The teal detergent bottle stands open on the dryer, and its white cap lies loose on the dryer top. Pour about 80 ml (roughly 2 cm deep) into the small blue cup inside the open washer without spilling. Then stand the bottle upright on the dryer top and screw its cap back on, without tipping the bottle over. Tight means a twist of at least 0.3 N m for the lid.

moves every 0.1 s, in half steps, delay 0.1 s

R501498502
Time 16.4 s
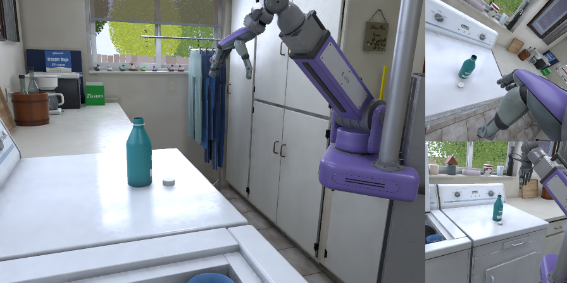C514 R513512498500600500410500543093t515490622i521603619m504605623r487605619l472601598e557477499

R486512507492498502500
R463532515479496507500
R436556524465492511500
R416572530454490515500
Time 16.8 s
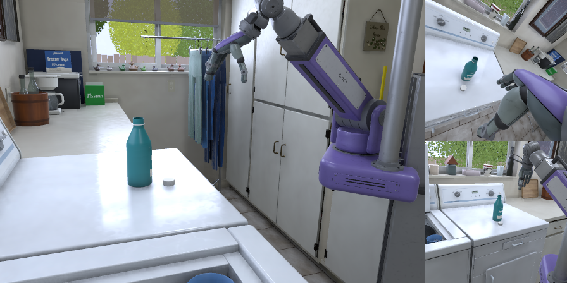C514 R506518499497599488409502540093t515490622i521603619m504605623r487605619l472602598e553482506

R405582534447488516500
R400586534444488518500
R402584533444490518500
R402586533444490518500
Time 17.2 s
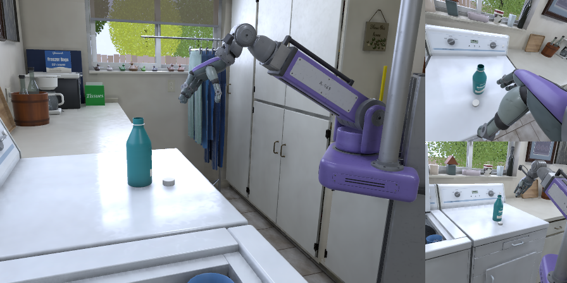C514 R486534503490588453405506531093t515490622i521603619m504605623r487605619l472602598e541501526

R402588533445490520500
R402588533445490520500
R400588534447490519500
R402586533447492516500
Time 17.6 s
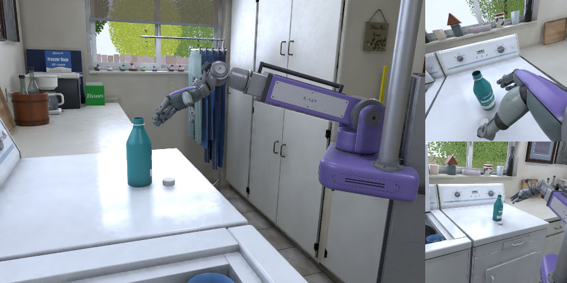C514 R466551508487563423402504520093t515490622i521603619m504605623r487605619l472602598e525526543

R412578530452494516500
R430564525462496513500
R455542517475498508500
R481518507
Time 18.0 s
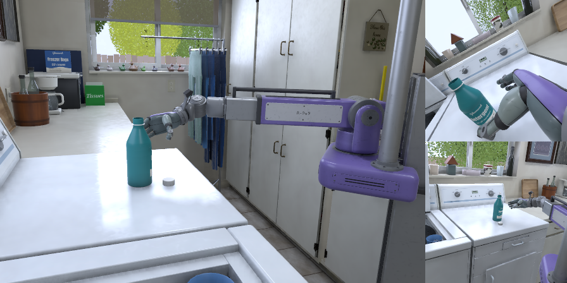C514 R452563512486540410401501515093t515490622i521603619m504605623r487605619l472602598e513543552

R499502503496500502500
hold
R503498501
R502500495t500502500i500498501m500498500r500498500l500499501
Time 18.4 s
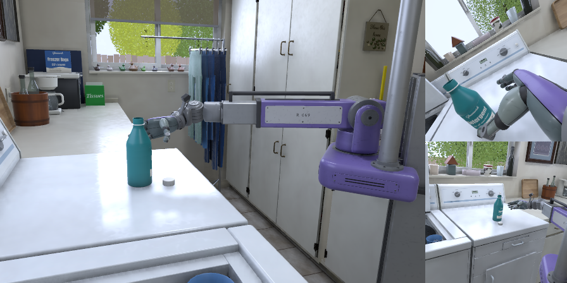C514 R451564512486538408401500515093t515490622i521603619m504605623r487605619l472602598e511548553

R502504474t500504501m500499500r500497500l500498501
R504508451t500517502i500492502m500495501r500497500
R501514432t500502500i500499501m500498500
R500520426t500509501i500496501m500497500
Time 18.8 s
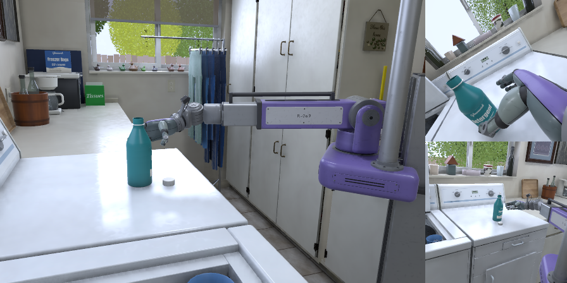C514 R451566503486538408401500515084t515501624i521598621m504601623r488602620l472600599e511549546

R497524425t500493498i500503499m500500499l500501500
R493524431t500504500i500499500m500499500r500497500l500499501
R493520443t501519500i500491502m500494501r500496500l500497502
R497516459t500500499i500500501m500497500r500497500l500499500
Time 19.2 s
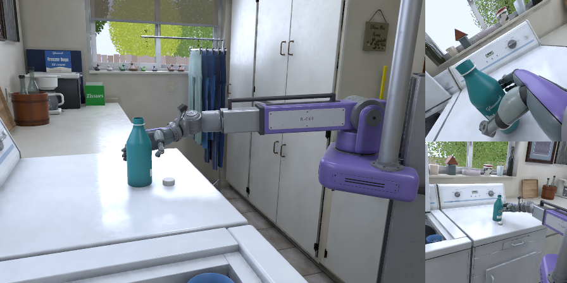C514 R449571489486538408401500515080t515503623i521597621m504600623r488599620l472599600e509554535

R500506478i500501500m500498500r500498500l500498501
R501500493i500501500m500499499r500498500l500498501
Ri500499500m500500499r500499500l500498501
Rt500501500i500501500m500499500r500499500l501500500
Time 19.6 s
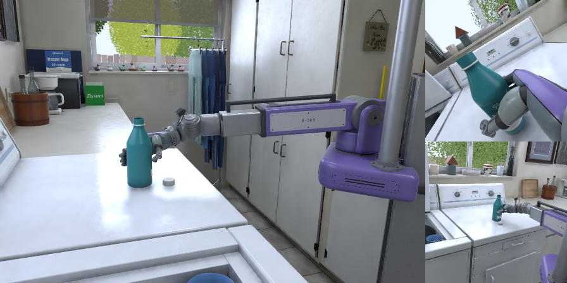C514 R449572486486538408401500515083t515499622i521597621m504597623r488597620l472596601e509555532

Rt500504500m500496500r500496500l500498501
R503498501t500505500m500494500l500497501
Rt500505500r500496500
Rt500504500m500495500r500496500l500497501
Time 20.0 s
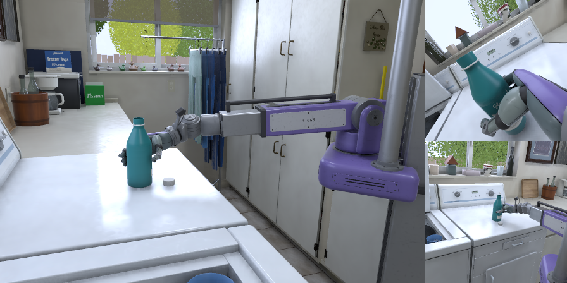C514 R449572486486538408401500515077t515503622i521599621m504592623r488593620l472594602e509555532

Rt500504500m500494500r500496500l500501500
Rr500496500l500502499
Rt500502500m500495500r500501500l500501500
Rt500502500m500501500l500498501
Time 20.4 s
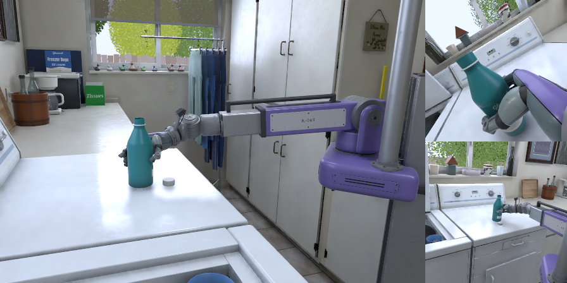C514 R449572486486538408401500515071t515507622i521599621m504587623r488589620l472595602e509555532

Rt500502500l500496501
Rl500496502
Rt500508500i500495501m500496500r500499500l500496501
Rt501525497i499485503m500491500r500497500
Rt503540490i499477503m500486498r500495500
Rt503541489i499479502m500485498r500494500
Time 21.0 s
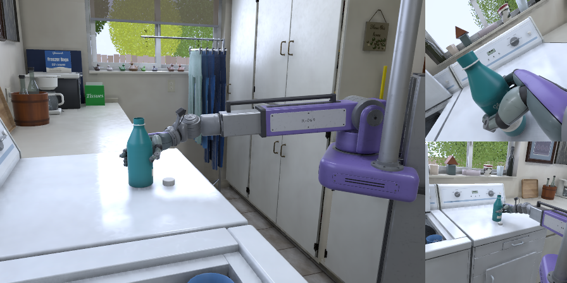C514 R449572486486538408401500515064t515511622i521594622m504587623r488590620l472588604e509555532

Rt504543486i500478501m500483497r500494500l500499501
Rl500498501
Rr500494500
Ri500482501
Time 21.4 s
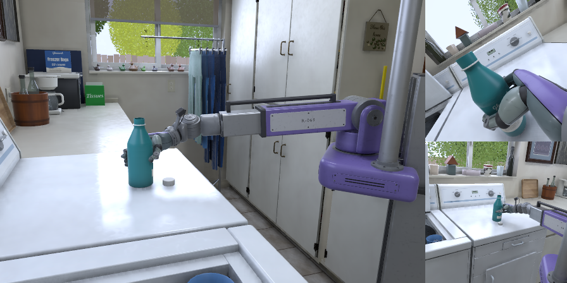C514 R449572486486537408401500515062t516511622i521590622m504586623r488588619l472587605e509555532

hold
hold
hold
R504496503
hold
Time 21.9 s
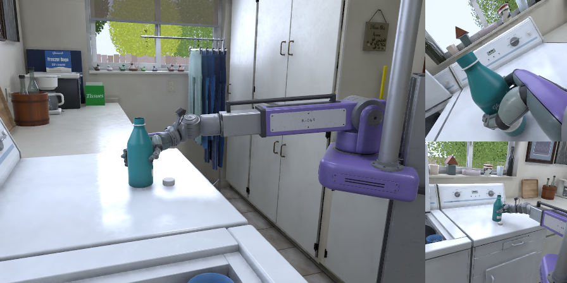C514 R449572486486537408401500515062t516511622i521591622m504586623r488588619l472586605e509555532

hold
R504492503
R504474503
R504456500499500498500
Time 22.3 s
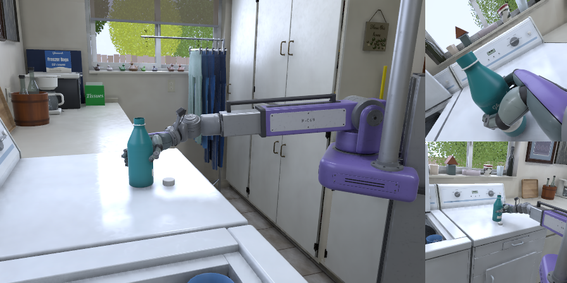C514 R449571486486537408401500515062t516511622i521591622m504586623r487588619l472586605e509553532

R511438487502500495500t502543485
R525432471501500488500
R547448444503498480500
R567474420505496470500
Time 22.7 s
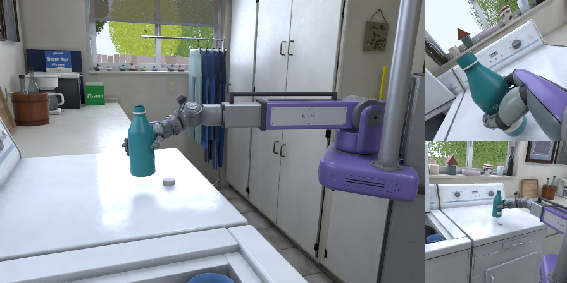C514 R452560482488539409401506515062t515511622i521591622m504586623r487588619l472586605e512542527

R576488404507496465500
R579492400507496462500
R579492400506496461500
R580492402506494461500
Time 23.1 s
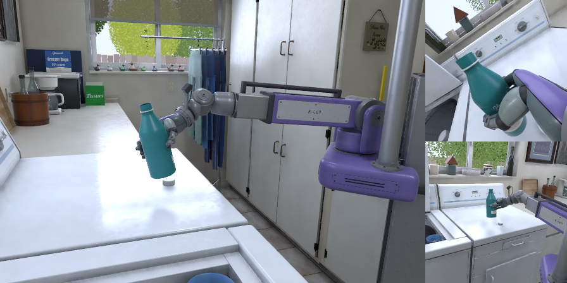C514 R467558463501544410405529513062t514511622i521591622m504586623r487588619l472586605e520533511

R580494402507494462500
R580498402506494463500
R578502403506494463500
R578506403506494463500
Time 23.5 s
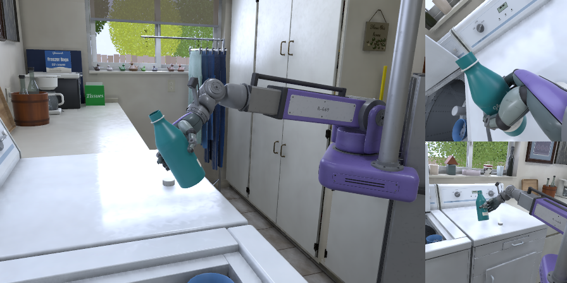C514 R482558446513546412414549513062t514511622i521591622m504586623r487588619l472586605e524528498

R578512403507494462500
R578518403508494464500
R578522403507492465500
R577524406507492465500
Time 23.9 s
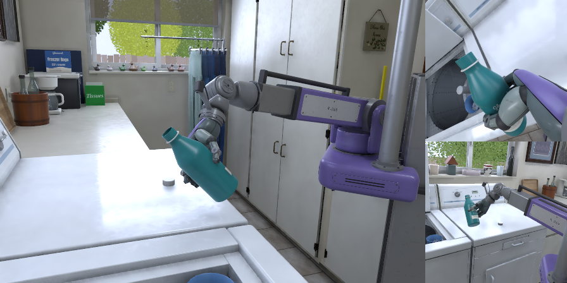C514 R500562423529545415430571513062t514511622i521591622m504586623r487588619l472586605e528526475

R575528407507492465500
R575532407507494465500
R575534407507494467500
R572534413506492468500
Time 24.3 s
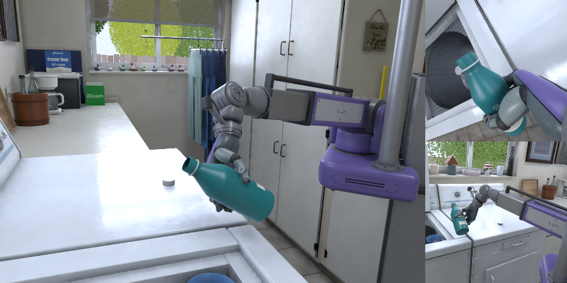C514 R516568404543540419449585514062t514511622i521591622m504586623r487588619l472586605e531529457

R565530421505492470500
R555526433505494475500
R543520448503496480500
R531514464503498485500
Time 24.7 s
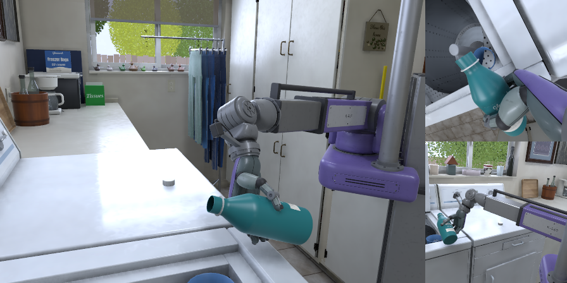C514 R528574389553534422465592516062t514511622i521591622m504586623r487588619l472586605e532534443

R517504480
hold
R501498502
hold
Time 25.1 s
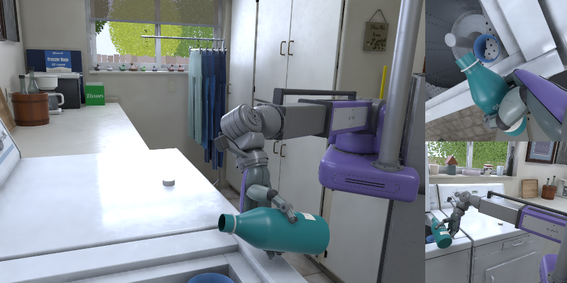C514 R532575385555532423469594517062t514511622i521591622m504586623r487588619l472586605e533535440

hold
hold
hold
R499498503
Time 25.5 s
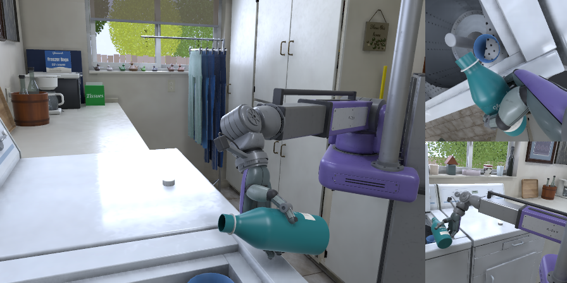C514 R531576385555532423469594517062t514511622i521591622m504586623r487588619l472586605e533535440

hold
hold
hold
R500498504504498487500t504543485i499483501r500493500
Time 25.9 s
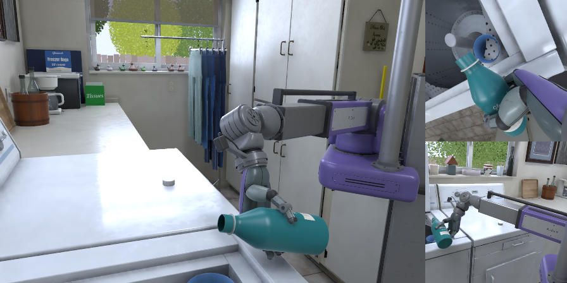C514 R531576385555532423469594517062t514511622i521591622m504586623r487588619l472586605e532535440

R501498506509498475500
R500498504510500472500
R499498503509500475500
R498498501506500481500
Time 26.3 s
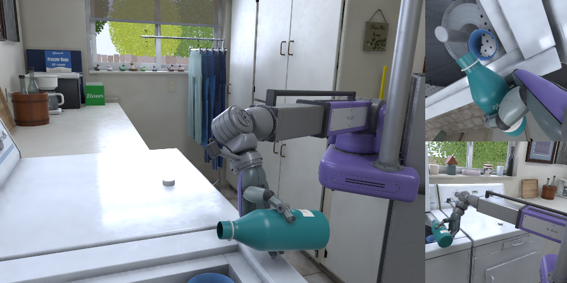C514 R532576386560528425484596522062t515511622i520591622m504586623r487588619l472586605e526536437

R498496501504500487500t504547483i500474501m501479497l501498501
R501496502503500492500l501495501
hold
hold
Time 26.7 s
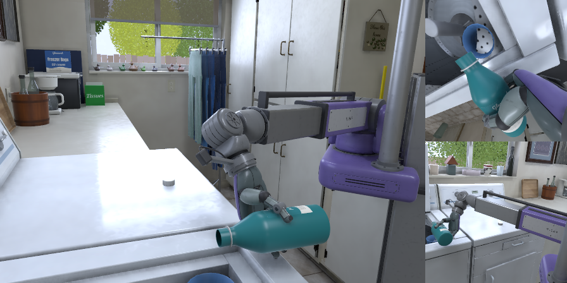C514 R531576386562524426492596525062t515510623i520591622m504584623r487587619l473583606e523537436

Rt504548482r501493500l500503500
Rl500499501
Rl500503500
Rl500499500
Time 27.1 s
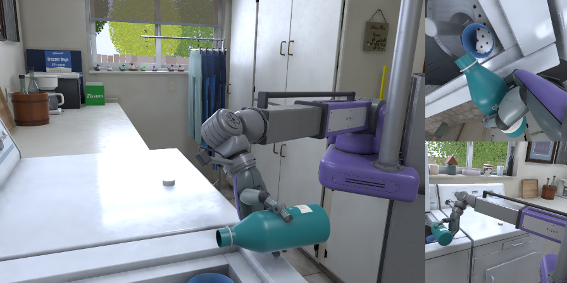C514 R531576385562524426492596525062t516510623i521590623m504584623r488586619l473584606e523537436

Rl500498500
Rl500499500
Rl500502500
Rl500499501
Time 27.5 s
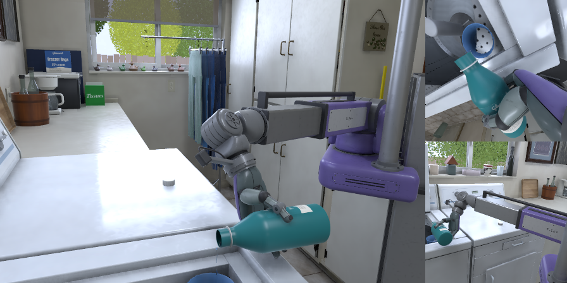C514 R531576385562524426492596525062t516510623i521590623m504584623r488586619l473583606e523537436

R499496503501500497500l500502500
R499496503503500492500l500499500
R498496501504500487500l500498500
R498498501l500499500
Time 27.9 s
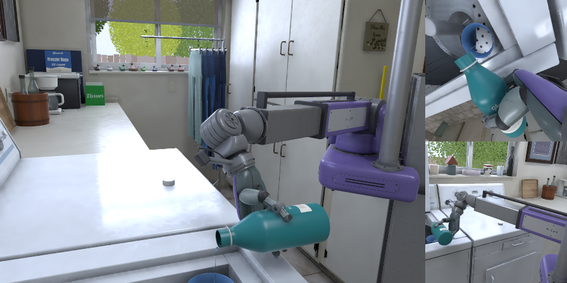C514 R531575386563523426495596526062t516510623i521590623m504584623r488586619l473583606e521538436

Rl500502500
Rr500494500l500499500
Rl500502500
hold
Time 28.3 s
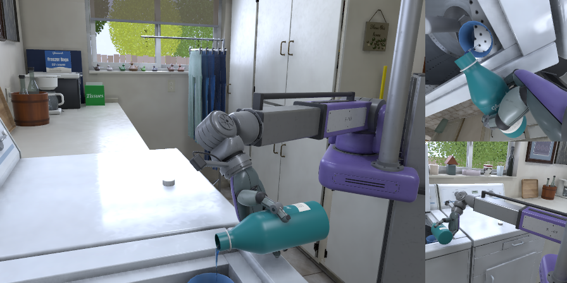C514 R531575385564522426498596527062t516510623i521590623m504584623r488586619l473583606e521538435

hold
R501496502502500495500l500499500
R498496501503500489500
hold
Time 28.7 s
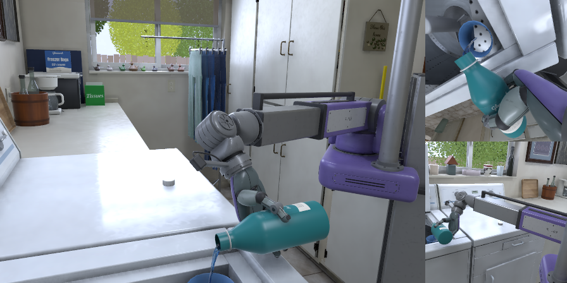C514 R531575386564521426499596527062t516510623i521590623m504584623r488586620l472584606e520538435

Rl500502500
hold
hold
R498498501503500492500l500499500
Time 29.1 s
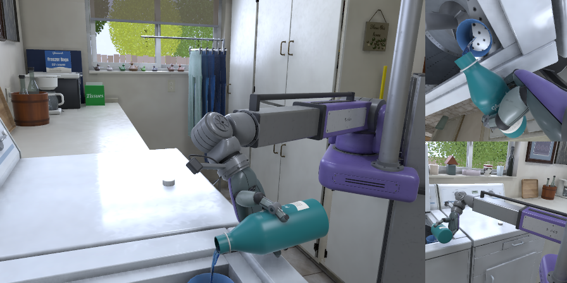C514 R531575385565520426503596528062t516510623i521590623m504584623r488586620l472585606e519538435

R498498501504500487500
R496498502503500489500
Rl500502500
hold
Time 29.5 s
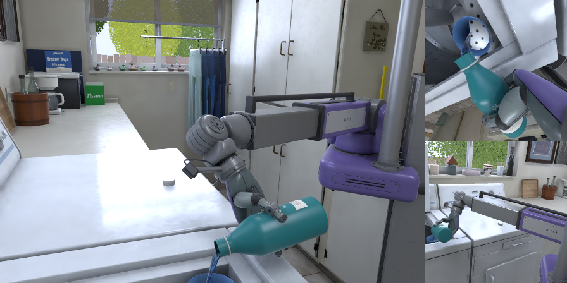C514 R530575385566517427509595530062t516510623i521590623m504584623r488586620l472584606e516540434

hold
Rl500499500
hold
hold
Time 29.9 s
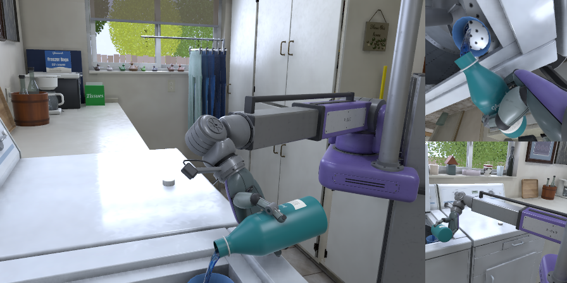C514 R530575385566517427509595530062t516510623i521590623m504584623r488586620l472585605e516540434

Rl500502500
hold
hold
R505498502495500516500l500499500
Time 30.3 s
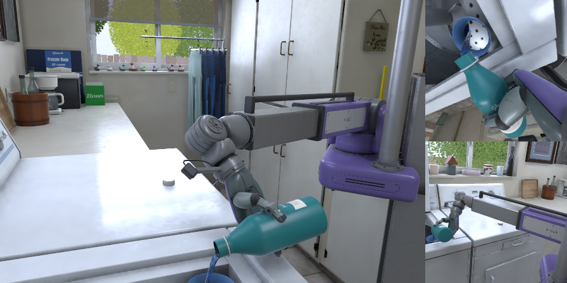C514 R530575385566517427509595530062t516510623i521590623m504584623r488586620l472586605e516540434

R508498503491500530500
R509496504488500538500
R506496503488500538500l500502500
R504496503488500538500
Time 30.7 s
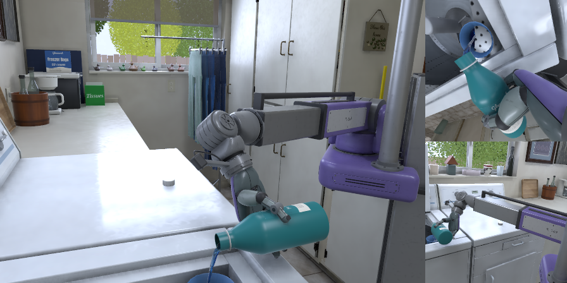C514 R531576386562525426490596524062t516510623i521590623m504584623r487586620l472585605e525536437

R504496503487500536500
R501496502491502523500l500499500
hold
R501498502501500502500
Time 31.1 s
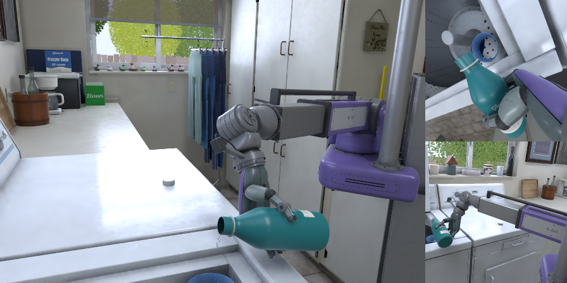C514 R531575386556532424471594518062t516510623i520590623m504584623r488586620l472587605e531535440

Rl500502500
R501496502500500500500
R499496503498500501500
R497490504495500512500l500499500
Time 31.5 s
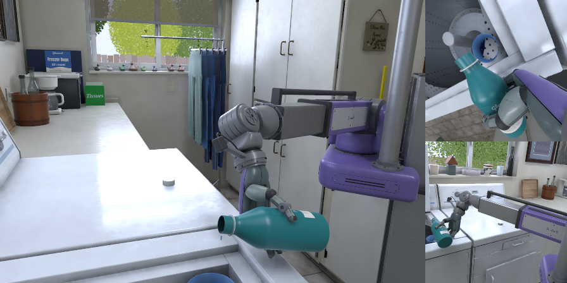C514 R531575385556532424471594518062t516510623i521590623m504584623r488586620l472588605e532535440

R494482505492498524500
R487472514488496533500
R473464526485494540500l500502499
R452456547482492539500
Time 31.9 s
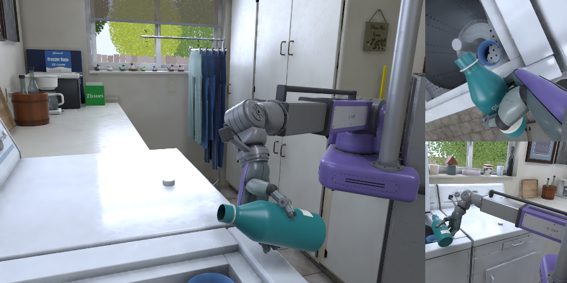C514 R529572387552537423454588511062t516510623i520590623m504584623r488586620l472587605e536531445

R436452567481490537500l500504499
R424452580480488535500l500505499
R424456583479486533500
R422464584479486533500l500499500
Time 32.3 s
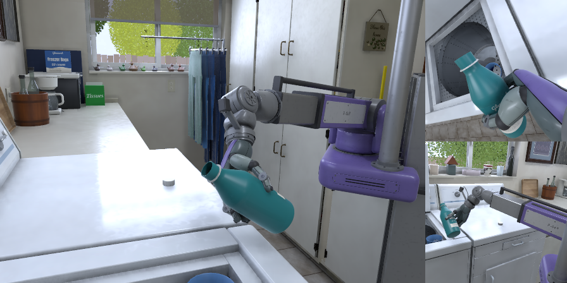C514 R518564398548540422435576498062t516510623i520590623m504584623r488586620l472591603e533528457

R422472584479486533500
R419482587479486533500
R419490587478488532500l500503499
R417498588479488533500
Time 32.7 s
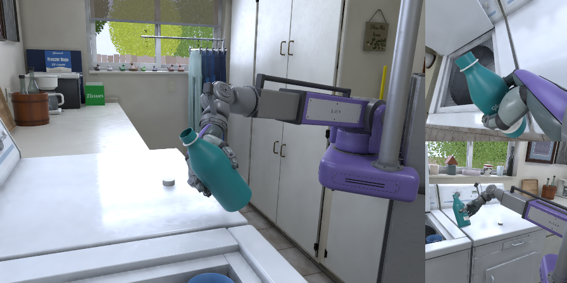C514 R500558417547539421419554479062t516510623i520590623m504584623r487586620l472590603e520530480

R421504586481488533500
R421506586481488533500
R420508589479488533500
R419506587479486533500l500499501
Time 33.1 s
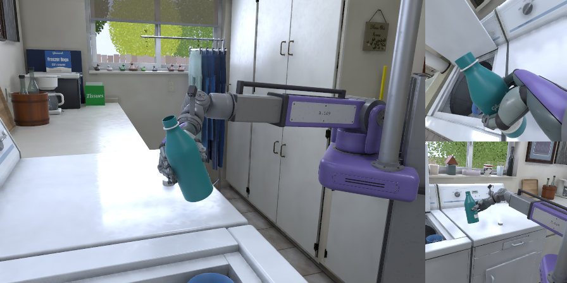C514 R483559434545539419411531466062t516510623i520590623m504584623r487586620l472594602e507537498

R424508583482488530500
R432512574483490527500
R446520562485492524500l500498501
R467532540492494515500
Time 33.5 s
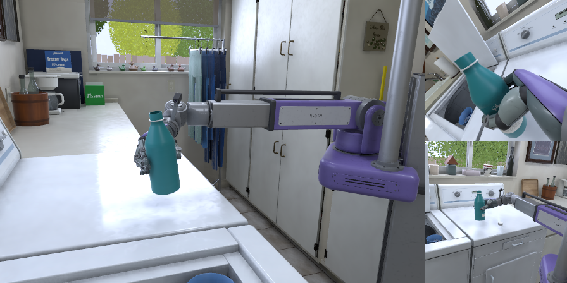C514 R469561448544538418410510456062t516510623i520590623m504584623r487586620l472593603e497543509

R485540519497496508500
R497538506l500498501
R502530504
R503520501
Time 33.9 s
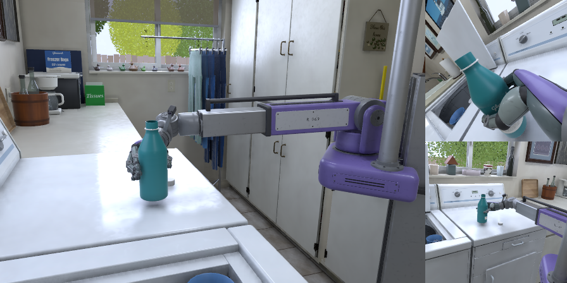C514 R464570454544538418412501453062t516510623i520590623m504584623r487586620l472590604e491553514

R503514501l500498501
R503508501
hold
Rl500498501
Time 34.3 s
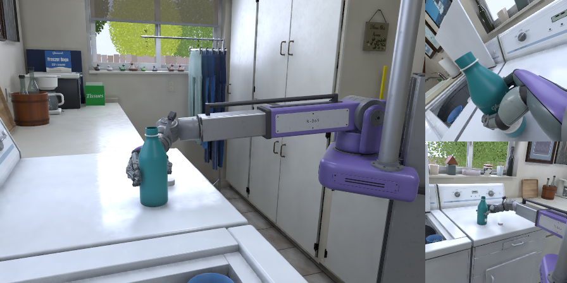C514 R465572454543537418412501453062t516510623i521590623m504584623r488586620l472588605e491555514

hold
Rt503547484i499477500m500482496l500498501
Rt501524496i500489501m500492499r500497500l500499500
Rt499500500i500499500m500501500r500501500l500501500
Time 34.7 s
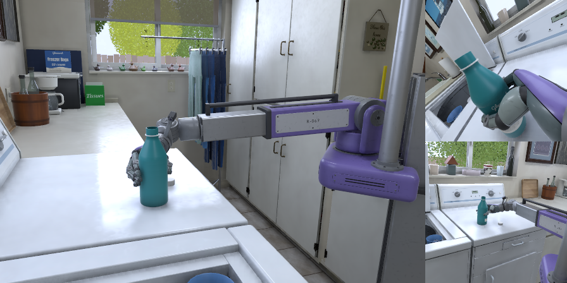C514 R465572454543538418412500453062t517510623i521590623m504584623r488586620l472586605e491555514

Rt499499500i500501500l500502499
Ri500501500r500501500l500503499
Rt500501500i500501500m500501500r500501500l500503499
Rt500501500i500502500m500502500r500502500
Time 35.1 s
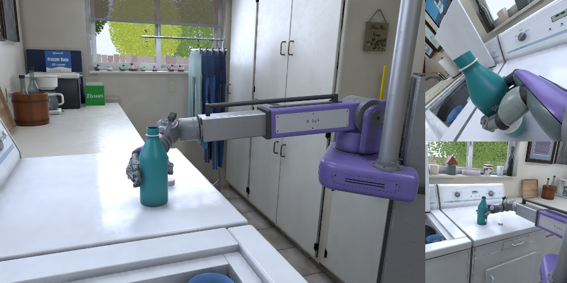C514 R465573454544538418412501453067t517506623i521592622m504585623r488587620l472588605e491555514

Rt500496500i500505499m500506500r500505500l500504498
Rt499492499i500509498m500509500r500509500l500506497
Rt498489499i500510497m500511500r500511500l500508496
Rt499490499m500511500l500508496
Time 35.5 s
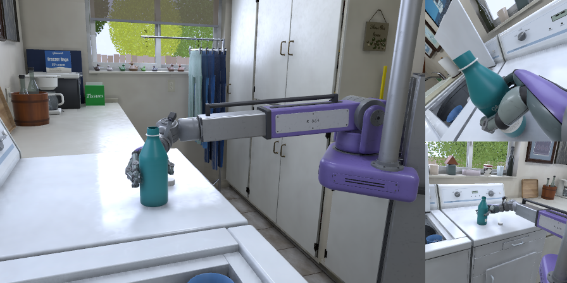C514 R465573454544538418412501453079t516501622i521598621m504592623r488594620l472593602e491555514

Rt499495500r500506500l500504498
Rl500502499
Rm500501499
Ri500499500l500499500
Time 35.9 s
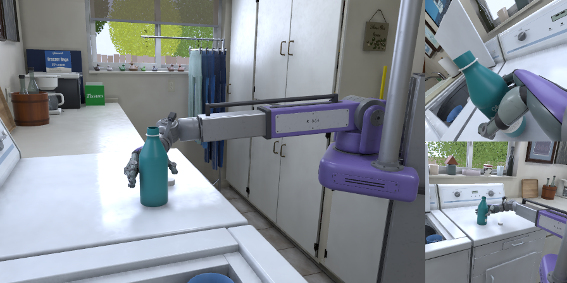C514 R465573454544538418412501453093t515494622i521603619m504601623r488602620l472599600e491555514

Ri500498501l500499501
Rl499500500
Ri500498501l500501500
hold
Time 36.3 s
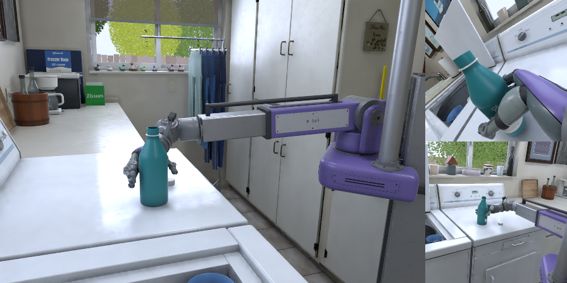C514 R465573454544538418412501453092t515494622i521602620m504601623r488602620l472599600e491555514

hold
hold
R503498501
hold
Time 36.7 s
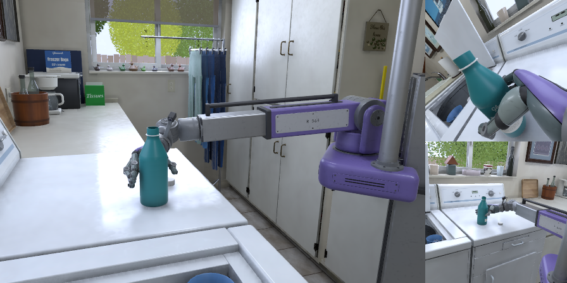C514 R465573454544538418412501453092t515494622i521600620m504601623r488602620l472599600e491555514

hold
R500496504t500499500m500501500
R489496526t500496500i500503499m500504500r500502500l500502499
R474498554
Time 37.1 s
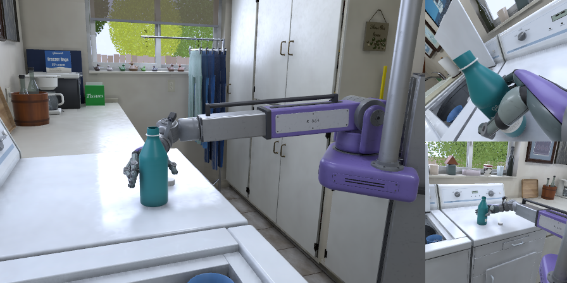C514 R464573454544538418412501453092t515493622i521600620m504601623r488602620l472599600e491555516

R460498584502498504500r500502500
R458498596506496508500r500502500
R479494581522488520500
R506494551535482533500t500502500i500499501m500497501r500498500l500499501
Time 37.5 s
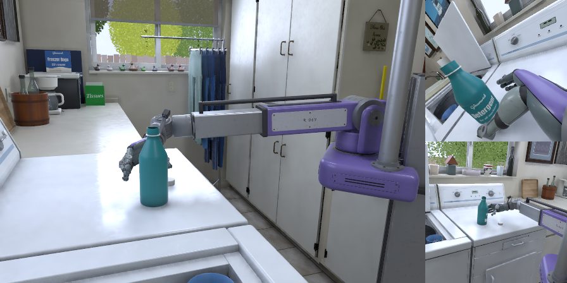C514 R457573471543542420412499452093t515490622i521603619m504605623r488605620l472601599e483552529

R523492531541478540500t500505500i500495502m500494501r500494500l500496502
R527492526544476540500t500508500i500492502m500491500r500491500l500494503
R526492525544476540500t500510500i500490503m500489500r500490500l500493504
R526494525544476540500t500511499i500490502m500490499r500490500l500494503
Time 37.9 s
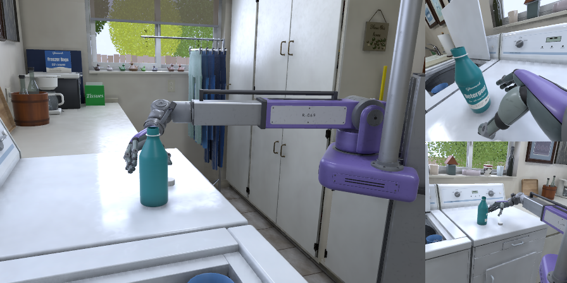C514 R460573477540569440420493440089t515495622i521599621m504599623r488599620l472598601e485543529

R527496526544476540500t500511500m500490500r500490500l500494502
R528496528544474540500t500511500i500492501m500490500r500490500l500493502
R529498525544476540500t500508500i500492500m500495500r500497500l500492503
R528498524542476541500t500504500i500496500m500499500r500497499l500496502
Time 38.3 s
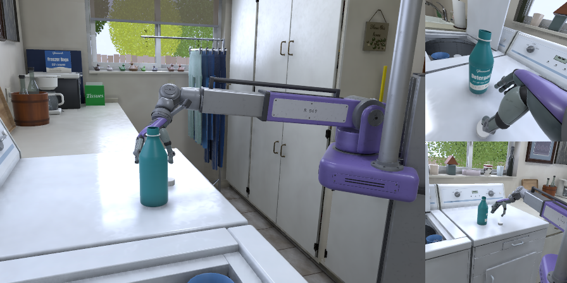C514 R465574485521594474436494424061t515509622i521587623m504585623r488585620l472588604e496531524

R525498521535480533500t500505499i500493500m500498499r500498499l500497501
R520496517529484525500t500495500i500499500m500498500r500500499l500502499
R513498511516490514500t500498500r500498500l500499500
Rt500501500i500499500
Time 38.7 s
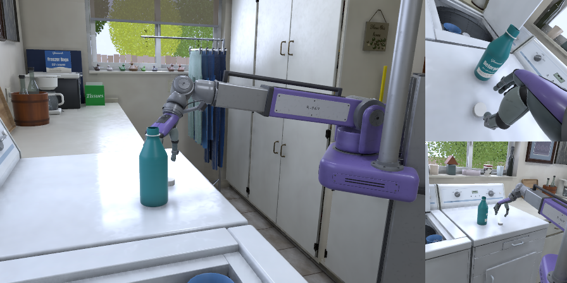C514 R468574489502600499447500415055t515511622i521581623m504583623r488584619l472585605e504527520

R501498502501500502500t501518498i499491500m500496500
Rt500501500i500501500m500499500l500505499
Rt500498500i500503500l500500501
R504510500t499493501i500505500l500498501
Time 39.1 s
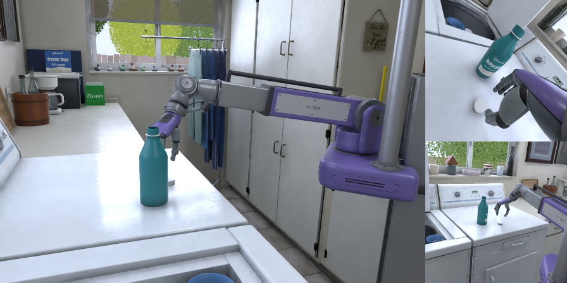C514 R468574490500600500447500415046t515518622i521578623m504581623r488582619l472587605e504527520

R507530501t500498500i500501500
R509548500
R509558500
R506556499i500499500r500497500l500498500
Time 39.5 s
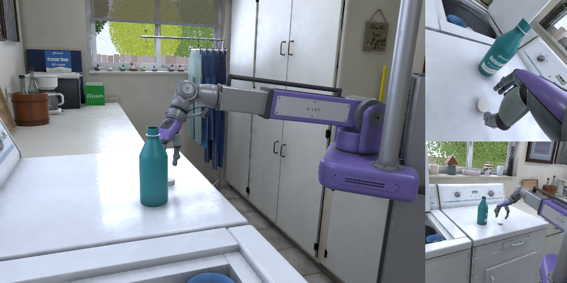C514 R469579489500600500447500415052t515514622i521581623m504581623r488582619l472583606e505532520

R504546500t500505500i500497500m500498500
R503528501t500501500i500498500m500499500r500499500l500499500
Rt500501500r500499500
Rt500505499i500497500m500498500
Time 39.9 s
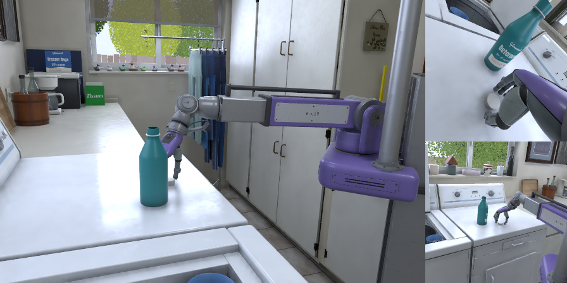C514 R470589489500600500447500415048t515517622i521579623m504580623r488580619l472581606e506540520

Rt500498500i500499500m499500500
Rt500503500i500497500m500498500r500496500l500496501
Rt500498501i500499500r500499500l501488502
Rt500502500i500495500m500495500r500496500l501486501
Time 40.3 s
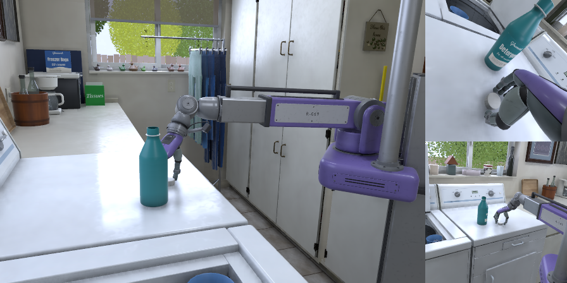C514 R470589489500600500447500415045t515518622i521577623m504579623r488578619l472580607e506540520

Rt500502500i500495500m500495500r500495500l500490501
Rt500504500i500495500m500495500l500497500
Rt500504500i500495500m500495500r500495500l500497500
Rt500504500i500495500m500495500r500495500l500500499
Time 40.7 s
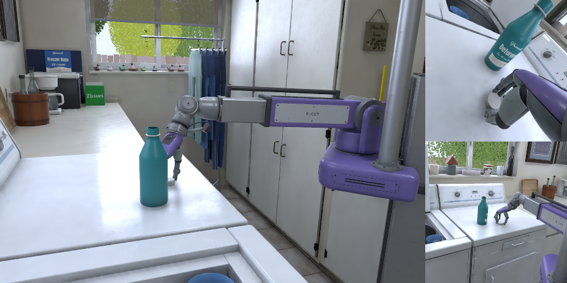C514 R470589489500600500447500415037t515520622i521572623m504573623r488573619l472568608e506540520

Rt500504500i500495500m500495500l500499500
Rt499500500i500499500m500495500r500495500l500497500
Rm500495500r500496500l500495500
Rm500495500r500496500l500495500
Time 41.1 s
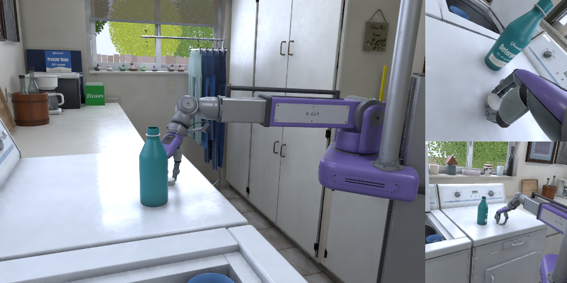C514 R470589489500600500447500415032t515521622i521569623m504567623r488567619l472565608e506540520

Rt500503500i500498500m500500499r500495500l500499500
Rt501509498i500495499m500500499
Rt501512497i500494499m500499499
Rt501509498i500495499
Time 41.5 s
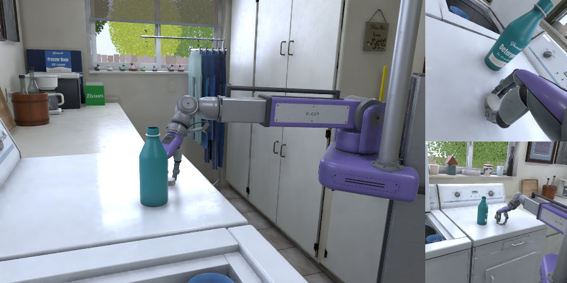C514 R470589489500600500447500415030t515522622i521568623m504567623r488562619l472563608e506540520

Rt501508498i500494499m500497499
hold
hold
R502470499
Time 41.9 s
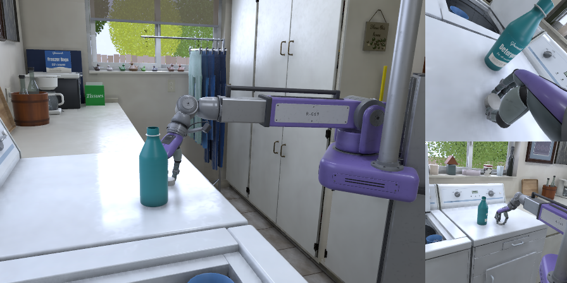C514 R470589489500600500447500415029t515523622i521568623m504567623r488561619l472563608e506540520

R501438497500498500500
R500408487501492502500
R500394475501488502500t500509498
R501384468500484500500t500510498i499493499m500497499
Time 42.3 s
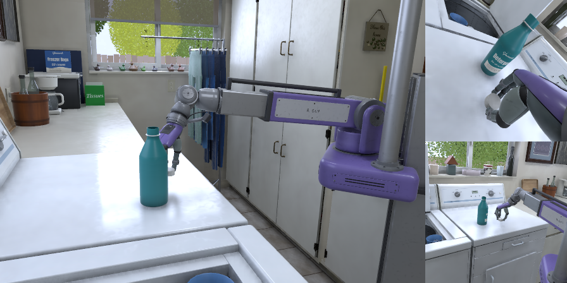C514 R470579488500600500449500414029t515523622i521568623m504567622r488561619l472563608e505531519

R500380466500484500500t500511498i499492499m500496499
R499378464498482501500t501512497
R500380462498482501500
R496390453500480500500i500492498
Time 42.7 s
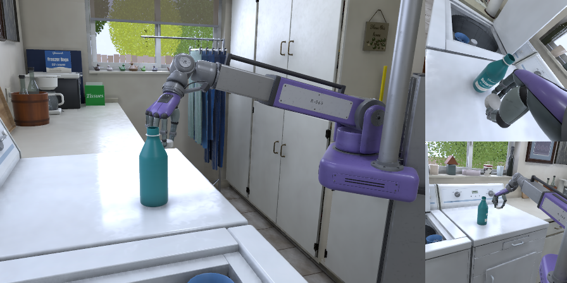C514 R469552480499600500461500408029t515524622i521568623m504567623r488561619l472563608e501506512

R490404438500480500500
R483432416499476498500
R481462408499476498500
R485494420499478498500
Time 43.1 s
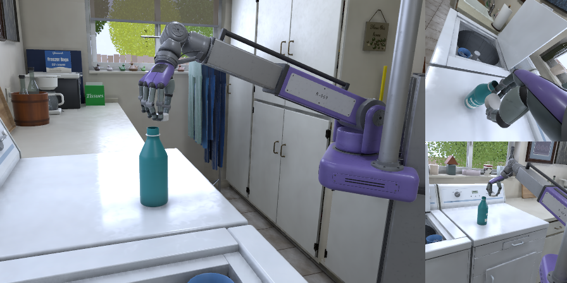C514 R467536466499600501475500403028t515524622i521568623m504567623r488561619l472563608e492493498

R491512444499484498500
R497514472497490499500
Rt501509498i499493499
R503500501t500507499i499494499m501497499
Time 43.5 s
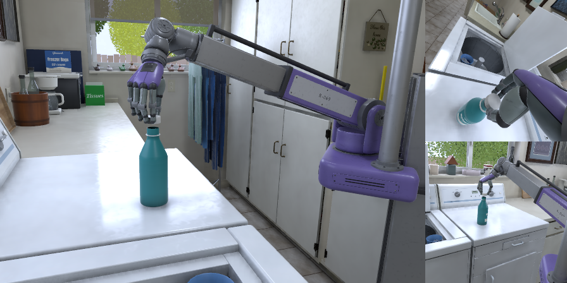C514 R465537455500600500485500401028t515524622i521568623m504567623r488561619l472563608e488495492

hold
hold
R501502502
R501506502501500502500
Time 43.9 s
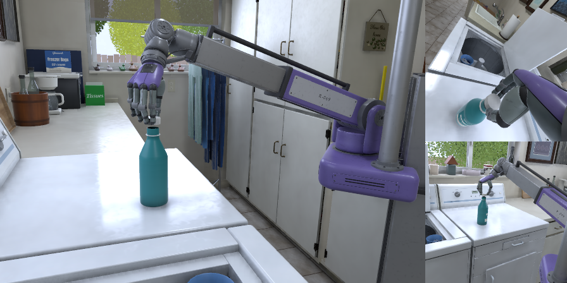C514 R465537455500600500485500401029t515523622i521568623m504567623r488561619l472563608e488495492

R501508502
R503508501
R503508501
R501508502
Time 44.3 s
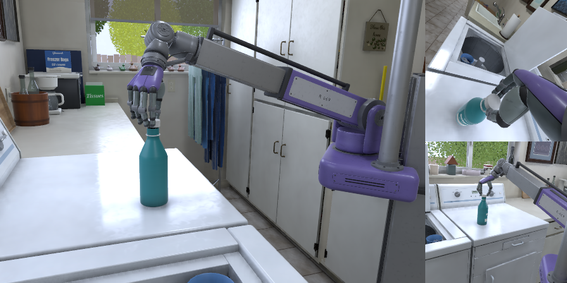C514 R464539455500600500485500401029t514523622i521568623m504567623r488561619l472563608e488496492

R501510502
R501510502
R503510501
R503508501t501509498
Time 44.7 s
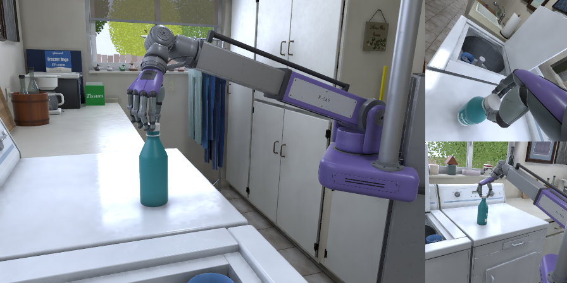C514 R464542455500600500485500401029t514523622i521568623m504567623r488561619l472563608e488499492

hold
hold
R501506502t502514496i500492498m500497499
R501512502500504500500t503524492i500487497m500494498
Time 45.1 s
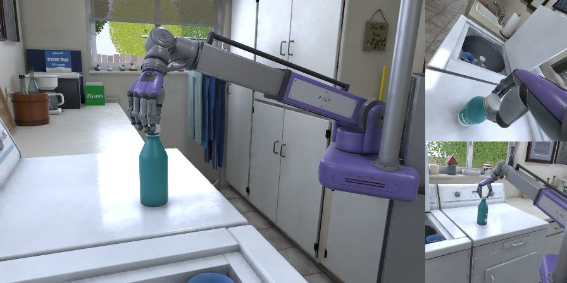C514 R464543455499600500485500401029t515523622i521567623m504566622r488561619l472563608e488500492

R501514502500522500500t504532487i500481495m500491497
R501514502500544500500i499481495
R501514502502574499500t504531488m500490497
R500514500502594499500i498480495
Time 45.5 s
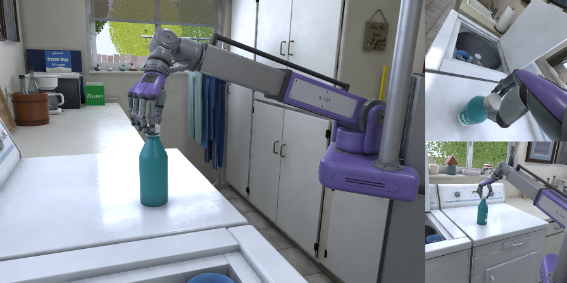C514 R464543455499600500466500406027t514525621i522567623m504566622r488561619l472563608e495500491

R498514501500608500500t504531487i499481495m501491497
R499514503500610500500
R499514503501610502500
R498514501503610501500
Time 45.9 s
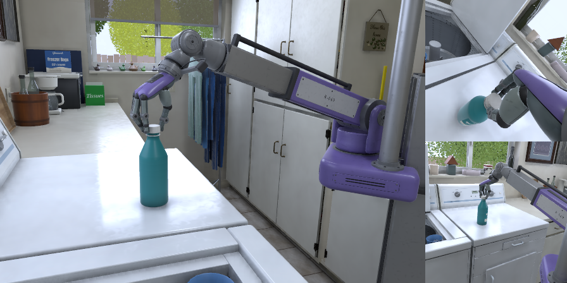C514 R464543455500600499417500445027t514525621i521567623m504567622r488561619l472563608e507501484

R498514501503610501500
R497514504502610499500
R497514504502610499500
R497514504502612499500
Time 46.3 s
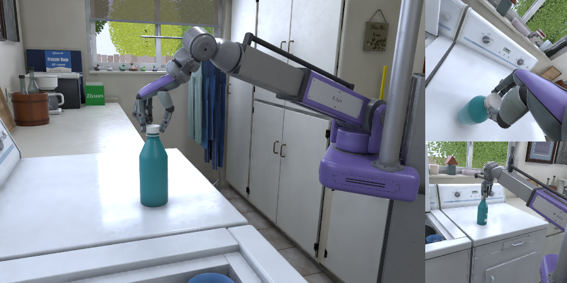C514 R464543456500600499403500526027t513525621i522567623m504567622r488561619l472563608e511501464

R499512503502612499500
R500512504502608499500
R500512504502590499500
R500512504502566499500
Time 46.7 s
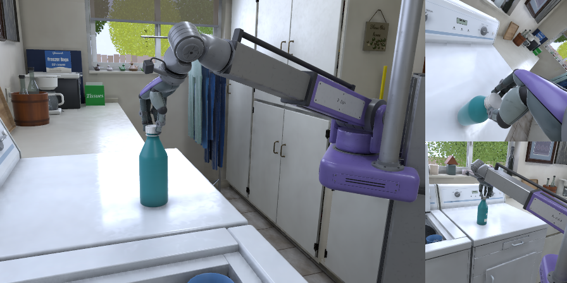C514 R464543456499600500446500584027t513525621i522567623m504567622r488561619l472563608e501500448

R500512504501538497500
hold
hold
hold
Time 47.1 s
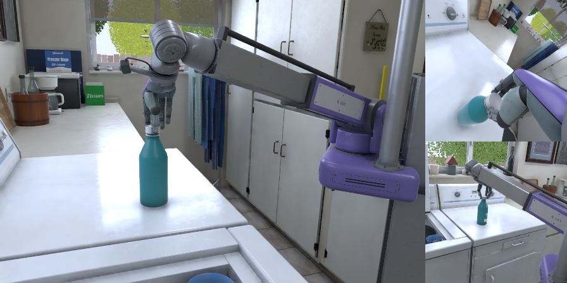C514 R464543456499600500467499594027t513525621i522567623m504567622r488561619l472563608e496500445

R499504503
R499498503t504524492i499486497m500492498
R500498504t501508498i500495499m500497499
R502498504t500499500i500501500m500500499
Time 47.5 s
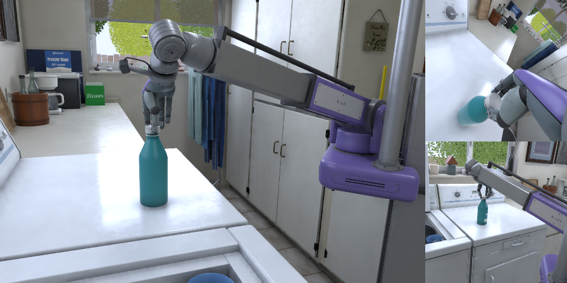C514 R464543456500600500467499594027t513525621i522568623m504568623r488561619l472563608e496499446

Rm500501500r500501500l500501500
Ri500501500r500502500l500502500
Rt500500499m500501500l500502500
Rt500498500i500503500m500503500r500504500l500504500
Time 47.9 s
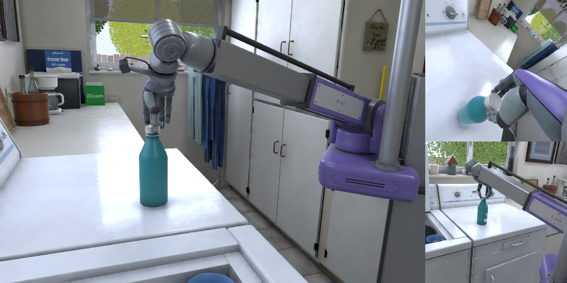C514 R464543456500600500467500594031t513523621i522570623m504569623r488563619l472565608e496499446

Rt501494500i499508500m500507500r500509500l500508500
Rt501493500i499508499m500508500r500511500l500513499
Rt501496501i499505500r500512500l500512499
Rt501499501
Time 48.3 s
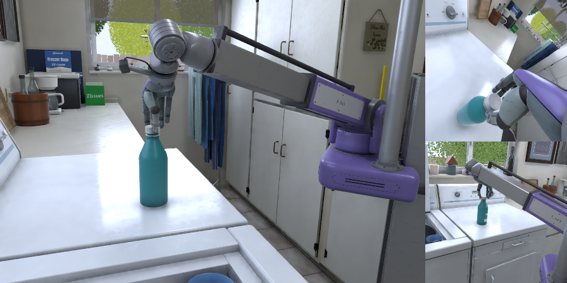C514 R464543456500600500467500594044t514517621i521577623m504576623r488572619l472575608e496499446

hold
hold
hold
hold
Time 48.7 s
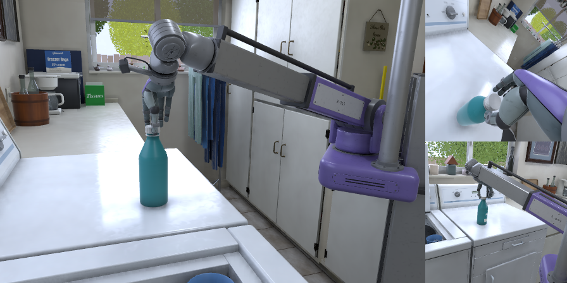C514 R464543456500600500467500594046t515517622i521578623m504578623r488578619l472580607e496499446

R501486502t500498500i500502500m500502500r500502500l500502500
R501474502500496500500
R503470501500480500500m500502500
R506474499501460502500
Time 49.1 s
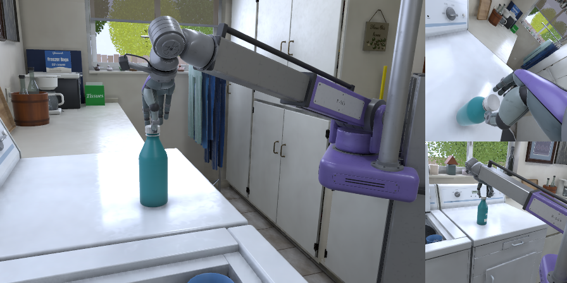C514 R464541456500600500466500594048t515516622i521579623m504579623r488580619l472581606e496497446

R506478499505432504500
R504480500507412505500
R503484501510400511500
R503486501508398516500
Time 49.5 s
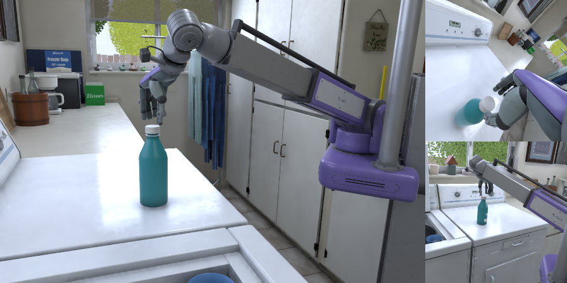C514 R464536456498600503431497572049t515515622i521579623m504580623r488580619l472582606e507495452

R504490503507398521500
R504492503503398523500
R503498501498398526500
R501500502493396526500
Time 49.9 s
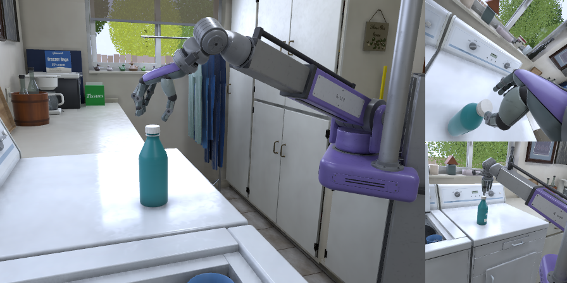C514 R464534455482598501402482500049t515515622i521579623m504580623r488580619l472582606e521499474

R500500500489396526500
R500500500485398524500
R500498500481398519500
R500498500480398513500
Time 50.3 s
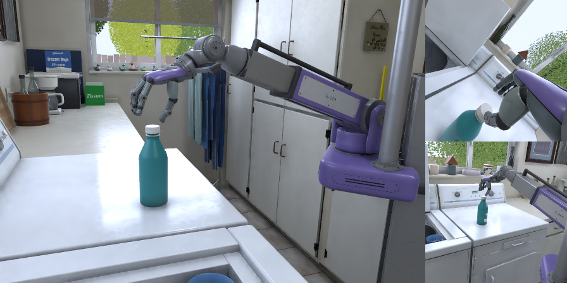C514 R464535454473595482423467445049t515515622i521579623m504580623r488580619l472582606e518504491

R501496497481398507500
R504496495484398504500
R505496497488414502500
R505496502493436499500
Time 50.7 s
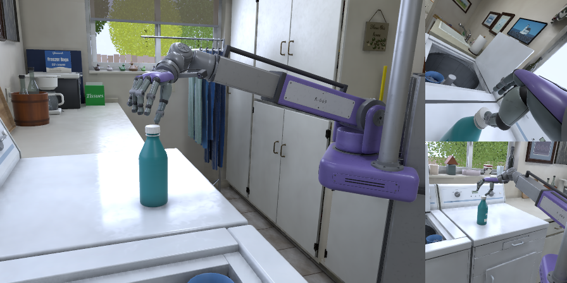C514 R465535452491589456485455412049t515515622i521579623m504580623r488580619l472582606e491508506

R506498503496464497500
hold
hold
hold
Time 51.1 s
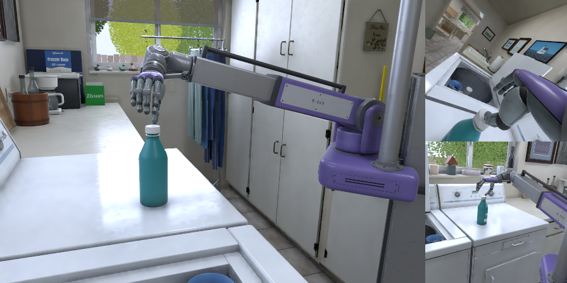C514 R466534452501588453504453412049t515515622i521579623m504580623r488580619l472582606e484509506

hold
Rt505502501i500504499m500501500
Rt530517499i501517497m500512501r499505500l500501500
Rt550539487i503542486m500537497r499517499l497508498
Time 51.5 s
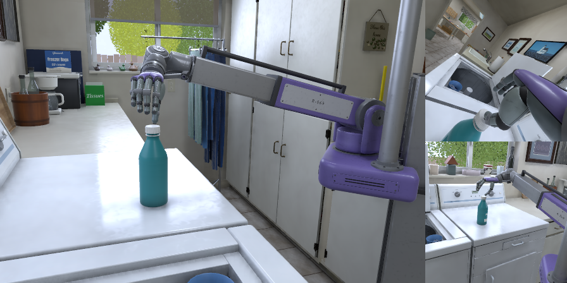C514 R466534452502588453504453412050t518516623i521581623m504581623r488580619l472582606e484509506

Rt549560470i505548478m500556485r496544488l493521491
Rt521568457i504539476m500553476r496548482l490531482
Rt494555461i503520483m501534478r497537480l491527480
Rt484531478i501508492
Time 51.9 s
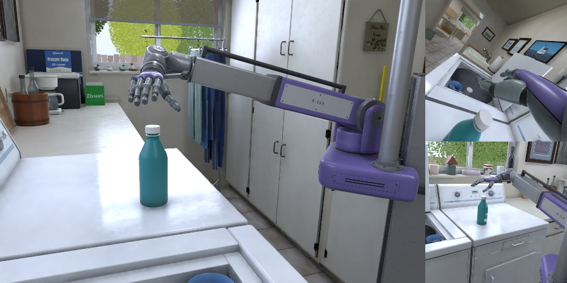C514 R466534452502588453504453412039t574582589i526633600m504639607r484626607l464607595e484509506

Rt486513492i501506494m500506494r499508492
Rt493505498r499507493l500502497
R502512499r499505495l500502497
R503538494t498501500m500501499l500502497
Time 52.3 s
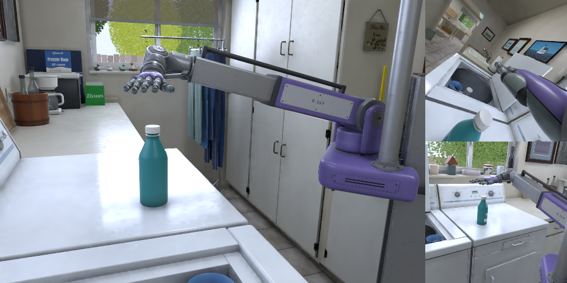C514 R466534452502588453504453412026t557603575i527640593m504649598r483638596l461618584e484509506

R505566488i500500499r500501499
R506584486t501500500
R505582488t499500500
R503568494500500500500t501500500
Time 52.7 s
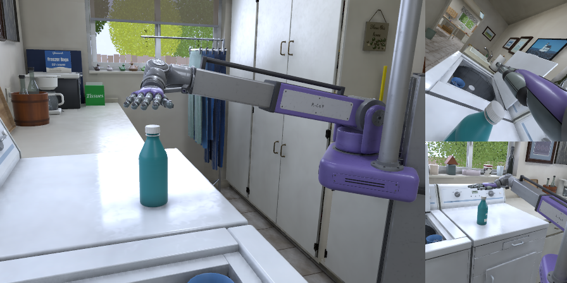C514 R466549449502588453504453412026t557604574i527641592m504650597r482642593l461620581e485523503

R502550499
R503534501
R503522501
R503516501t498501500
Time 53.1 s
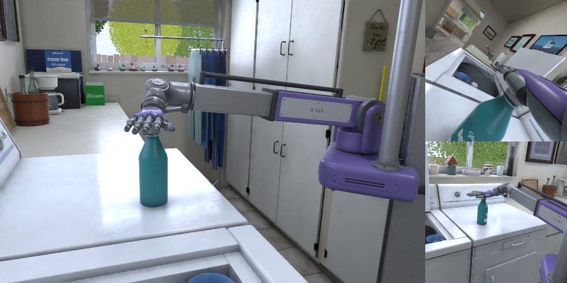C514 R466558448502588453504453412027t557603574i527641592m504650597r482642593l461620581e485530503

R501514502
R501516502
R500518500
R500518500t500499500
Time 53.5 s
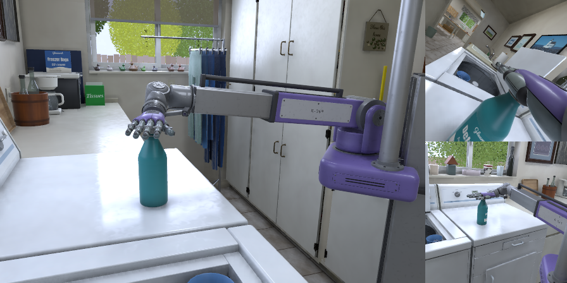C514 R467560449501588453504453412026t556604574i527641592m504650597r482642593l461620581e485531503

hold
Rt499500500
Rt501500500
R496518497499502498500t500501500
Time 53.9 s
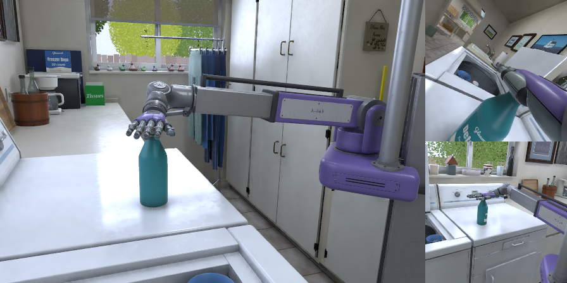C514 R467560449501589454504454411026t555604574i527641592m504650597r482642593l461620581e485531503

R494518497499514498500
R491520496496532497500
R487522498496554497500t501500500
R483522498499570498500
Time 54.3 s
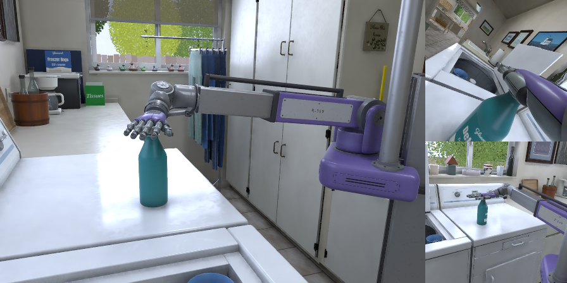C514 R466560448495588453491453412026t556604574i527641592m504650597r482642593l461620581e493531503

R481522499500580500500t501499500
R480522501498582501500
R481524503498582501500t498500501
R480524506498580501500
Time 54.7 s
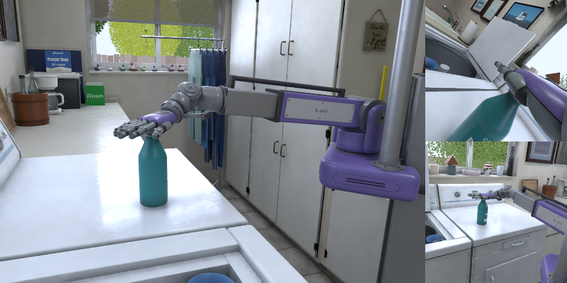C514 R462560449472589464446454429028t559602574i527641592m504650597r482642593l461620581e513531497

R481524507498578501500t497501500i500500499
R483524507497572504500
R486524507499572503500
R486524512499574503500
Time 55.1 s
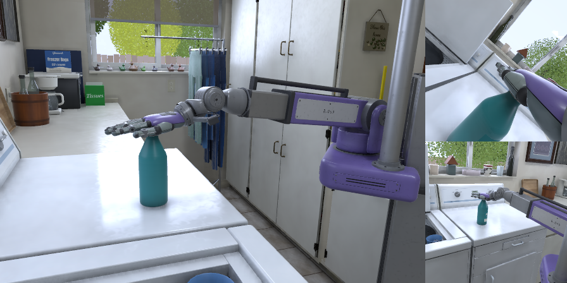C514 R459560451459589480420455461027t555604574i527641591m504650597r482642593l461620581e522531487

R486522516499578503500
R485522519500582504500
R489522522500582504500
R491522523500584504500
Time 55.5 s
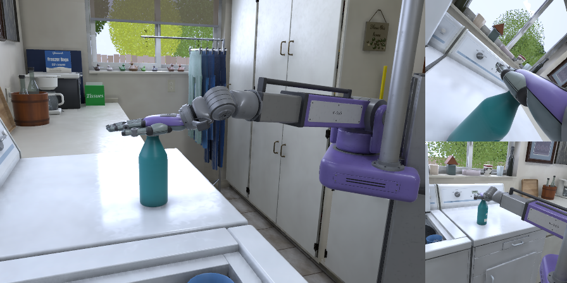C514 R457560454455589507412455512027t556603574i527641591m504650597r482642593l461620581e524531464

R496524522500584504500
R499526521502584504500
R503526519504576503500
R503528514504566503500
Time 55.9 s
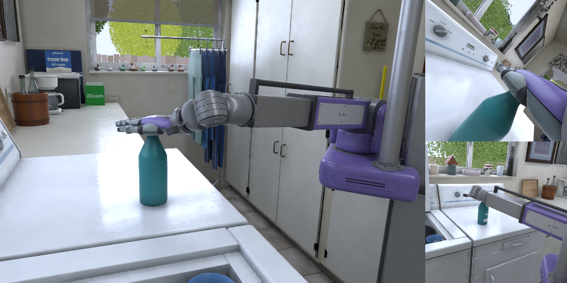C514 R458560459465589529432454558027t556603574i527641591m504650597r482642593l461620581e514531445

R503530514504554503500
R502530512503546501500
R501530511503538501500
R501530511503532501500
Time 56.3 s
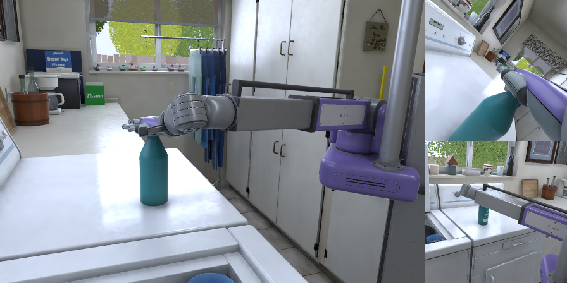C514 R459560460477589540456454577027t556603574i527641591m504650597r482642593l461620581e504531437

R501530511503522501500
R499530507503512501500
hold
hold
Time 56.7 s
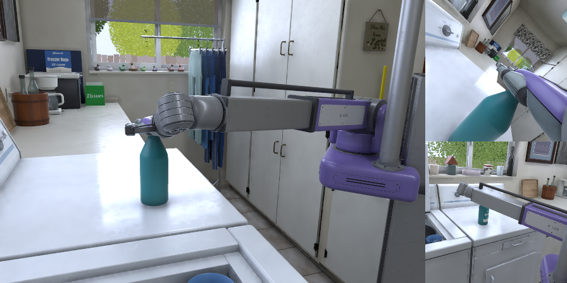C514 R460560461482589542465455582027t556603574i527641591m504650597r482642593l461620581e501531435

R497520508
R497510508
R497498508
R498482505
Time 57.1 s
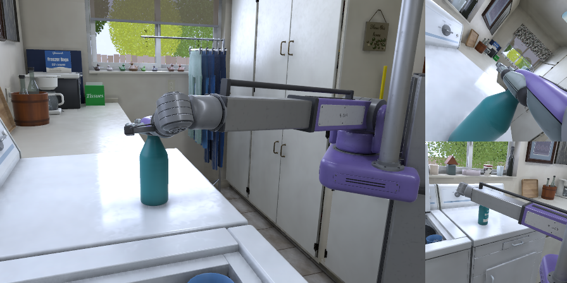C514 R460560461482589542465454582027t556603574i527641591m504650597r482642593l461620581e501530435

R501458506
R503436505
R502416504
R501408502
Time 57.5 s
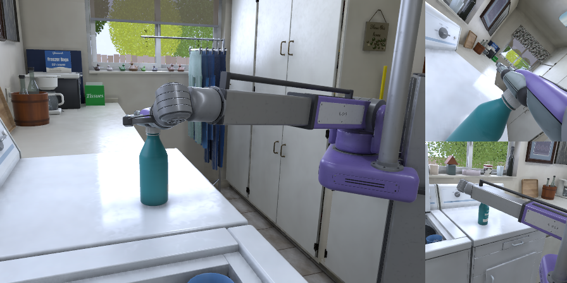C514 R459551462482589543466453582027t556603574i527641591m504650597r482642593l461620581e501521435

R501420502
R503444501
R501472502
hold
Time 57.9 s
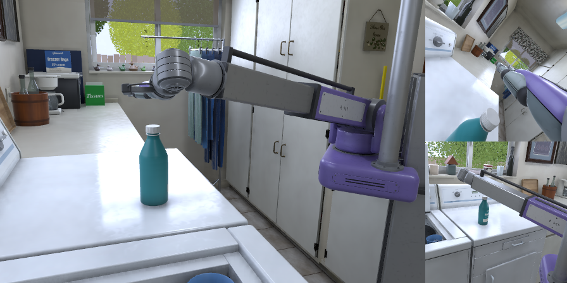C514 R459537462482588543466453582027t556603574i527641591m504650597r482642593l461620581e500510435

hold
hold
hold
hold
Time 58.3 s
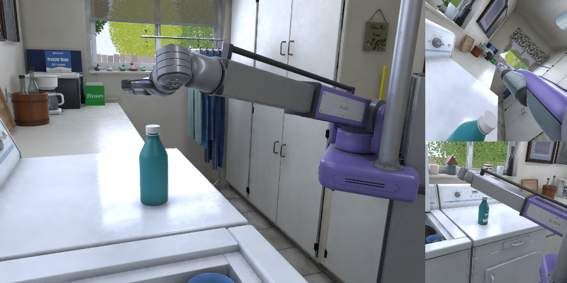C514 R459537462482588543466453582027t556603574i527641591m504650597r482642593l461620581e500510435

hold
hold
R501500502
hold
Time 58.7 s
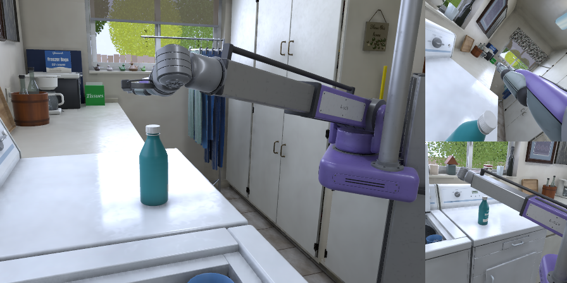C514 R459537462482588543466453582027t556603574i527641591m504650597r482642593l461620581e500510435

hold
hold
hold
hold
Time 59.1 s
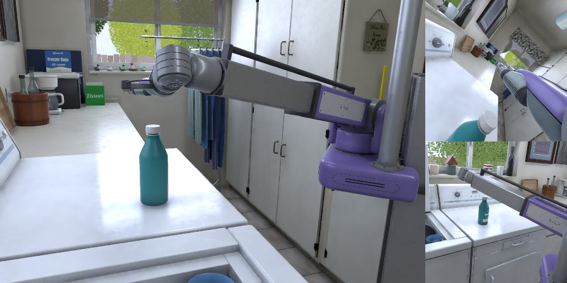C514 R459537462482588543466453582027t556603574i527641591m504650597r482642593l461620581e500510435

hold
hold
hold
hold
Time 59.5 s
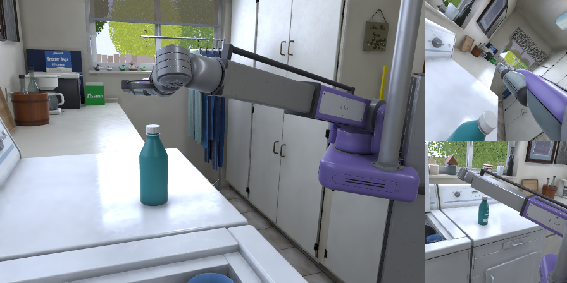C514 R459537462482588543466453582027t556603574i527641591m504650597r482642593l461620581e500510435

hold
hold
hold
hold
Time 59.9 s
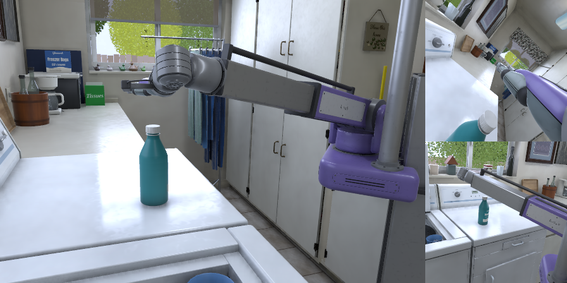C514 R459537462482588543466453582027t556603574i527641591m504650597r482642593l461620581e500510435

hold
hold
hold
hold
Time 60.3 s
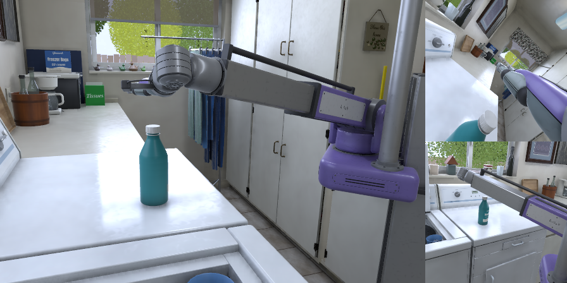C514 R459537462482588543466453582027t556603574i527641591m504650597r482642593l461620581e500510435

done
